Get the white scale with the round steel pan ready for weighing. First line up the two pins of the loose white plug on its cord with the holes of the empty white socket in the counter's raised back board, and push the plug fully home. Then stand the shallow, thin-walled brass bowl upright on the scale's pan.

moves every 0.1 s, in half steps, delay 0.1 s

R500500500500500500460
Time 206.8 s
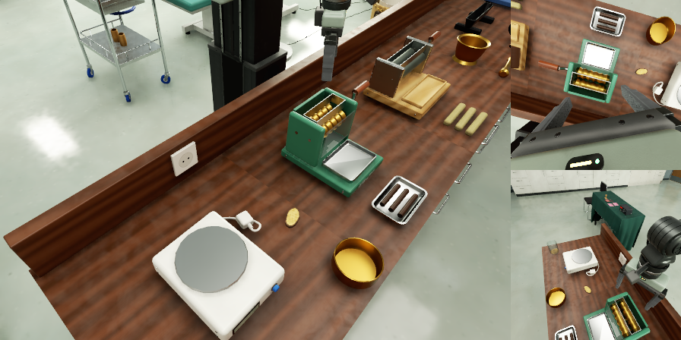C547 R550618453508600500476502403110e528551472

R490500486498504499460
R475498467493508496460
R456496441485516491500
R440492418481522488460
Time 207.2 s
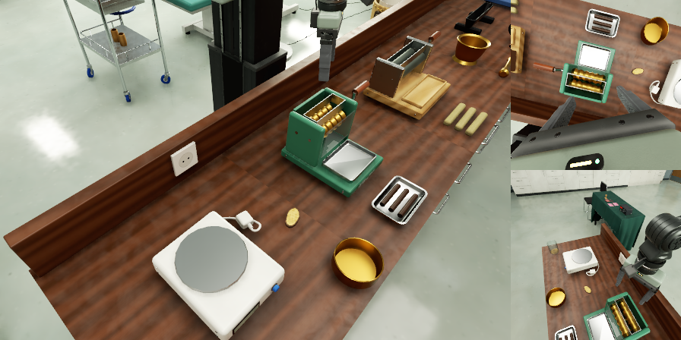C547 R548618450510599497474500404092e525551471

R431490404480526486500
R428486400480526484500
R428482402477526483500
R431478406477526481500
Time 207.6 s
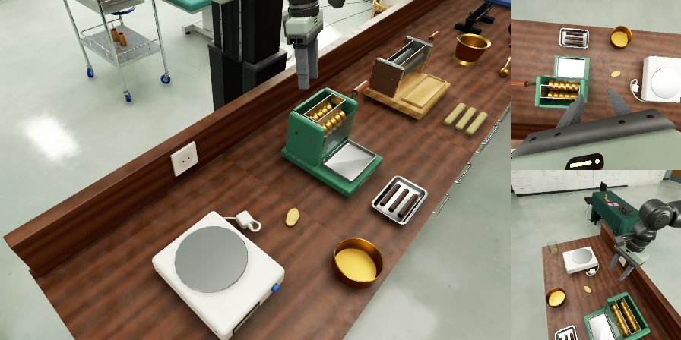C547 R533615429519596480455490411052e510551465

R431476406479528481500
R431472404480528478500
R431468404480528476500
R431464404479530474500
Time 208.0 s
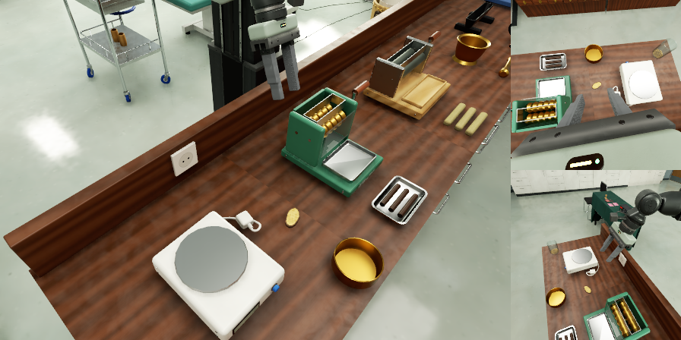C547 R519610410527589463437487424052e493551459

R431458406480532470500
R431452404481532466500
R440454416484528469500
R453460433485522475500
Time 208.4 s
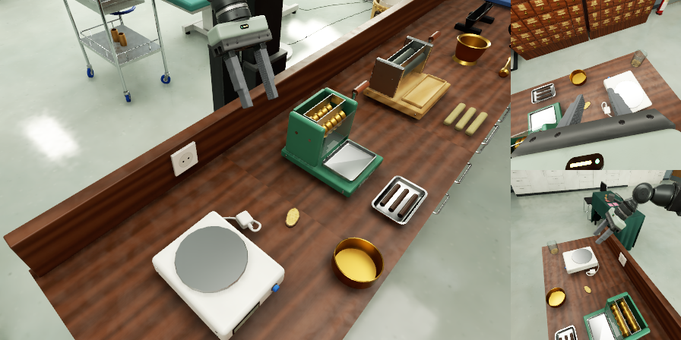C547 R504602390535576445420495441052e477551452

R471472460490514484500
hold
hold
R502498500
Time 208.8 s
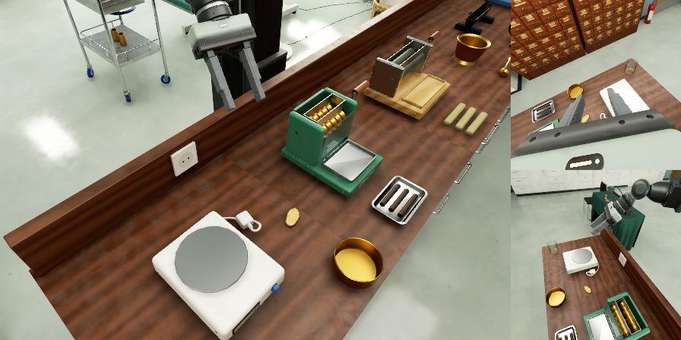C547 R499598383537570439415500448052e470551449

hold
hold
hold
R500504500
R498510500e498512499
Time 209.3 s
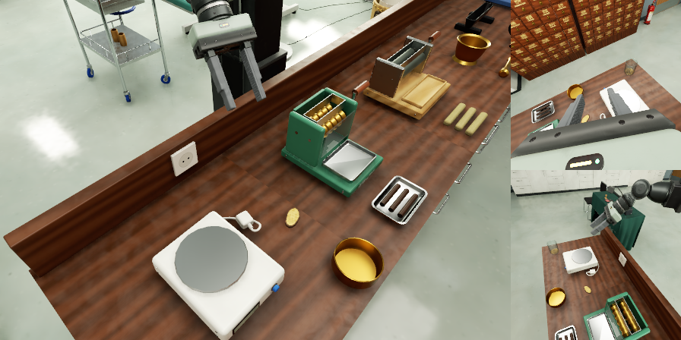C547 R499598383537569438415499448052e470551449

R498520500e498520500
R500528500e498528500
R500534500e500536500
R500540500e500540498
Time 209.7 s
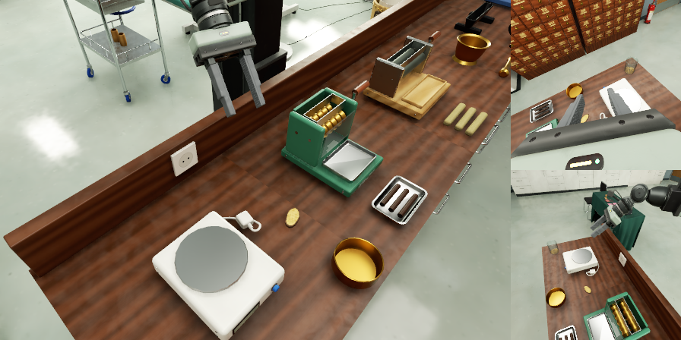C547 R499602383537570439415499448052e470555449

R500548500e501544498
R500554500e502546493
R500558500500500498500e502546493
R500556500e501546496
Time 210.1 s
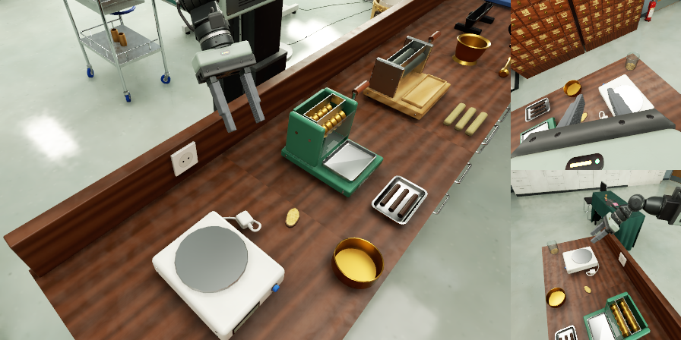C547 R499612383537570439415499448052e470564449

R500554500e501546498
R500550500e500546500
R500552500e501546498
R500552500e501546498
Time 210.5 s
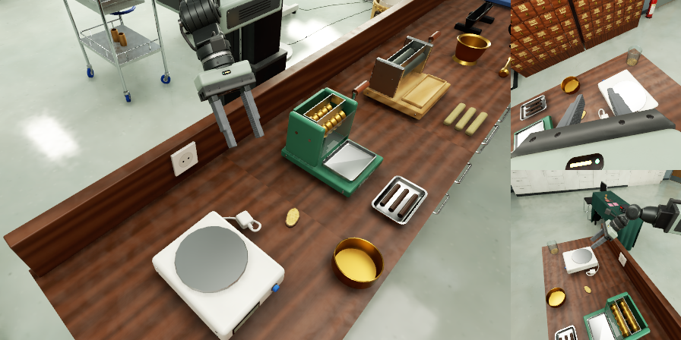C547 R499621383537571440415500448052e470574448

R500552500e501546498
R500552500e502546500
R500552500e501546498
R500554500e501546498
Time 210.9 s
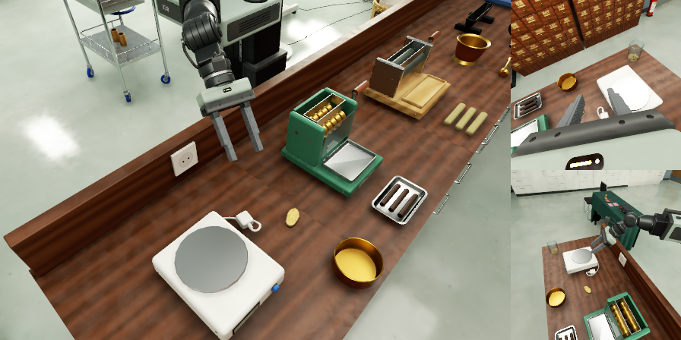C547 R499632383537571440415500448052e470584448

R500554500e501546498
R500554500e501546498
R500554500e501546498
R500554500e500546498
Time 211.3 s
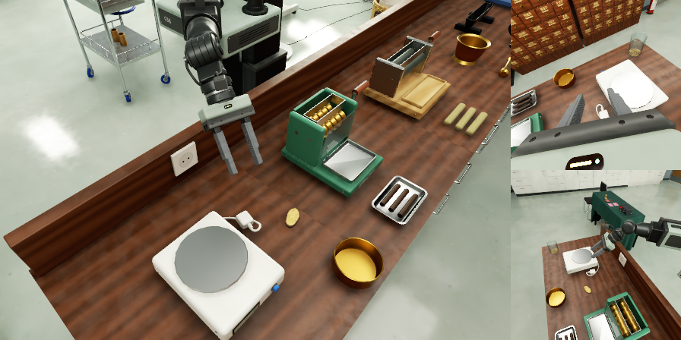C547 R499642383537571440415500448052e470594448

R498550500e500546500
R498552500e500546500
R500554500e501546498
R500552500e501546498
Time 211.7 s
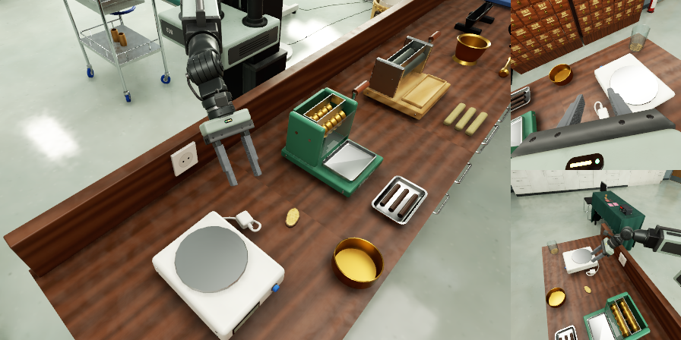C547 R499652383537571440415500448052e470604448

R500550500e500546500
R500552500e502546500
R500554500e501546498
R500552500e501546498
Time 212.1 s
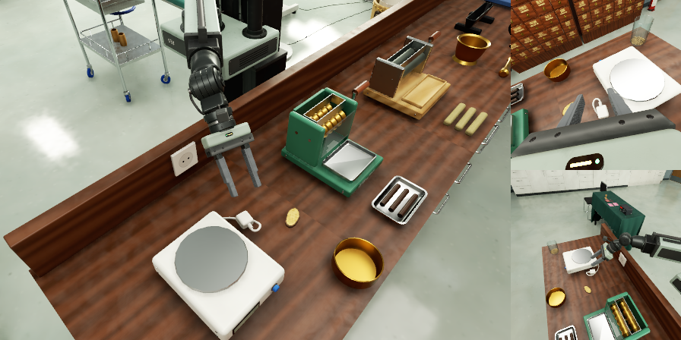C547 R499661383537571440415500448052e470614448

R500552500e501546498
R500552500e501546498
R500552500e501546498
R500552500e500546500
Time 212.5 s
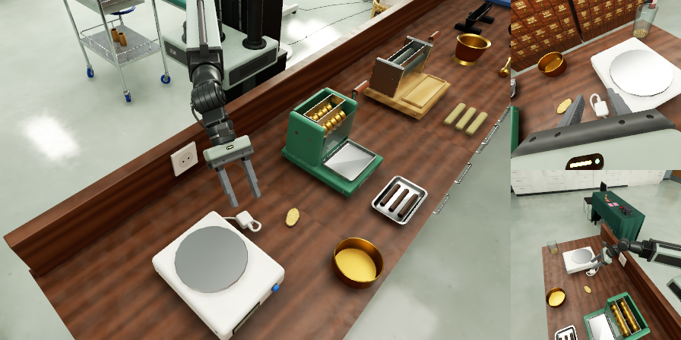C547 R499672383537571440415500448052e470624448

R500548500e500546500
R500542500e499546504
R498534500e497540505
R498526500e499528502
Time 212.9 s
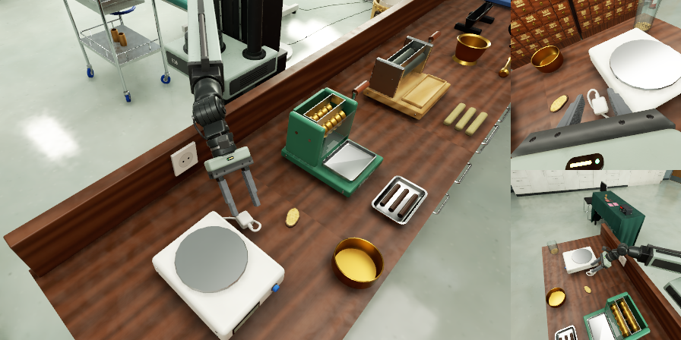C547 R499681383537569439415500448052e470634449

R500514500e500514500
R500506500
hold
R500500500
hold
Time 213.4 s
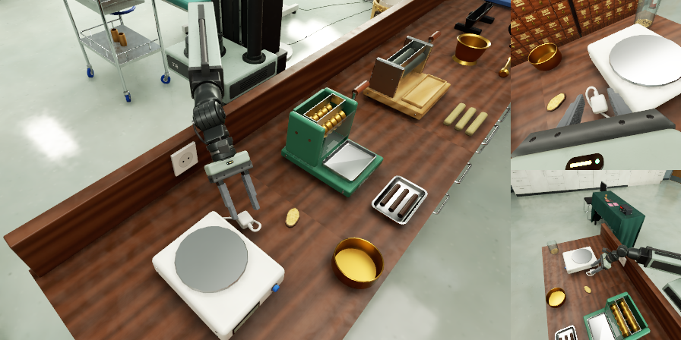C547 R499684383538569439415500448052e470638449

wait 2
R500508500e500508502
R500524500e500524502
R500538500e500538500
R500544500e500544500
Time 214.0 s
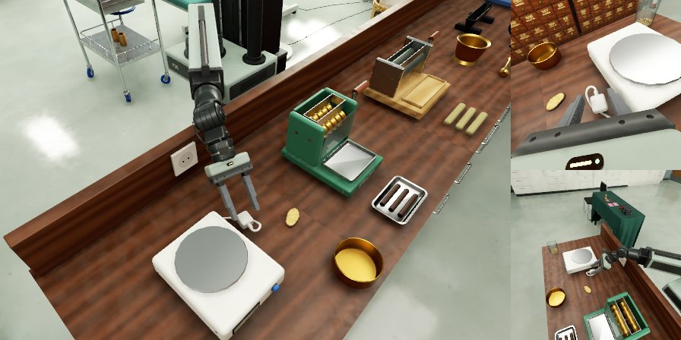C547 R499685383538569439415500448052e470640449

R500538500e500538500
R500524500e502522500
hold
hold
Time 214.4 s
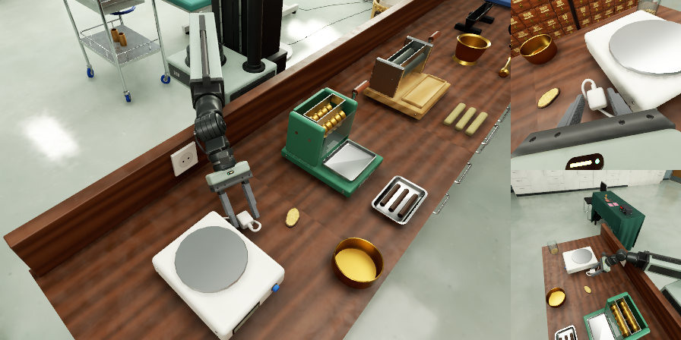C547 R499694383538569438415500448052e470647449

R500498500
R501492498498494499500
R503488495495488497460
R501490496495490497460
R501496498498496499460
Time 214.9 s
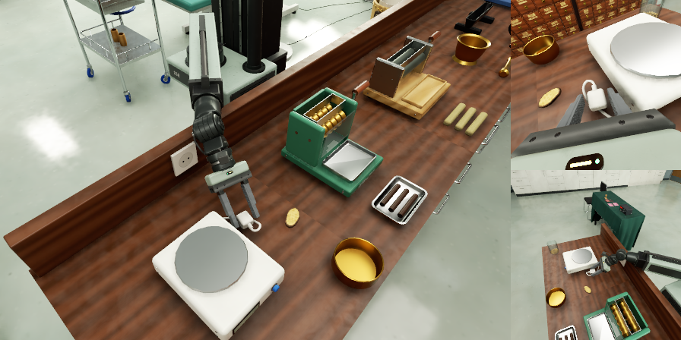C547 R499693383540568439416500446052e468647448

R500498500500498500500
R500500500500498500490
R500500500500500500490
R500500500500500500490
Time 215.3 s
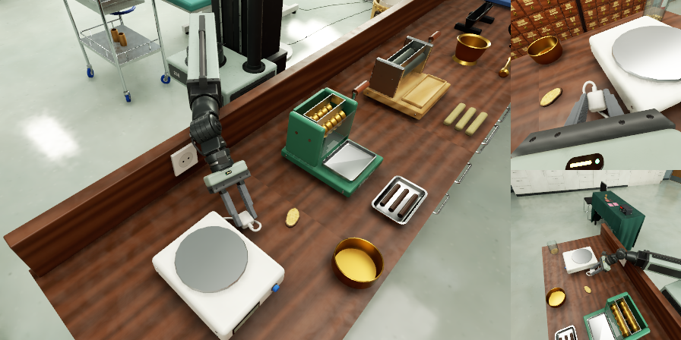C547 R500692382543567439418500442035e467647448

hold
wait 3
R500496498
R500484498e502484500
R500468500e502468500
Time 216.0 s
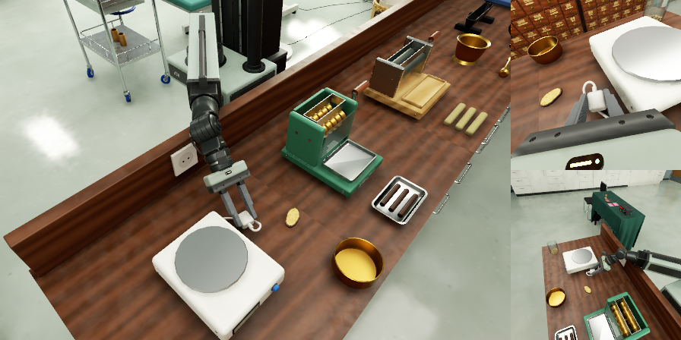C547 R500692382543567439418500442035e467647448

R500454502e501458504
R500442500e498454507
R500440500e498454507
R500444500e499454504
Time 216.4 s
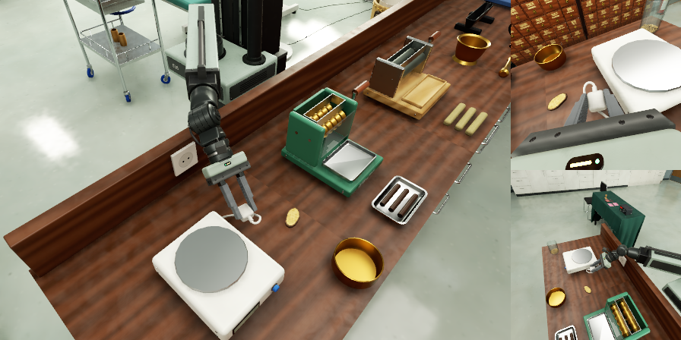C547 R499682382543566438418499442035e467639448

R502444501e500454502
R502446501e500454502
R502446501e500454502
R504452499e501454498
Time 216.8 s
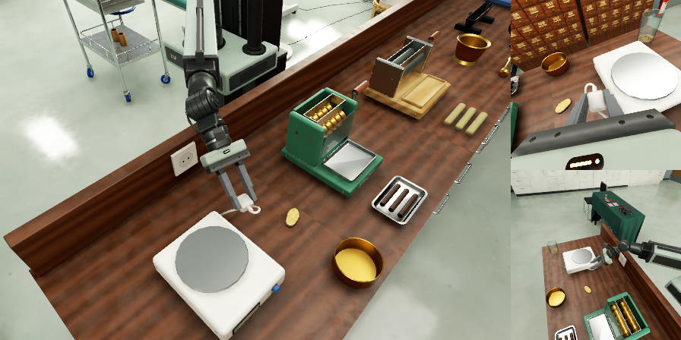C547 R499672382543566438418499442035e467629448

R504464499e505458495
R504480499e503476497
R502492501
hold
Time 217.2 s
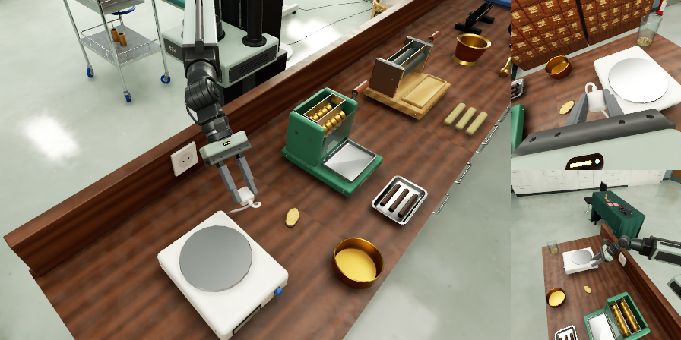C547 R500666382542568440418500442035e468621447

hold
hold
R492504500495500512500
R480510503491498529500
R467516508487494547500
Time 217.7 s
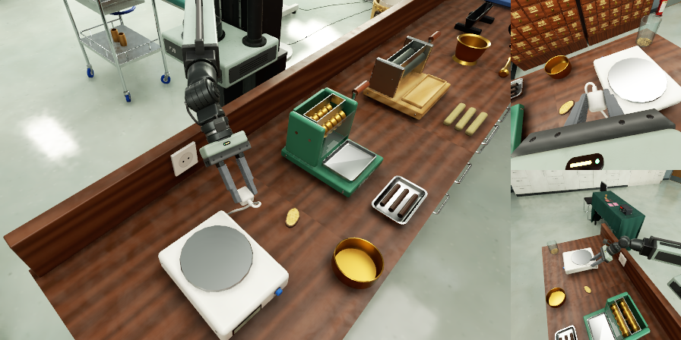C547 R499667382540568439418496442035e468621448

R456518513486492561500
R446518515490492568500
R443514520495492571500
R438514526505494571500
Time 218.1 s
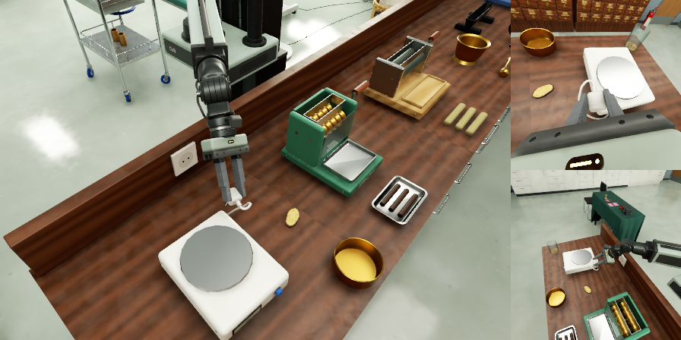C547 R491670384516573434430461440035e474621453

R434516535515498570500
R431524546529508561500
R430532559544518551500
R438540567554526534500
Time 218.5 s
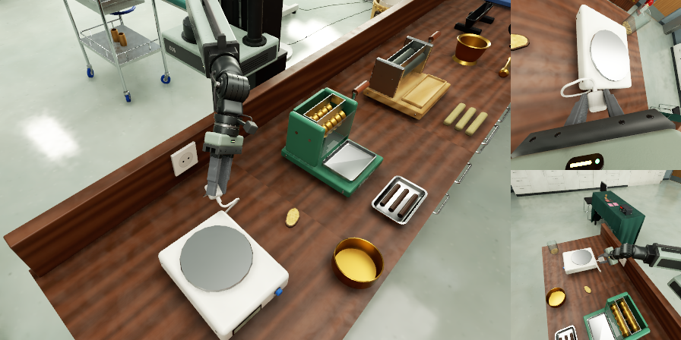C547 R479673390486578439454440435035e483621454

R450540572561530520500
R464534573566534508500
R474520570566534502500
R483504566566532500500
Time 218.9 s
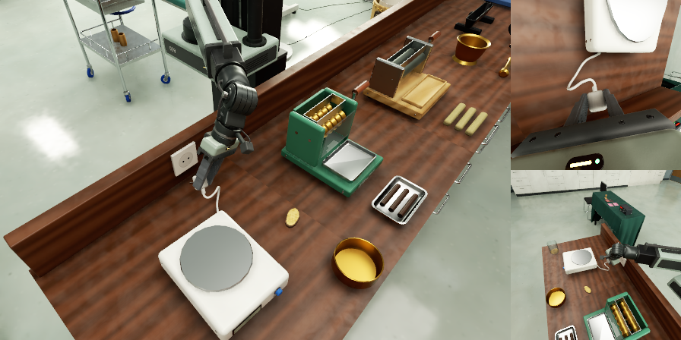C547 R467682406461590482450462422035e487621442

R490490560561526497500
R495482545547520497500
R497482528531514499500
R498488515516506500500
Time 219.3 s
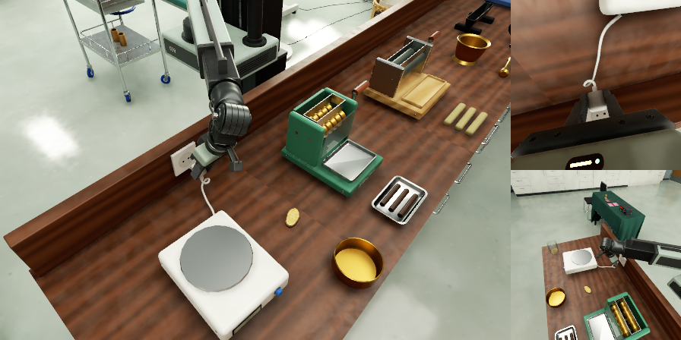C547 R465681417463589525435494424035e484621425

hold
hold
hold
R486496501503500503500
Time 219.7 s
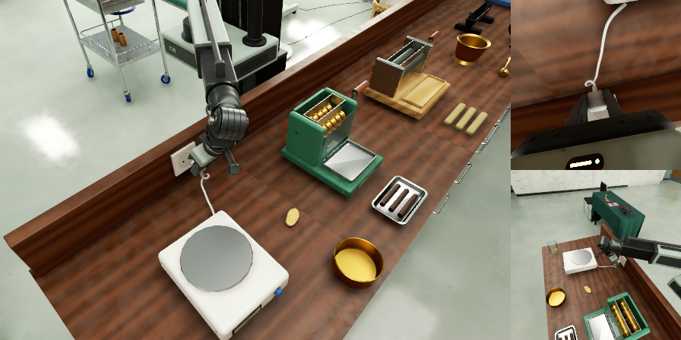C547 R465680419464588532433500426035e483621422

R476496502
R477496506
R484496510
R488496511
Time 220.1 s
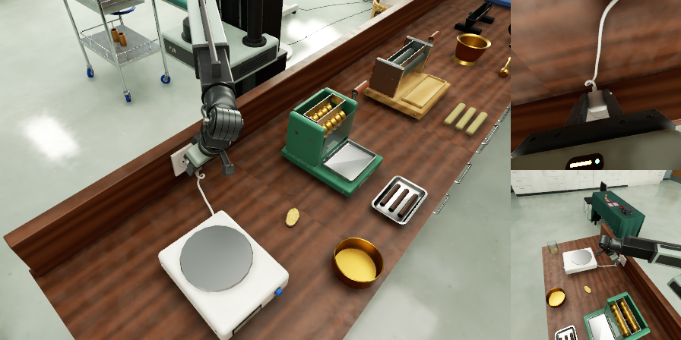C547 R462680419463587532433499426035e481621422

R490496509
R494498508
R494498508502502500500
hold
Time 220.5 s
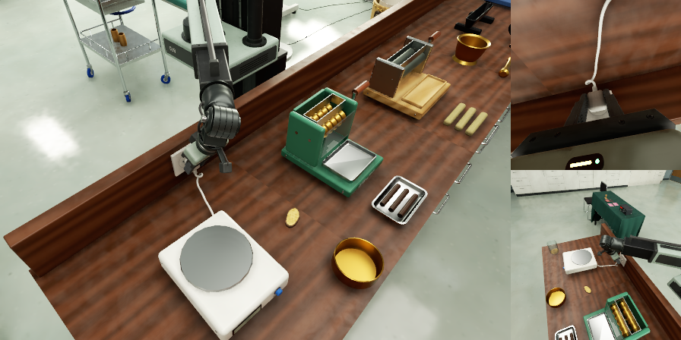C547 R460680420463587532433499426035e480621423

R493498506500500500500
hold
R493498506
hold
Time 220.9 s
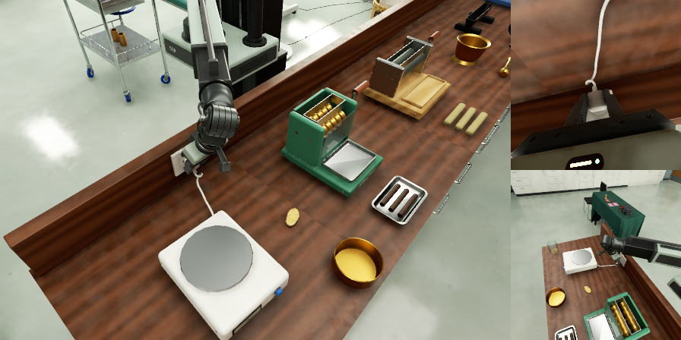C547 R460680421464588532433499426035e479621424

hold
R491502506499500496506
R492506508497500495500
R490510509494500493500
R488514509492500492500
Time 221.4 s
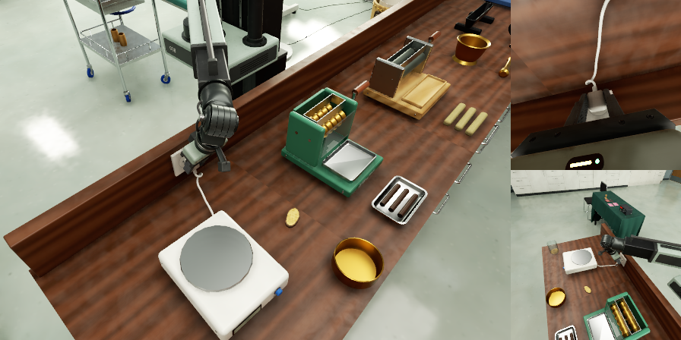C547 R460680421465588532433500426035e478621424

R486514512491500490500
R486512512494500491506
R487502514497500495500
R490496511500500500500
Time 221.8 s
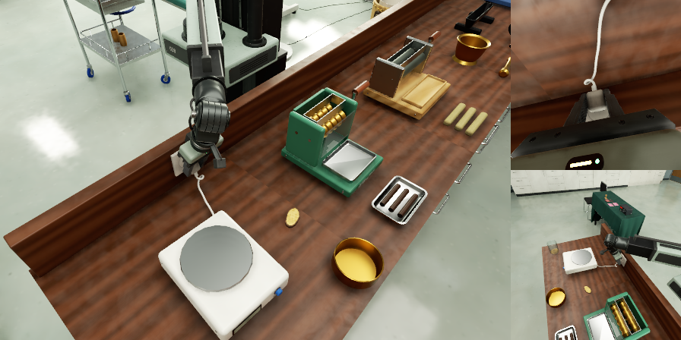C547 R459683421471592526433500426036e474621428

hold
hold
R499496502503502503490
R505496497
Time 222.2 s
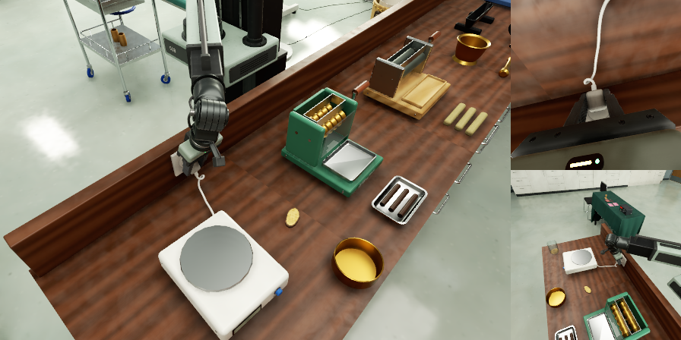C547 R459683421471592525433500426036e474621429

R509492494505500505500
R507488494508498508500
R503486495509500510500
R501486498509500510500
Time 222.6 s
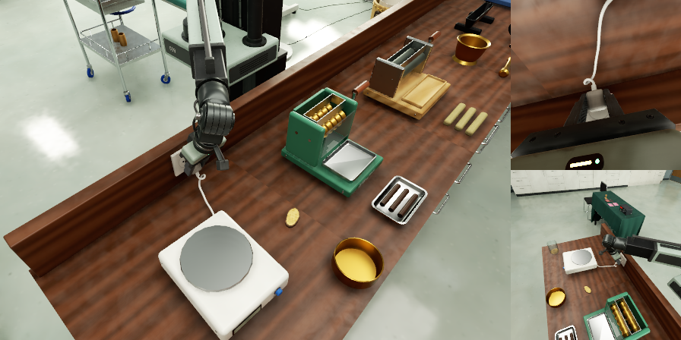C547 R460682420467590529433500426035e477621426

R500490500506500507500
hold
hold
hold
R500498500
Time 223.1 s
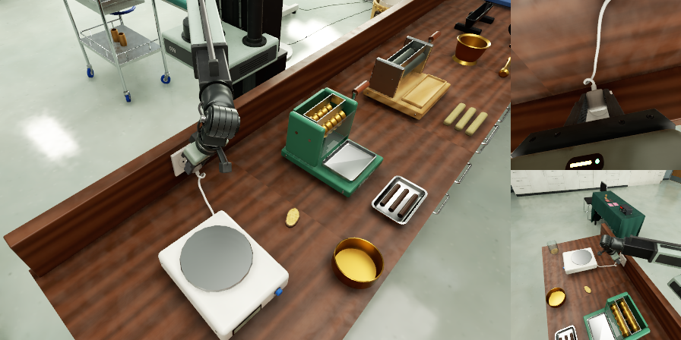C547 R460680420464588532433500426035e479621423

R500490500e501492496
R500482500e501484498
R499478502e500480498
hold
hold
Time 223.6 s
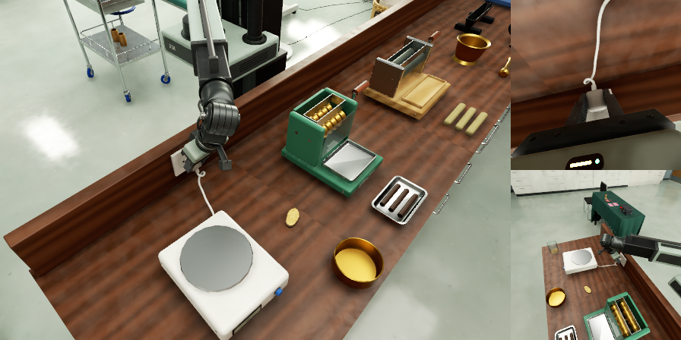C547 R461678420464588532433499426035e479619423

hold
R500498500
hold
hold
R495498505
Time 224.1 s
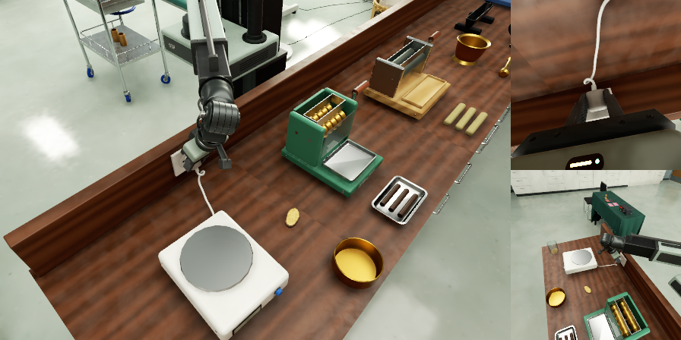C547 R460677420464588532433499426035e479618423

R492498508
R492498508
R493498506
R493500506500500500500
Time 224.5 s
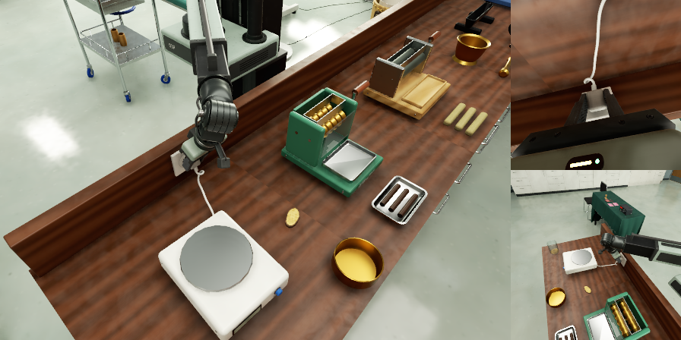C547 R459677421464588532433499426035e478618424

R495502505500500498500
R497502505500500498500
hold
R497498505502500500500
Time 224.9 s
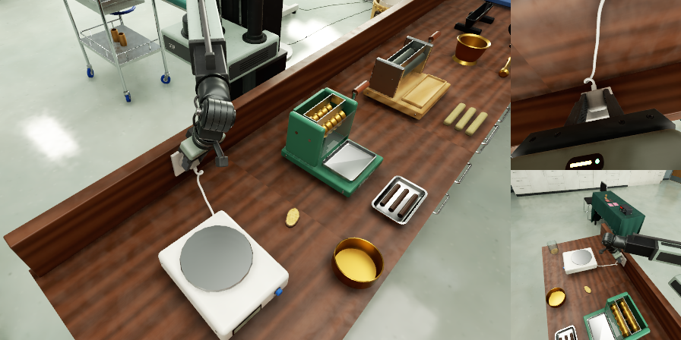C547 R459678421466589530433499426035e477618426

hold
hold
R495500505500500500500
hold
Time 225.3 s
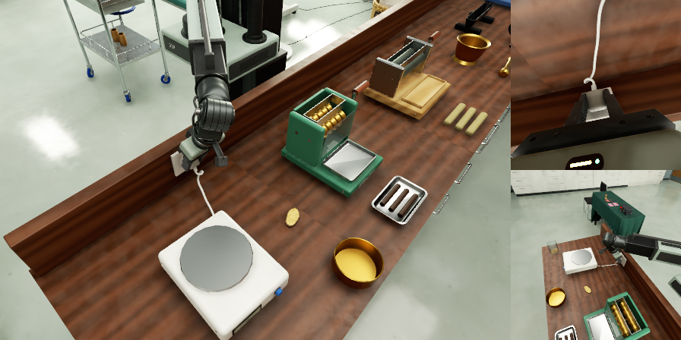C547 R459678421466589530433500426035e477618426

R495500505500500498500
R495500505
R495498505500500500500
hold
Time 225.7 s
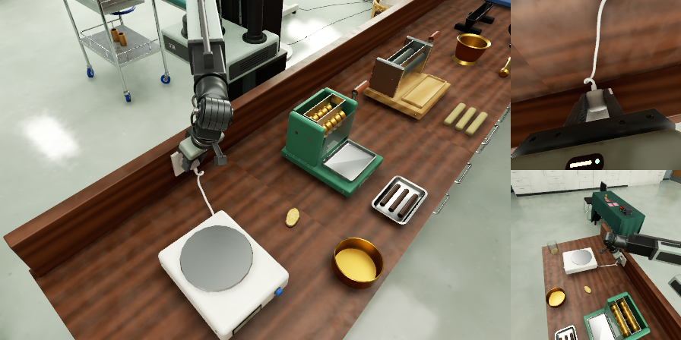C547 R459679421468590529433500426035e476618427

hold
R495494505503500503500
R495492505505500505500
R495490505506500507500
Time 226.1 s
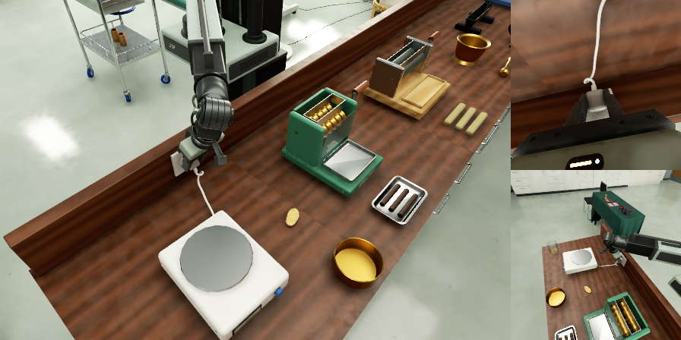C547 R459679421467590529433500426035e476618427

R495490505505500505500
R496492507
R494494508
R494494508503500503500
hold
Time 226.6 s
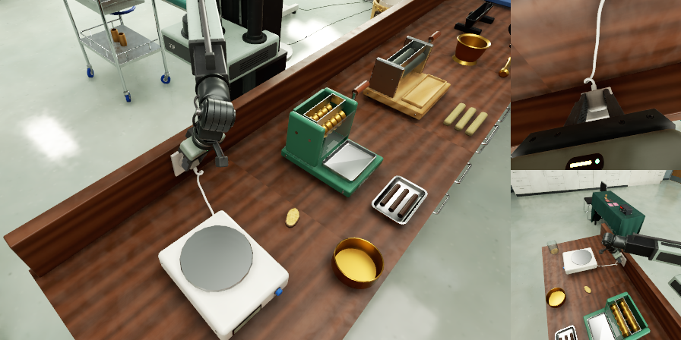C547 R459678421465589530433500426035e477618426

hold
R494492508
R494492508505500503500
R494490508505500505500
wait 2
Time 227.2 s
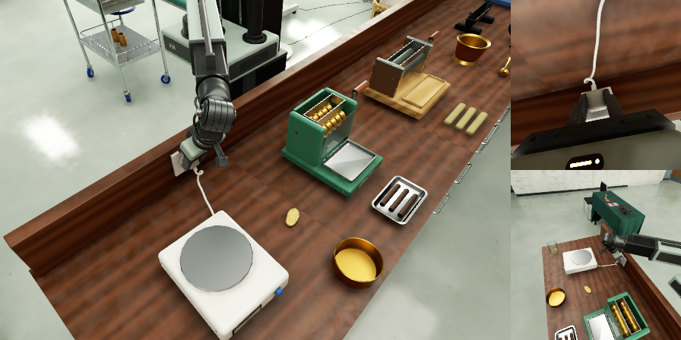C547 R459678421465588531433500426035e477618425

hold
R499496504502500501500
R502500501500500498500
R504502501
R502504501499500496500
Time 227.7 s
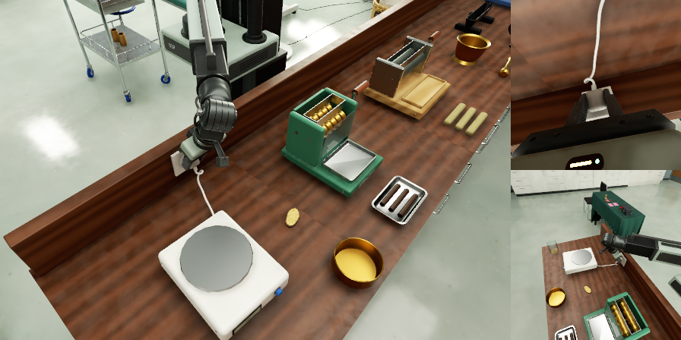C547 R459677421464588531433499426035e478618425

R499502502
R495500505
R493498506
R494498508
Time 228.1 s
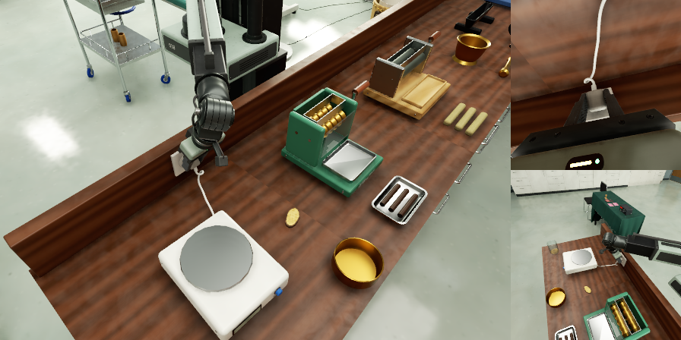C547 R459678421467589530433500426035e477618426

hold
hold
hold
R494498508500500502500
R494498508500500500500
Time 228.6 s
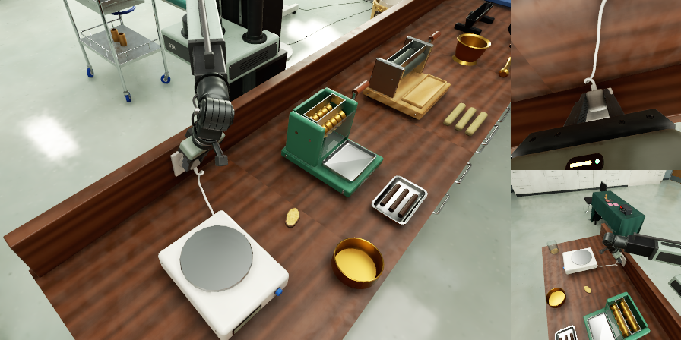C547 R459678422467590530433500426035e476618426

R494500508
R493500506500502500500
R493498506500502500500
R494496508500500500500
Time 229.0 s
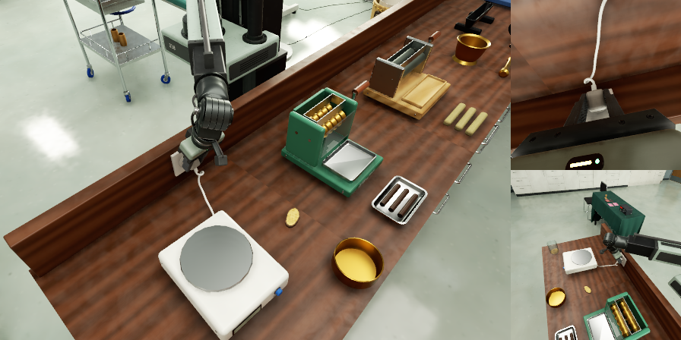C547 R459679422468590529433500426035e476618427

R496496507
hold
hold
hold
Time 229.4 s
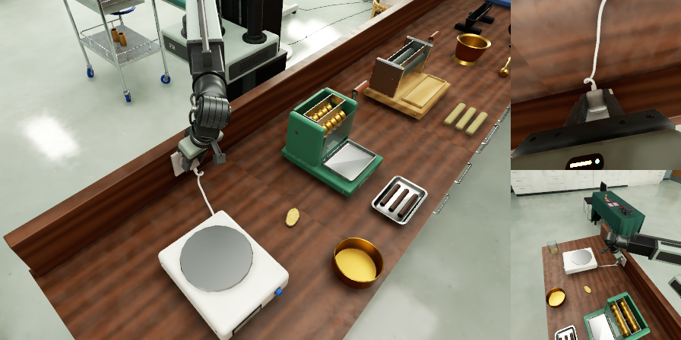C547 R459679422469591527433499426035e475618429

R497496505502500501504
R497498505500500498500
R497502505497500497500
R499508502494500493500
R499512502494502491500
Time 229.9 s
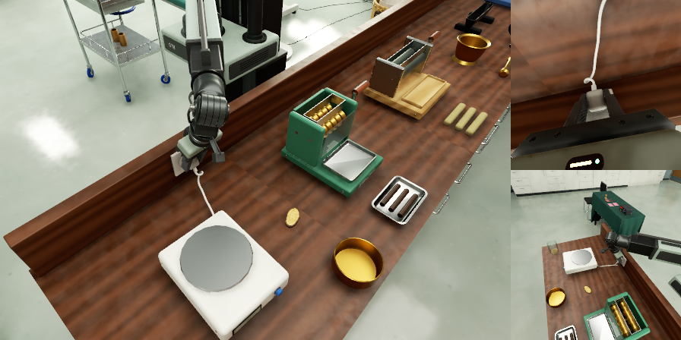C547 R458679422470592526433500425035e474618429

R499516502491502488504
R497516505488500486500
R495514505487500489500
R496512507491500488500
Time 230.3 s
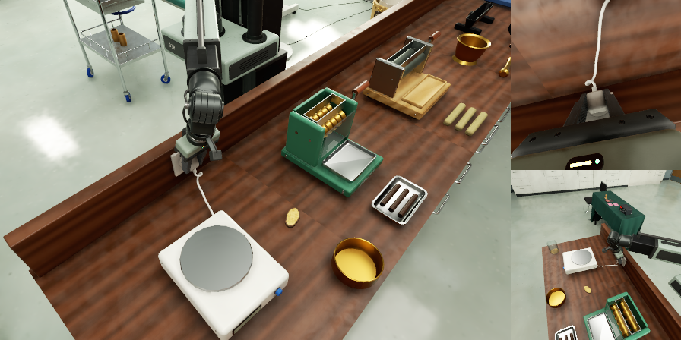C547 R459681422475594522433500426036e471618432

R494510508491500488500
hold
R495502505497502495500
hold
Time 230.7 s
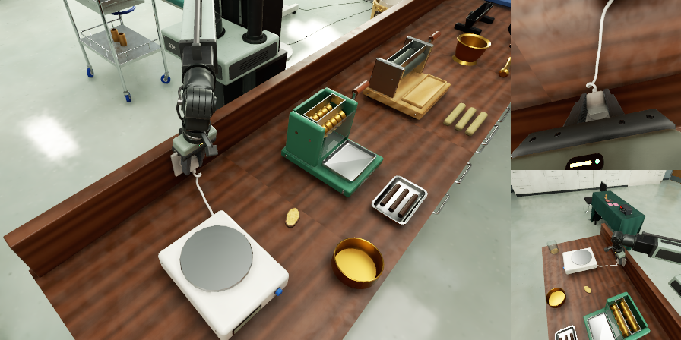C547 R458683422482597516433500425036e467618436

hold
R494500508498500499500
R492500508
R490502511497500497500
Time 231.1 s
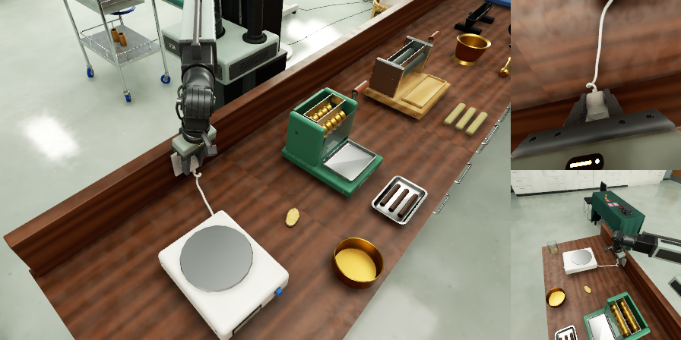C547 R458683422482597516433500426036e467618437

R489502513
R487502514
R487500514
R487498514
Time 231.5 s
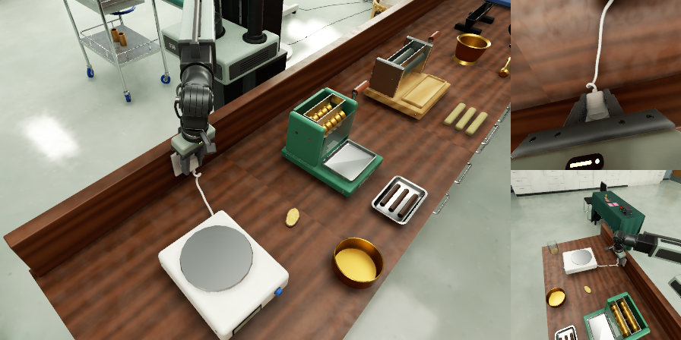C547 R458684422484598514433500425036e466618438

hold
hold
hold
R487498514500502500490
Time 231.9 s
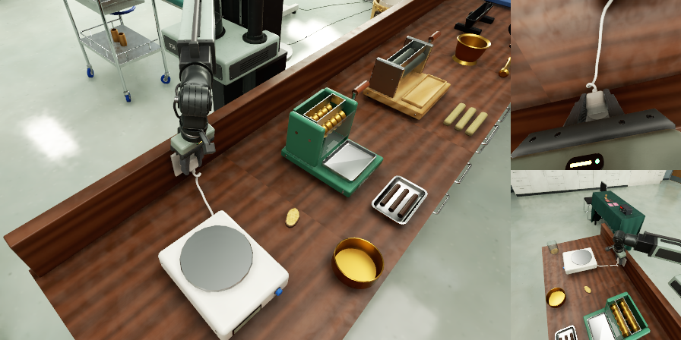C547 R458684422484598514433500425036e465618438

hold
R485498516
R482498519
R480498519
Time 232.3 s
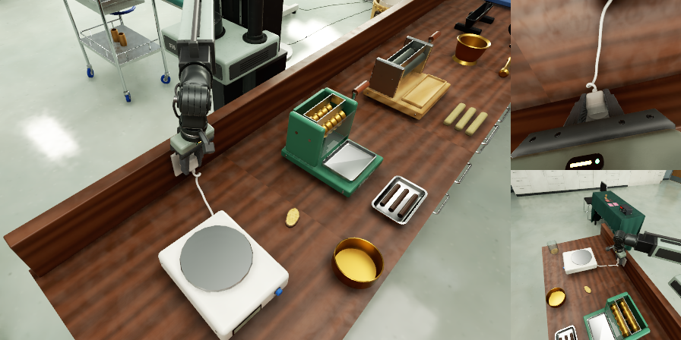C547 R458684423485598513433500426035e465618439

R479498522
hold
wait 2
R483498516
R488498511
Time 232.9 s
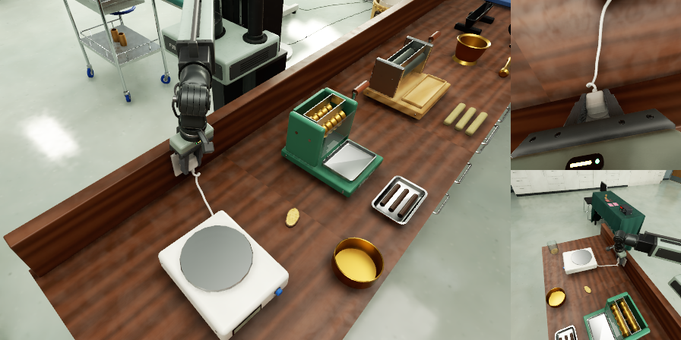C547 R457684423485598514433500425035e464618439

R495498505
R500498502500502502514
R502498501500502502511
hold
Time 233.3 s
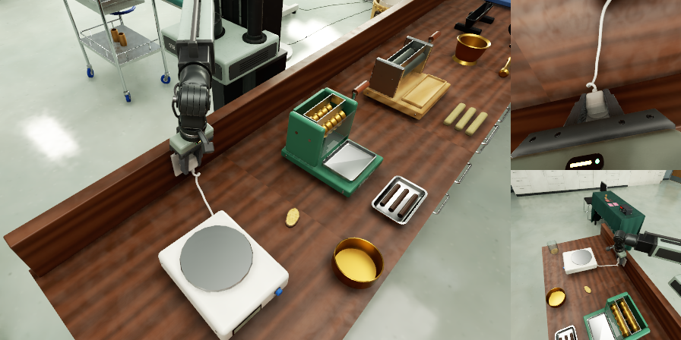C547 R457684423485598514433500425035e465618439

hold
hold
hold
R500500498
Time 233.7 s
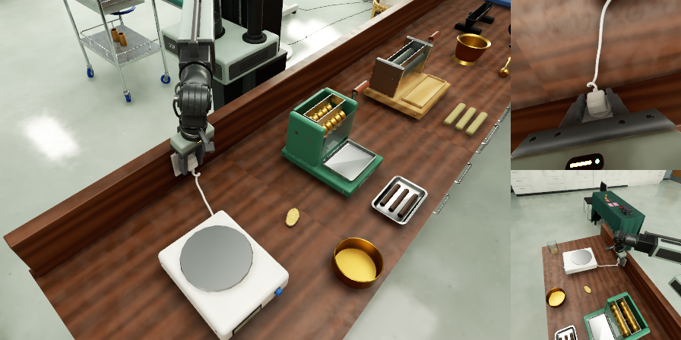C547 R458684423484598514433500426046e465618439

R503500495
R506500492500500500460
R507500494500500500460
R504500499500500500460
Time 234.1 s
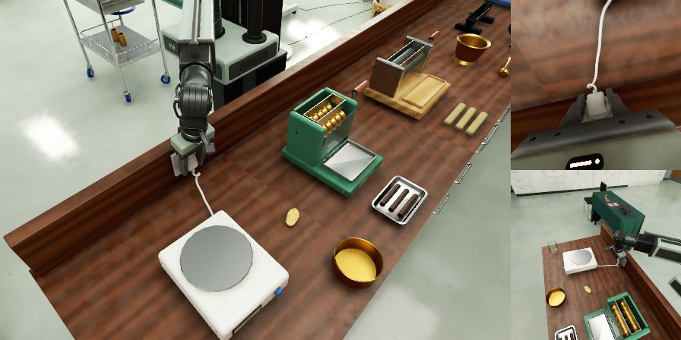C547 R458684422484598514433500426046e466618438

hold
R500500502500500500464
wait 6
R497498505
R494498508
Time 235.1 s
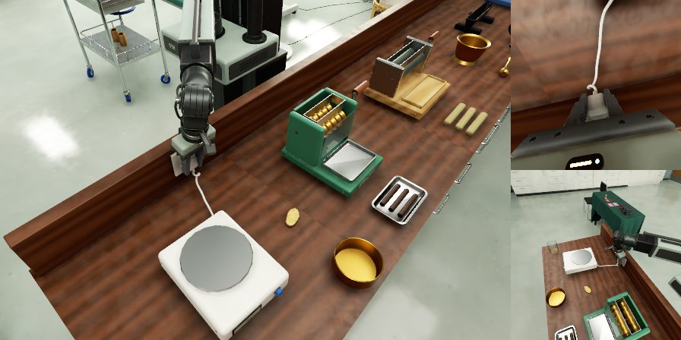C547 R458684422484598514433500426035e466618437

R490498511
R485498514502500501500
R482498517
R480498519
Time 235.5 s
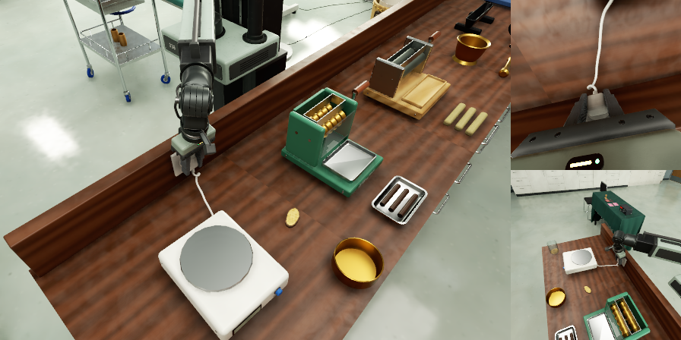C547 R458684422484598514433500426035e466618438

R477498522
R475498523
R475498523
hold
hold
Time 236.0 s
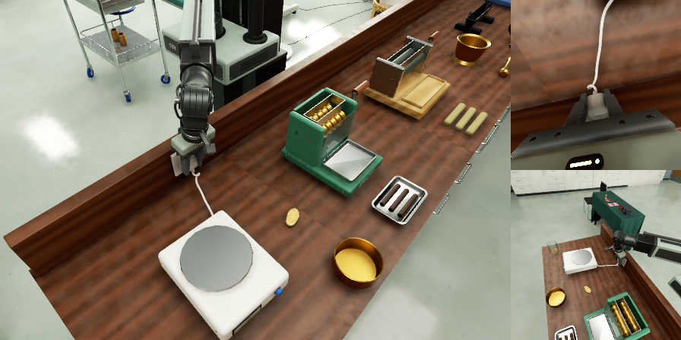C547 R458684422484598515433500426035e465618438

R477496522
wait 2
R477498522500502498500
R477498522498502499500
R477498522498502499500
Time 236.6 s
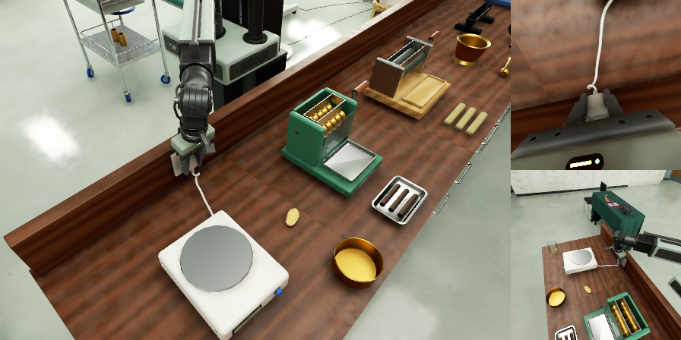C547 R458684422484598514433500426036e465618438

hold
R477498522498502499500
hold
hold
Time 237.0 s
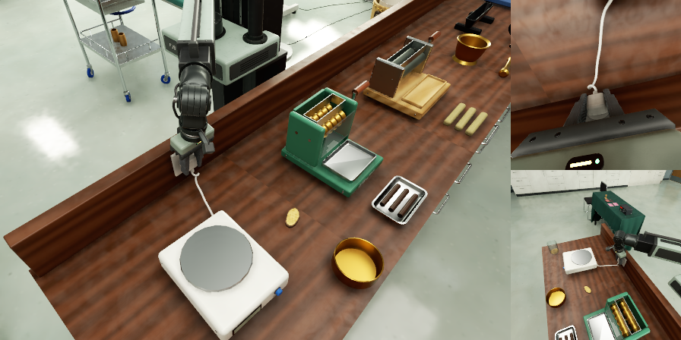C547 R458684423485598513433500426036e464618439

hold
R483498516
R490496511
R495496505
R500498500
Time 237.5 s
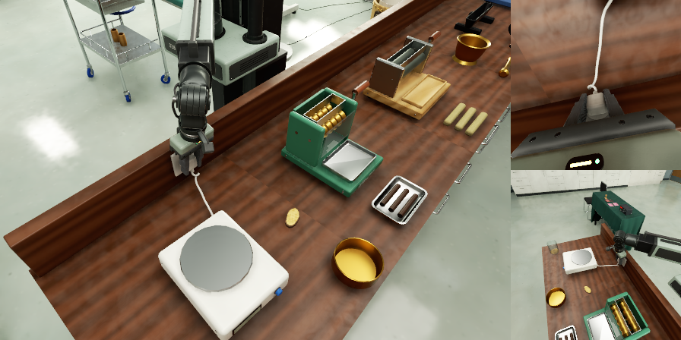C547 R458684423486598513433500426035e464618439

R504498499
R505498497
R507498494
R509498494500500500500
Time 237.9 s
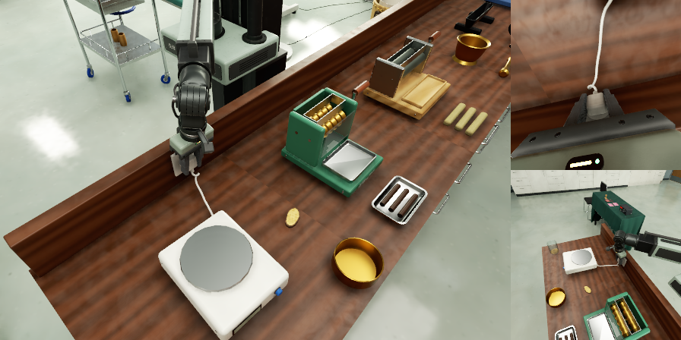C547 R458684423486598513433500426035e465618439

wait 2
R505498497
R502498500500500502514
R500498500500500502513
hold
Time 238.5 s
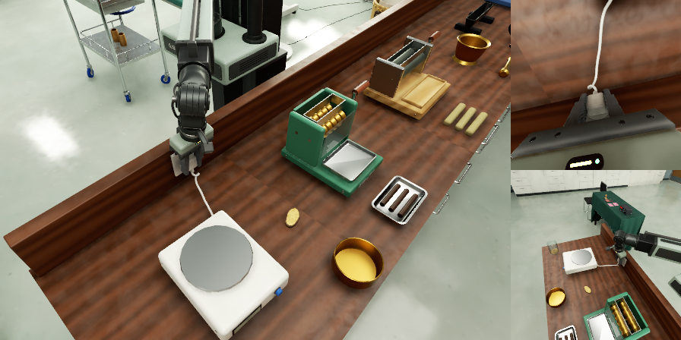C547 R458684423486598513433500426035e464618439

R500498500
R501500498
R509496494505500505500
R516492488511500512500
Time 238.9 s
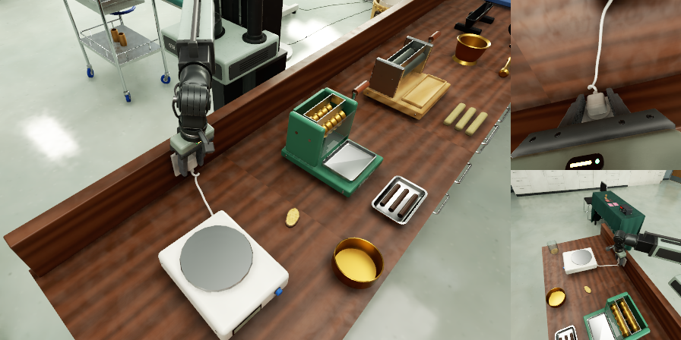C547 R458684422485598513433500426048e465618439

R520486481514500515500
R520482483515500517500
R516484488514500515500
R510486491512500514500
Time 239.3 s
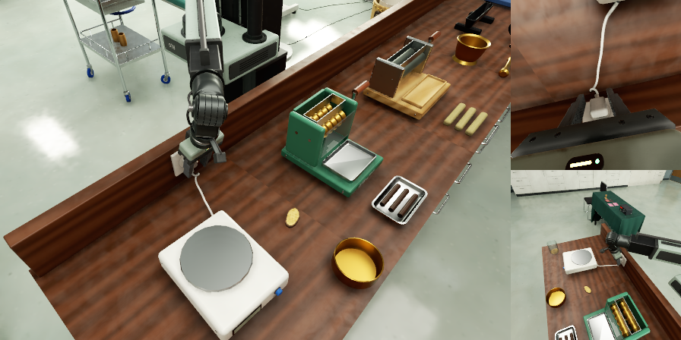C547 R462681419474594523433500426048e473618430

hold
hold
hold
R500500500500500500460
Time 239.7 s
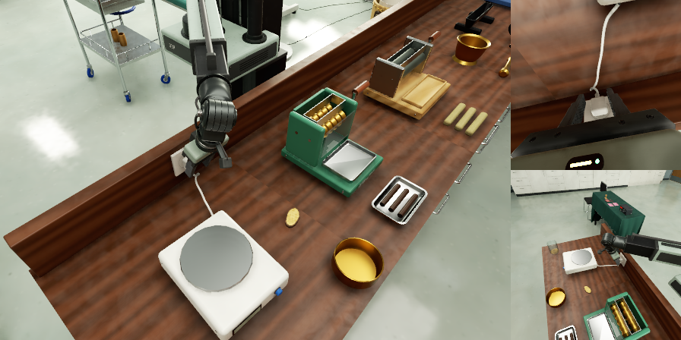C547 R463680418470592526433500426048e478618425

R500500500500500500460
R500500500500500500460
R500500500500500500460
R500500500500500500485
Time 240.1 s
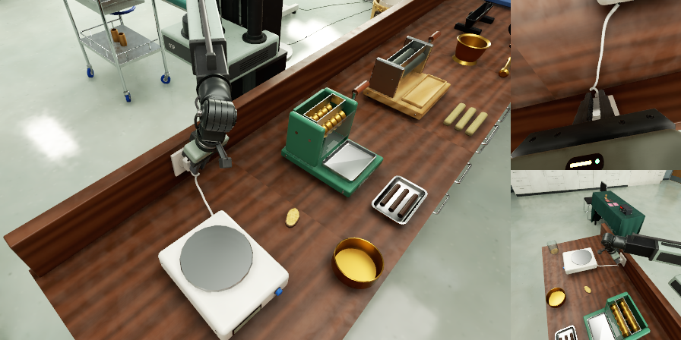C547 R463680418470592526433500426015e478618425

hold
hold
hold
R498500500
R493500506
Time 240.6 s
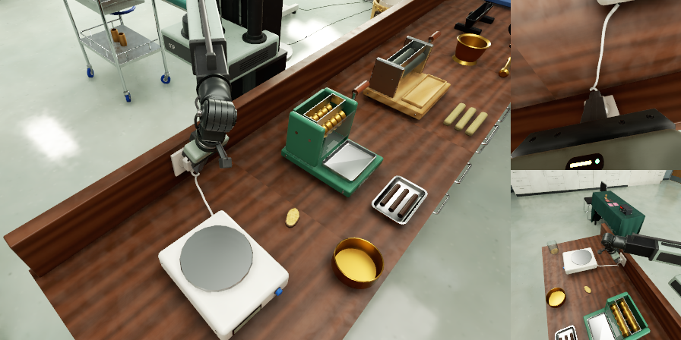C547 R463680418470592526433500426000e478618425

R490500509
R490498509
R490498509
R486496512
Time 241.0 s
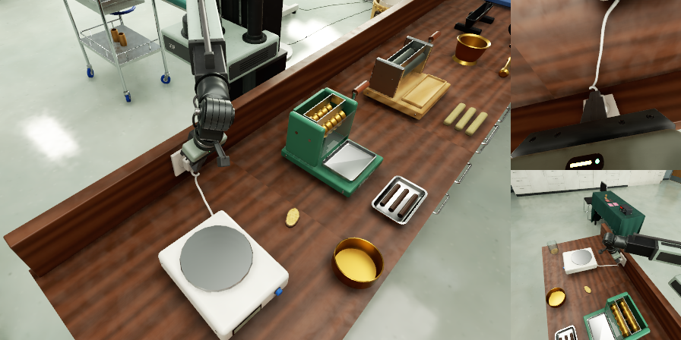C547 R462680419471592526433500426000e477618426

R483496515
R482494517503502503500
R480494519
hold
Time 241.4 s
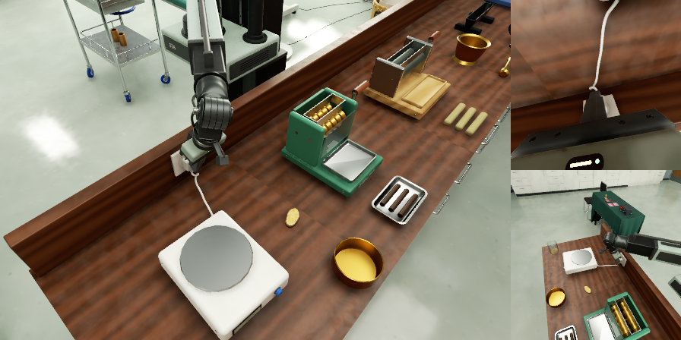C547 R461680419472593525433500425000e475618427

R483494516
hold
hold
R488492511
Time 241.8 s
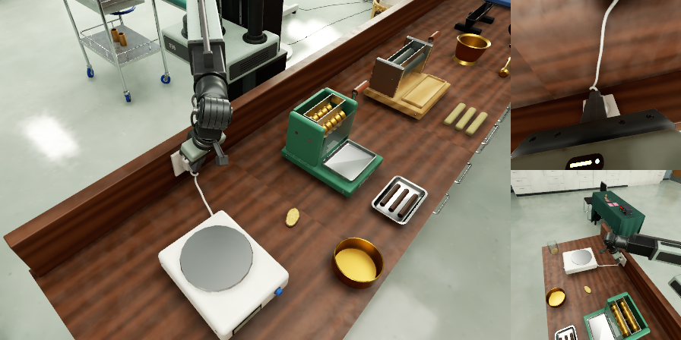C547 R461680420471592525433500426000e475618428

R493492506
R499494502503500503500
R504496499502500501540
R505498497502500501540
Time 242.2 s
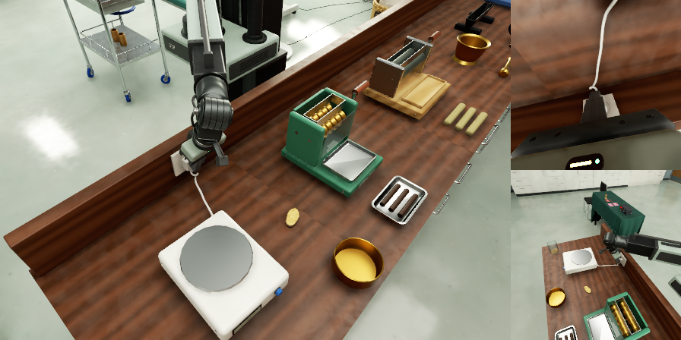C547 R461680419471592526433500426000e476618427

R503498497500500502540
R500498500500500500540
R500500500500500500540
R500500500500500500523
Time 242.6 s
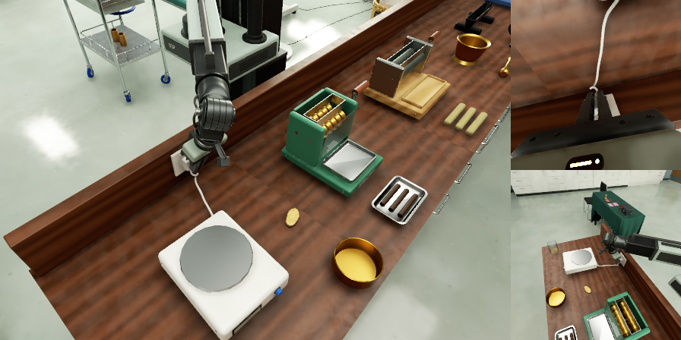C547 R462680419470592526433499426009e477618426

hold
hold
R498500500
R491506506497500495500
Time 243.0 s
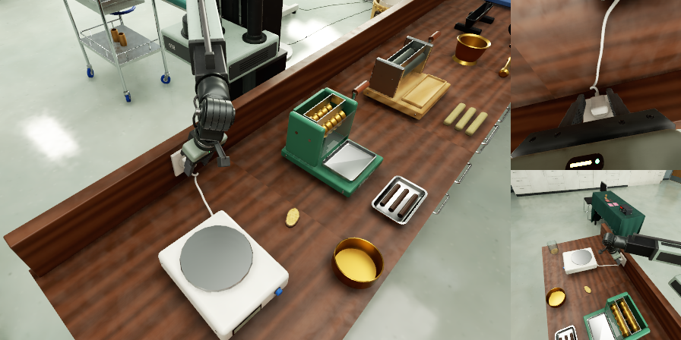C547 R462680419470592526433500426048e477618426

R483510515491500490500
R480512519489500488500
R485510516489500488500
R492506508
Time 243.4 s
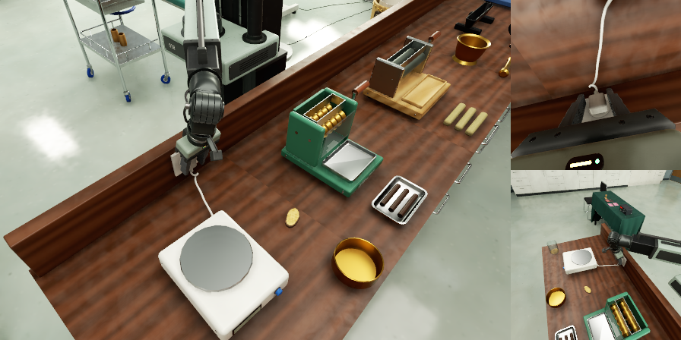C547 R459682422475594522433500426048e472618432

hold
hold
R500500500500500500460
R500500500500500500460
R500500500500500500460
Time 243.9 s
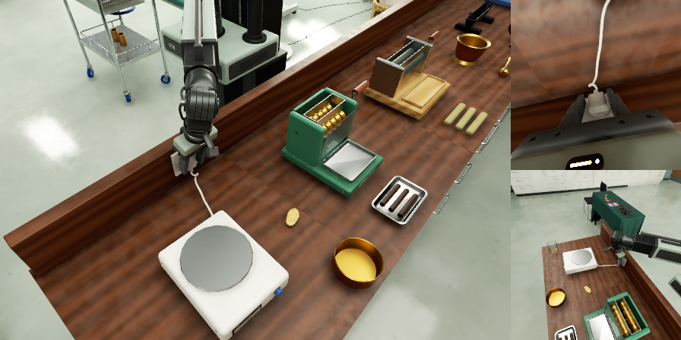C547 R458682423478596519433500426048e469618435

hold
R498500500500500500460
R500500502500500500490
R500500502500500500490
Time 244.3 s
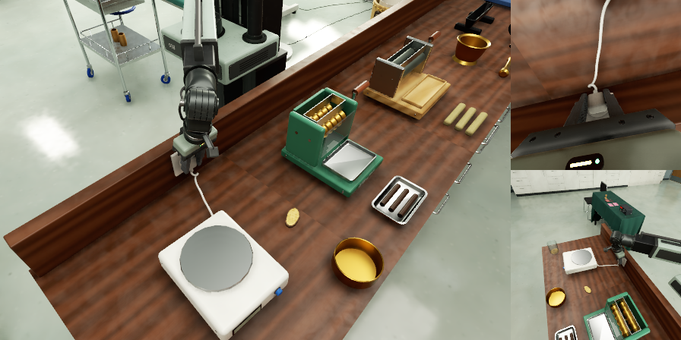C547 R458682422479596519433500426035e469618434

R502500500500500500490
R504500499
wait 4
R502500500
R500500502500500500515
R499500502500500500513
hold
hold
R502500500
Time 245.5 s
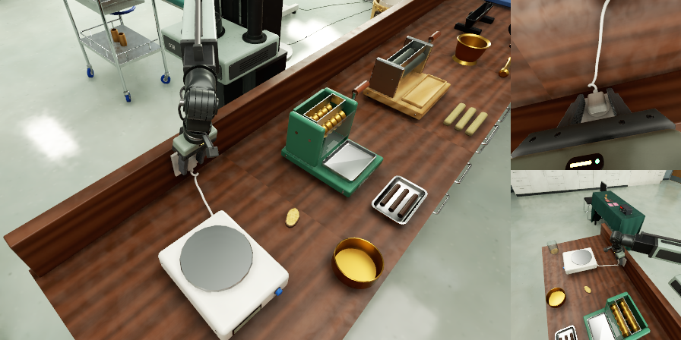C547 R458682423479596519433500426050e469618435

R509498494503500503500
R513494486506500507500
R518492481508500508500
R518488483509500510500
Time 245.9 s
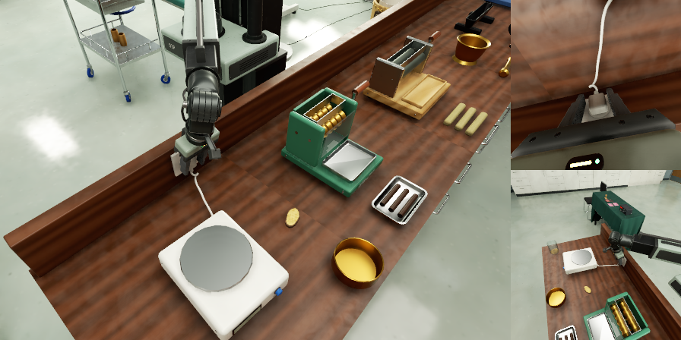C547 R459682421476595521433500426048e471618432

R516488488508500508500
R509492494506500507500
R503496497
hold
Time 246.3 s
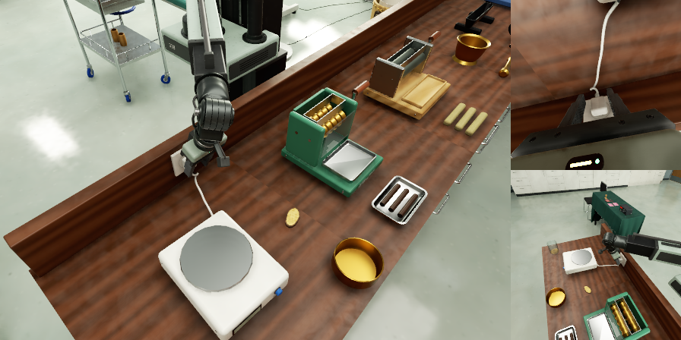C547 R462680419471592526433500426048e477618426

hold
R500498500500500500460
R500498500500500500460
R500500500500500500460
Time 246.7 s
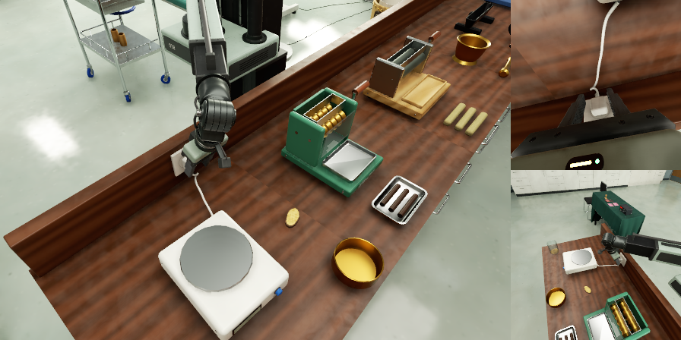C547 R462680419470592527433500426048e477618425

R500500500
R500500500500500500466
hold
hold
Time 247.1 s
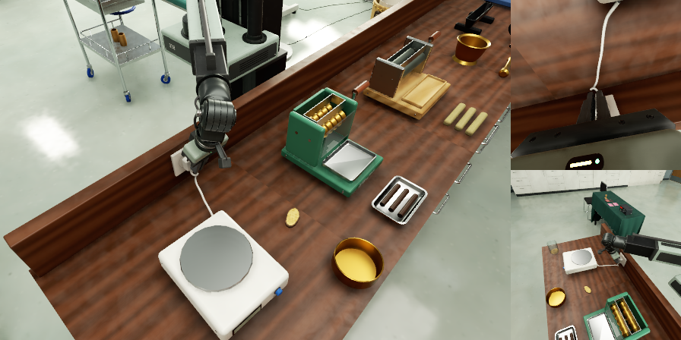C547 R462680419470592527433500426007e477618425

hold
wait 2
R498500500
R493500506
R490498509
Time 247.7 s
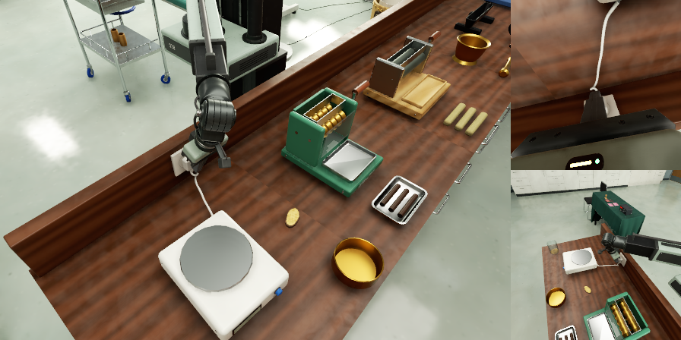C547 R462680419470592527433500426000e477618425

R488498511
R488500511
R483500515500500500500
R480498517
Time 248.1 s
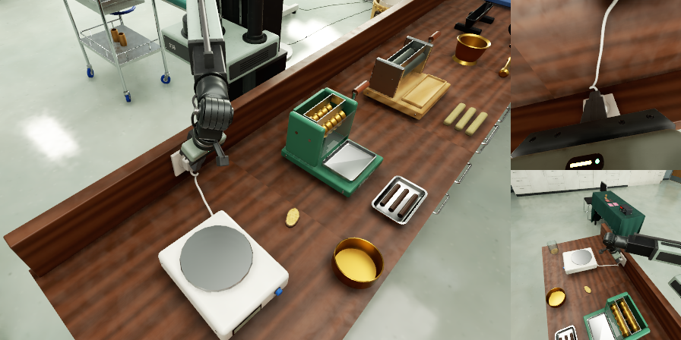C547 R461680420471592526433500426000e476618427

R478496520500502500500
R479494522
R480492519505500505500
R480490517
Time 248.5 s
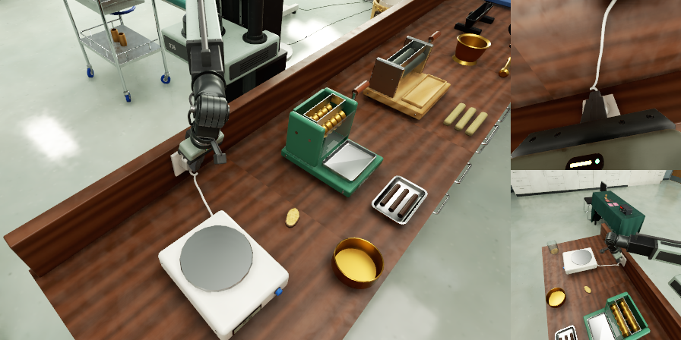C547 R461681420473593524433500426000e474618429

R480488517508502508500
hold
R480488517
hold
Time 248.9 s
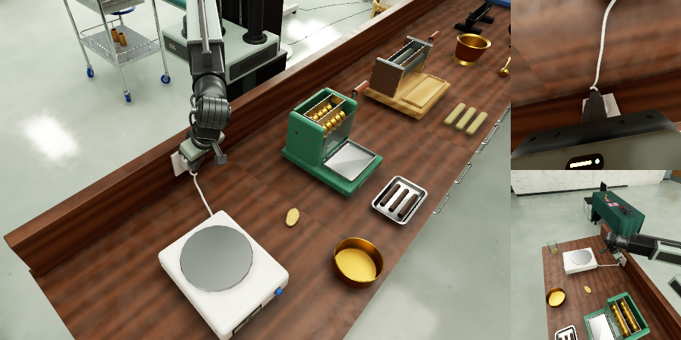C547 R460681420472592525433500426000e474618428

hold
R478490520
R476490520
R476490520503500505500
R476490520
hold
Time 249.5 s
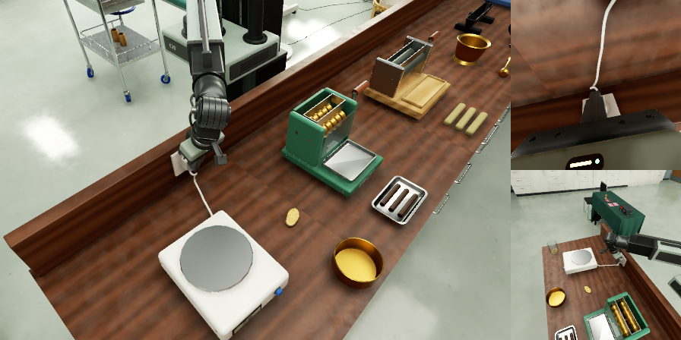C547 R460681420472593525433500425000e474618429

R476490520505502505500
hold
R478488520
R486490512
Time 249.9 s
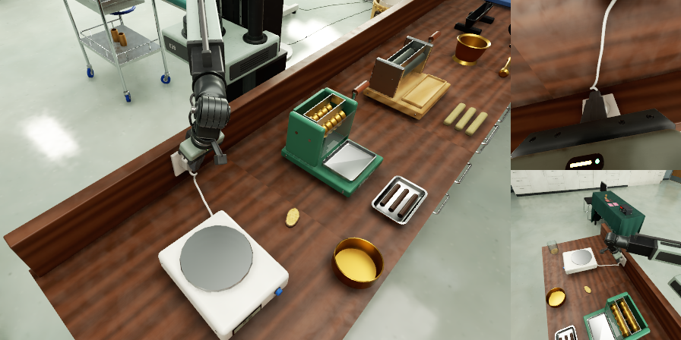C547 R460681420472593525433500425000e474618429

R497490503
R515494486502500501500
R539502468497500497540
R571514445487498489540
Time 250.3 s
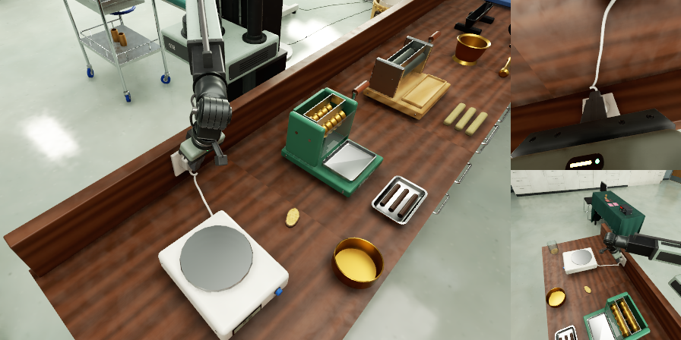C547 R461680420471592526433500426000e476618427

R592522430479496481540
R604522423473494474540
R608518420470496472540
R610512419468498471519
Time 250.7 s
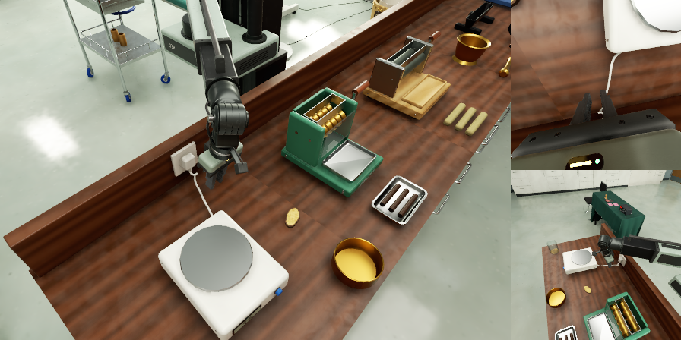C547 R476683408480597515434498425022e484618422

R612504419466498471500
R610496421466500469500
R610488421466500469500
R608480422466502469500
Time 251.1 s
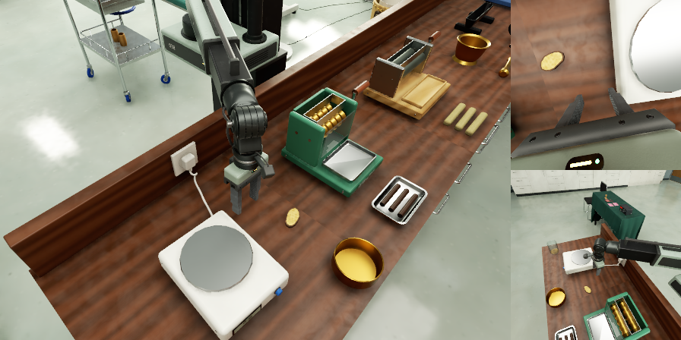C547 R501685389501600491435494425056e493618420

R608472422465504467500
R608462422465504467500
R604454423465506465500
R603446427466506463500
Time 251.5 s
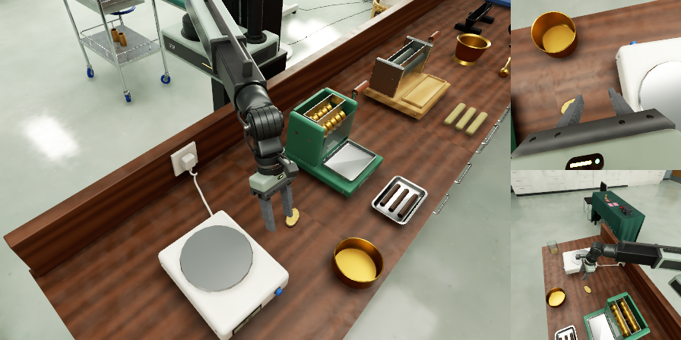C547 R523680373521592468431490428056e501618418

R600436430466508463500
R596426431466510461500
R589418435467510459500
R569424448474510463500
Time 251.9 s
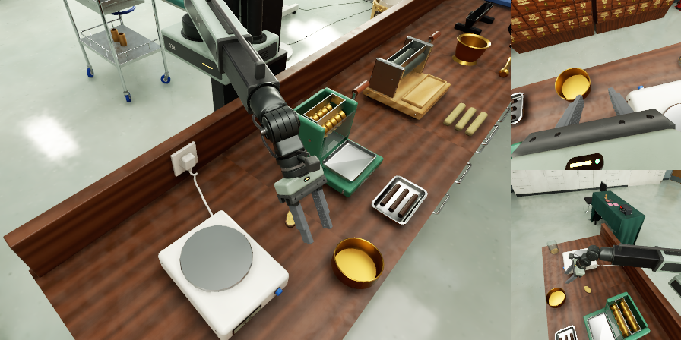C547 R544669358539575447425492434056e508618417

R547440464482508469500
R526462481489504482500
hold
hold
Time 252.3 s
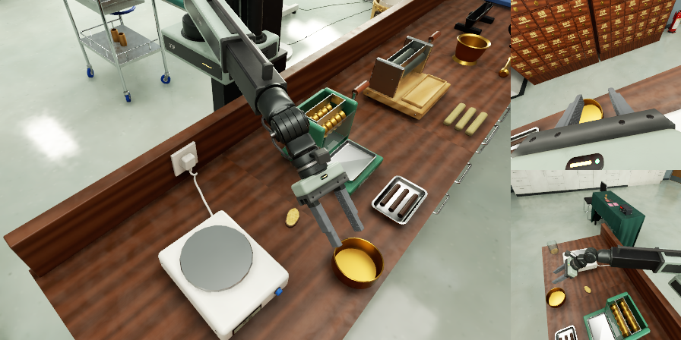C547 R555657350549558435421500439056e512618416

hold
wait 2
R500502500
R500512500e500514500
R500528500e500530502
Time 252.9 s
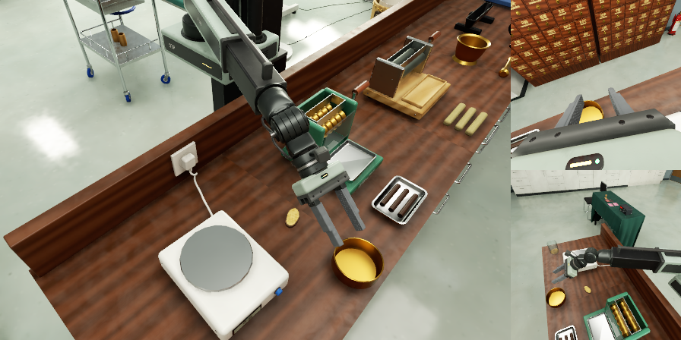C547 R555657350550557435421500439056e512618417

R500546500e500542500
R500556500e503546497
R500558500e503546497
R500554500e501546498
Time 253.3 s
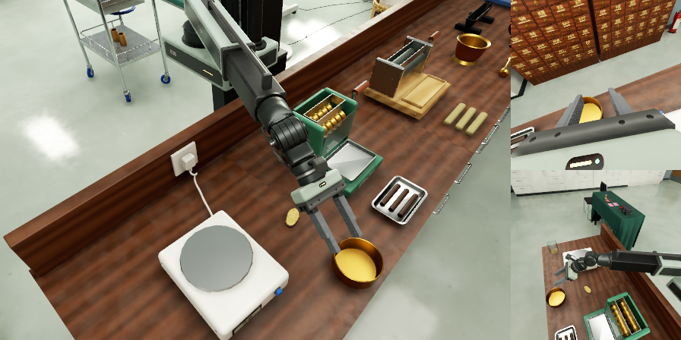C547 R555665350549558435421500439056e512626416

R500550500e500546500
R500552500e500546500
R500550500e500546500
R500550500e500546500
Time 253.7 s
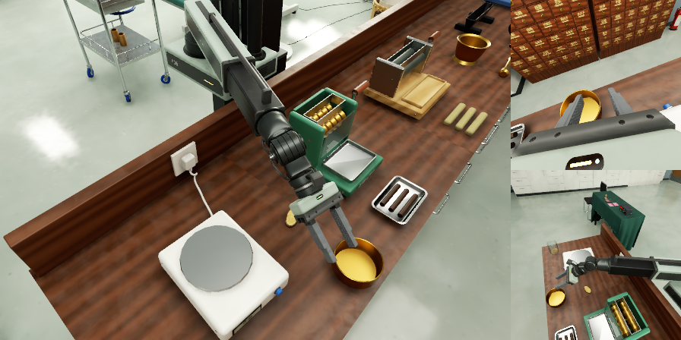C547 R555674350549558436421500439056e512636416

R500542500e499546502
R500530500e497538505
Re497518503
hold
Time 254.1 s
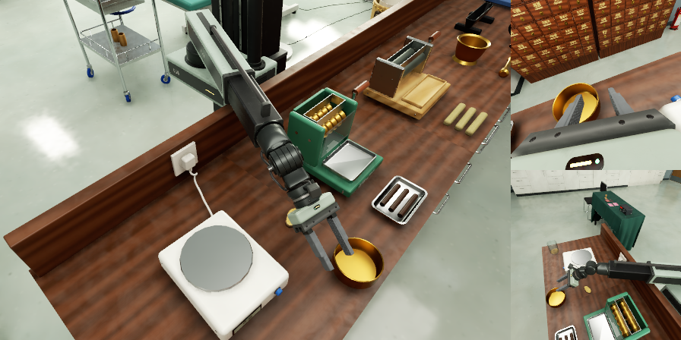C547 R555684350550557435421500439056e512645417

hold
hold
R500502500
R503510497503500503500
R506520492508500506500
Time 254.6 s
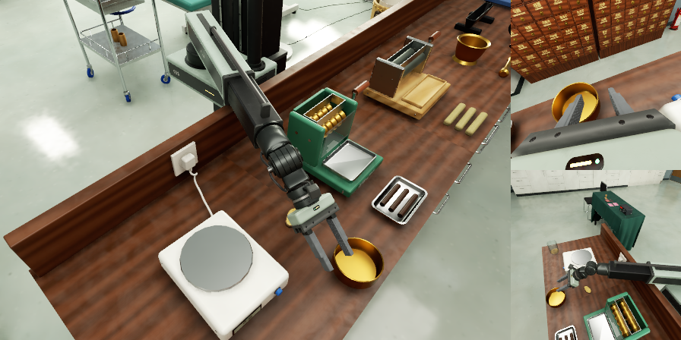C547 R555684350550557435421500439056e512645416

R513530485511500512500
R516538480515500513500
R516536480515500513500
R512530483515500511500
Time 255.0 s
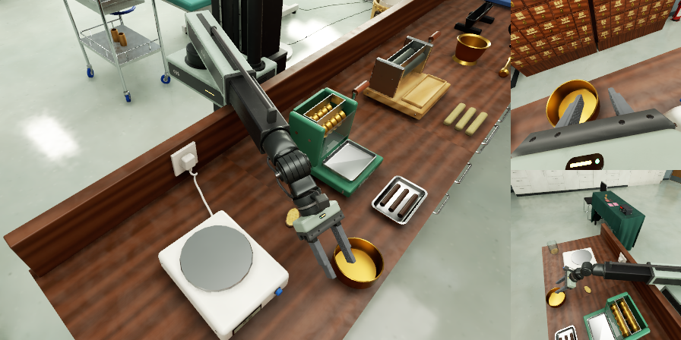C547 R557688348546564439421499439056e516646410

R508522490510500508500
R506514492507500504500
R503506497
hold
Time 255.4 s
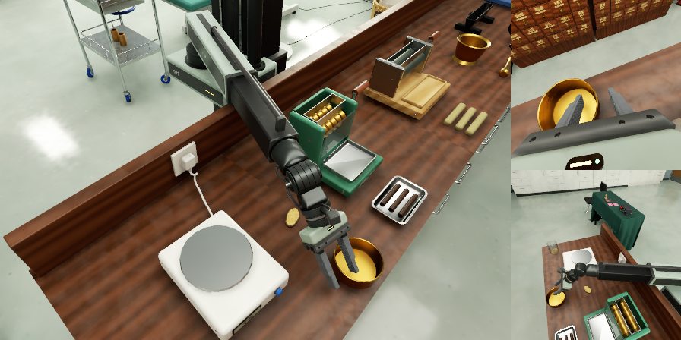C547 R559694344542573445421499439056e521646404

hold
R500500500500500500460
R500500500500500500460
R500500500500500500460
hold
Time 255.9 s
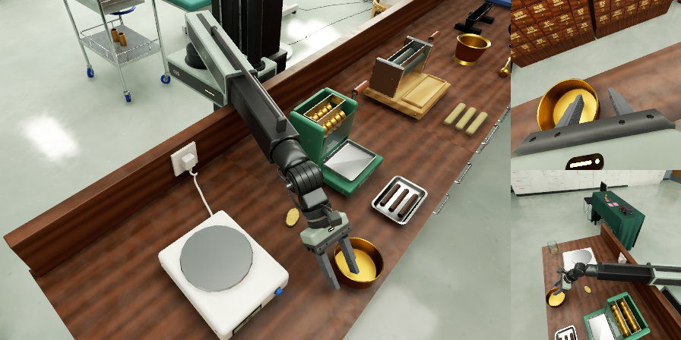C547 R559695344541573446421500439056e521646403

R500500500500500500462
hold
hold
hold
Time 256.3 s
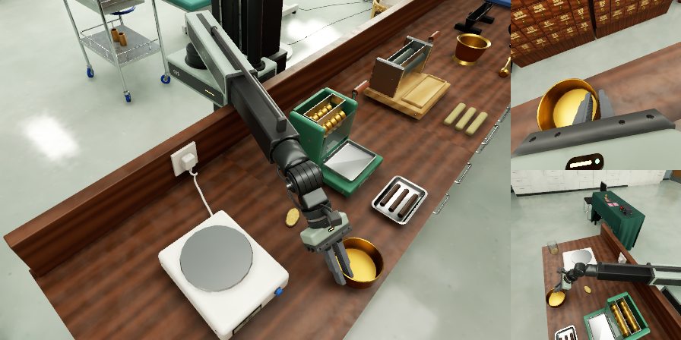C547 R560695344541573446421500439016e521646403

hold
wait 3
R500496500
R500486500e500486500
R500468500e500470500
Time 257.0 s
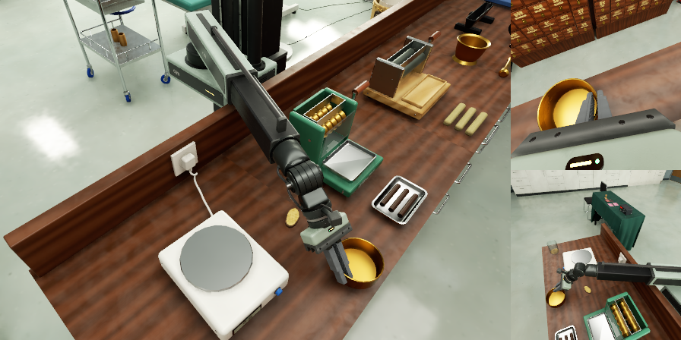C547 R560694344541573446421500439009e521645403

R498452500e499458502
R498440500e496452507
R500440500e496454507
R500442500e497454505
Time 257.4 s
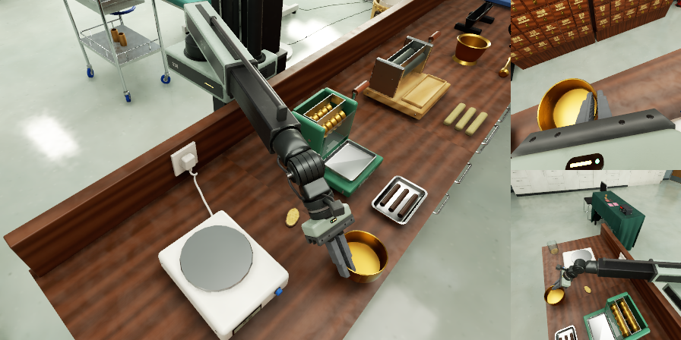C547 R559685344542572445421500439009e521637404

R500446500e499454502
R500446500e499454502
R500448500e500454500
R500456500e503454497
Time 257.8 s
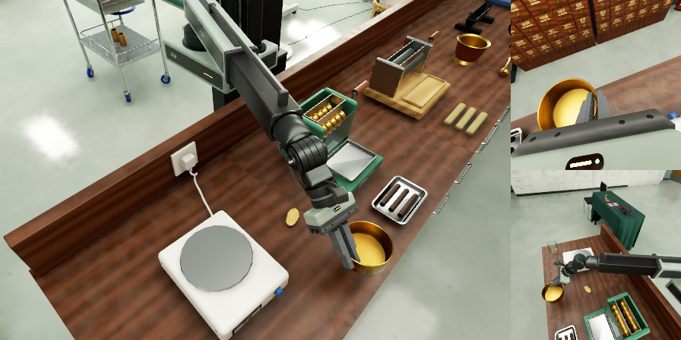C547 R559674344542572445421500439009e521627404

R500472500e505466495
hold
hold
hold
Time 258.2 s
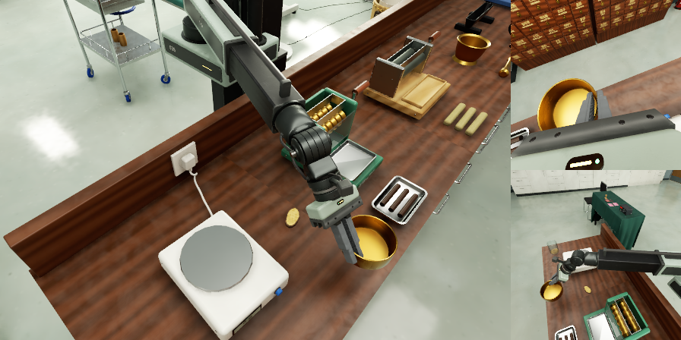C547 R559670344541573446421500439009e521620403

hold
R475498500500504500500
R449498500500508500500
R418498500500512498500
R397500499500514500500
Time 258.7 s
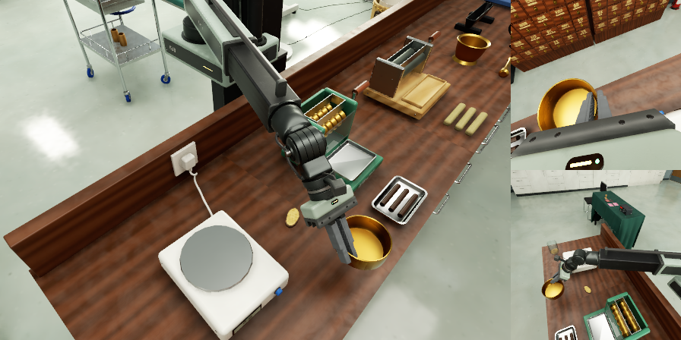C547 R554670344540573445419500441009e518621404

R386500499500516500500
R385500500500516500500
R385500500500518500500
R385502500502518500500
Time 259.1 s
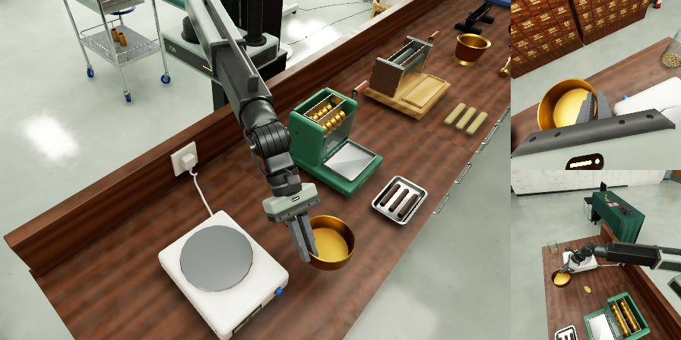C547 R535669344535573441414500449009e501621408

R385502500500516502500
R385500500500516502500
R385500500500518500500
R385500500500518500500
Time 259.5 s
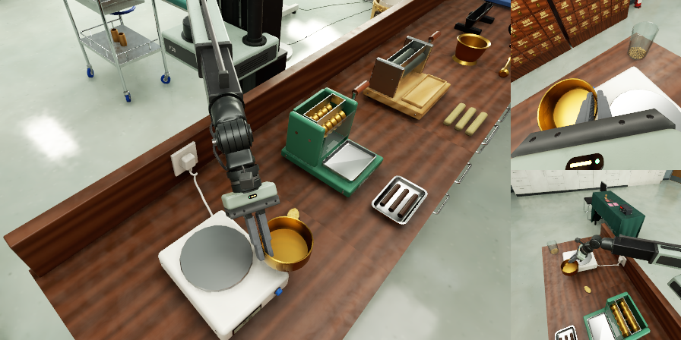C547 R508670344527573437408500461009e484621411

R385500500500518500500
R386500499500516502500
R399500500500514502500
R416500500500512500500
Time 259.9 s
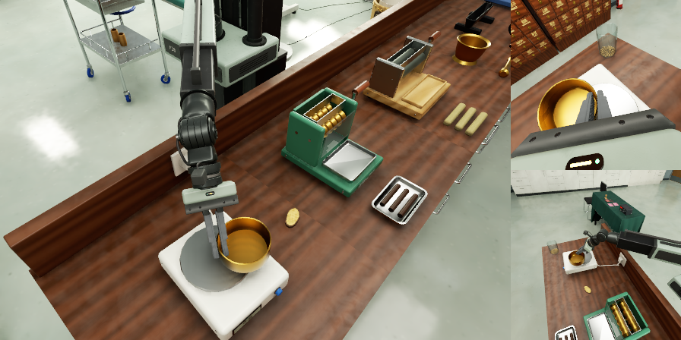C547 R487670344520573435404500471009e468621413

R442500500500510500500
R467500500
R487500499
R496500501500502500500
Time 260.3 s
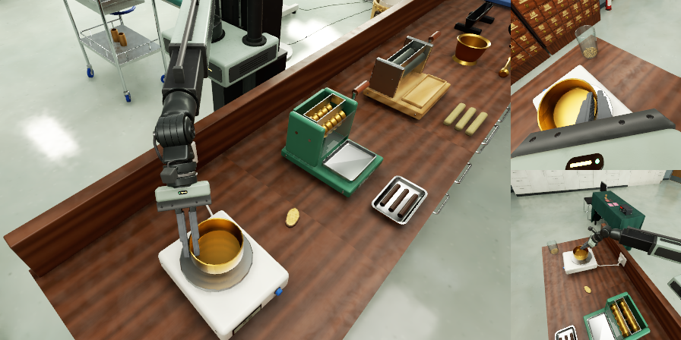C547 R471670344515573433402500478009e459621414

hold
hold
R500500500
R500508500e498510500
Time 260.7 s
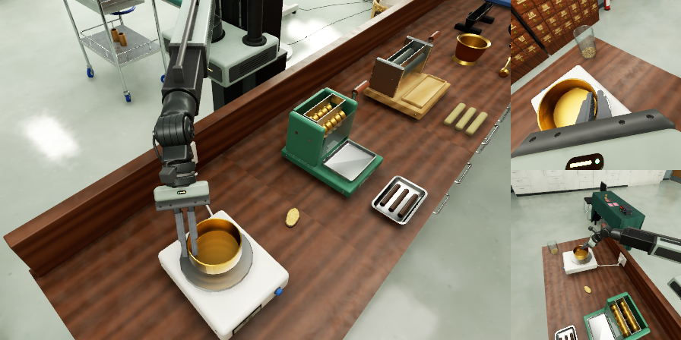C547 R470670344514573433402500479009e459621414

R500522500e498524500
R500532500e500532500
R500528500e500528500
hold
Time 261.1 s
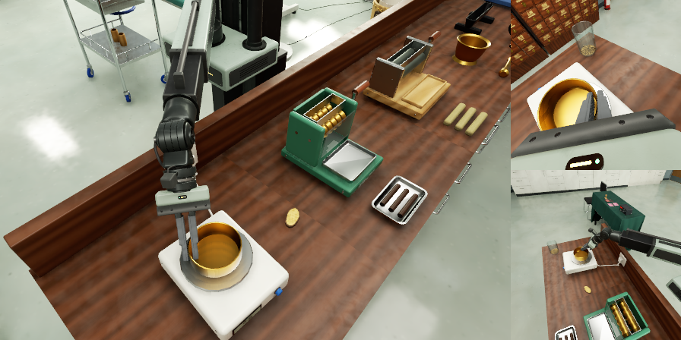C547 R470674344514573433402500479009e459625414

hold
hold
hold
R500502498500500500539
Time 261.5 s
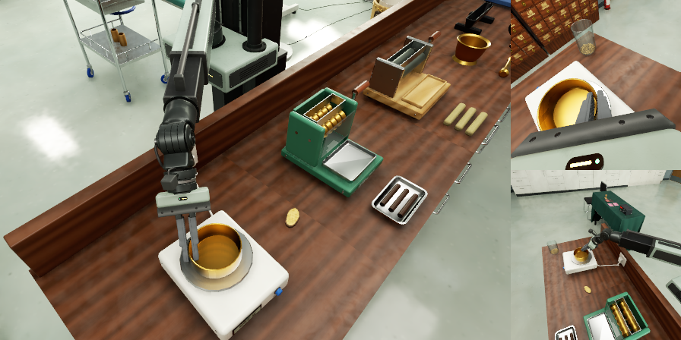C547 R470675345514573433402500479009e459626414

hold
hold
hold
hold
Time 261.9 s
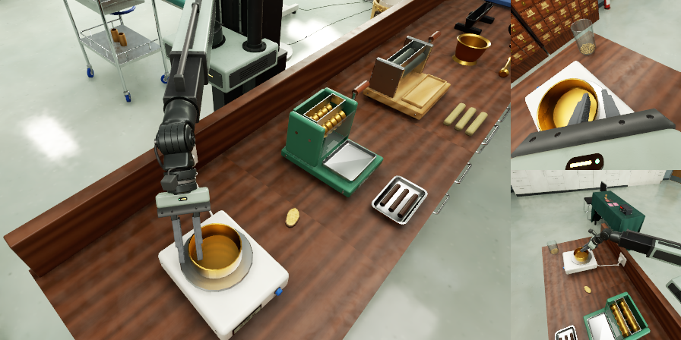C547 R470675344514573433402500479027e459626414

hold
R500498502
R498490509494500500500
R497478519487498497500
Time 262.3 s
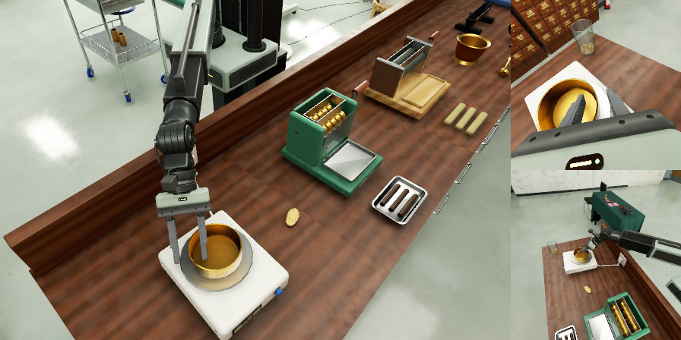C547 R470675344514573433402500479048e459626414

R495464530479498497500
R493454537474498496500
R490448544472500495500
R489446546472500495500
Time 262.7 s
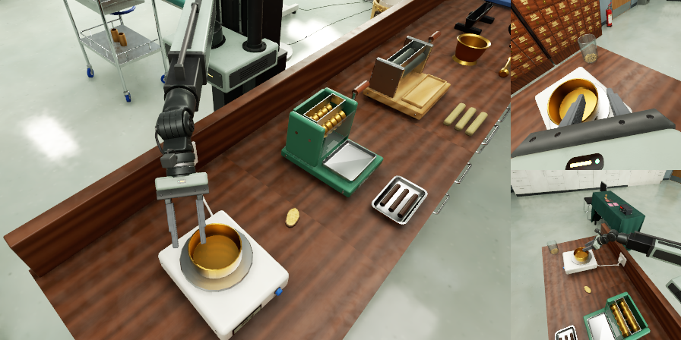C547 R469669350516564424402499478048e457626426

R487444548472498495500
R489444548472498495500
R490450542478502493500
R493462531484502492500
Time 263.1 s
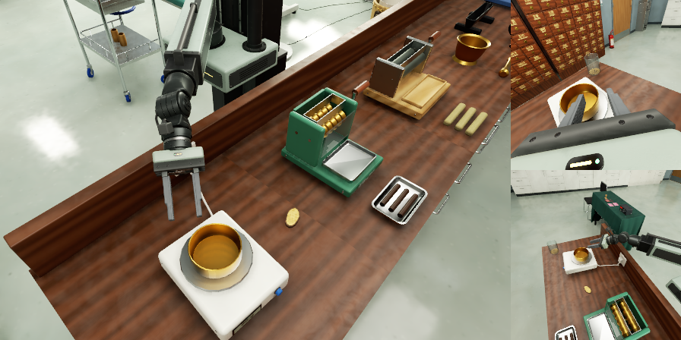C547 R467658360519547414402498478048e454626443

R498480515
R499492502496500499500
hold
hold
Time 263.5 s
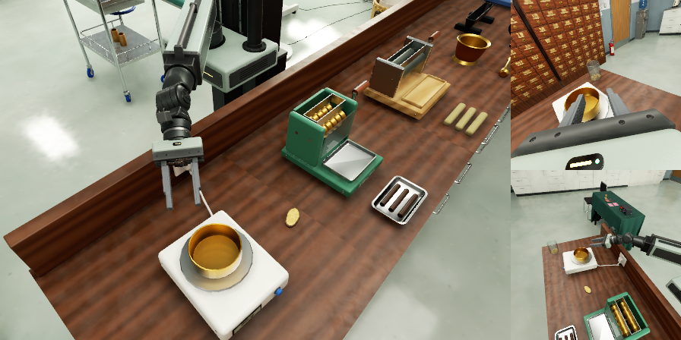C547 R466653364519540410402500479048e453626449

hold
hold
hold
hold
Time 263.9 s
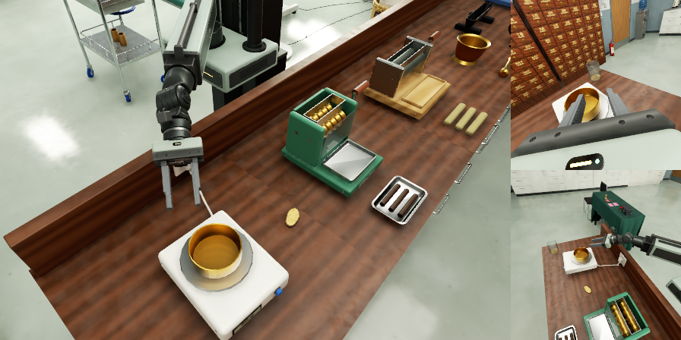C547 R466653364519540410402500479048e453626449

hold
hold
hold
hold
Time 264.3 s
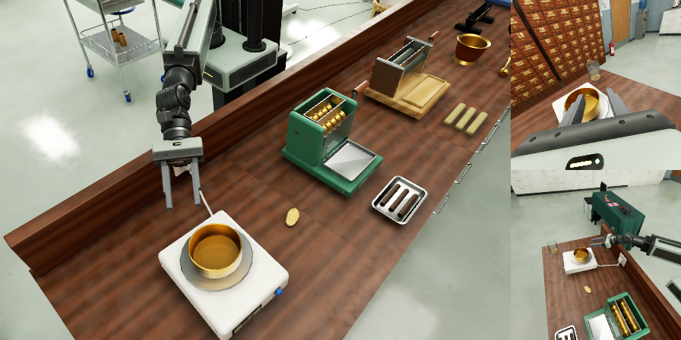C547 R466653364519540410402500479048e453626449

done
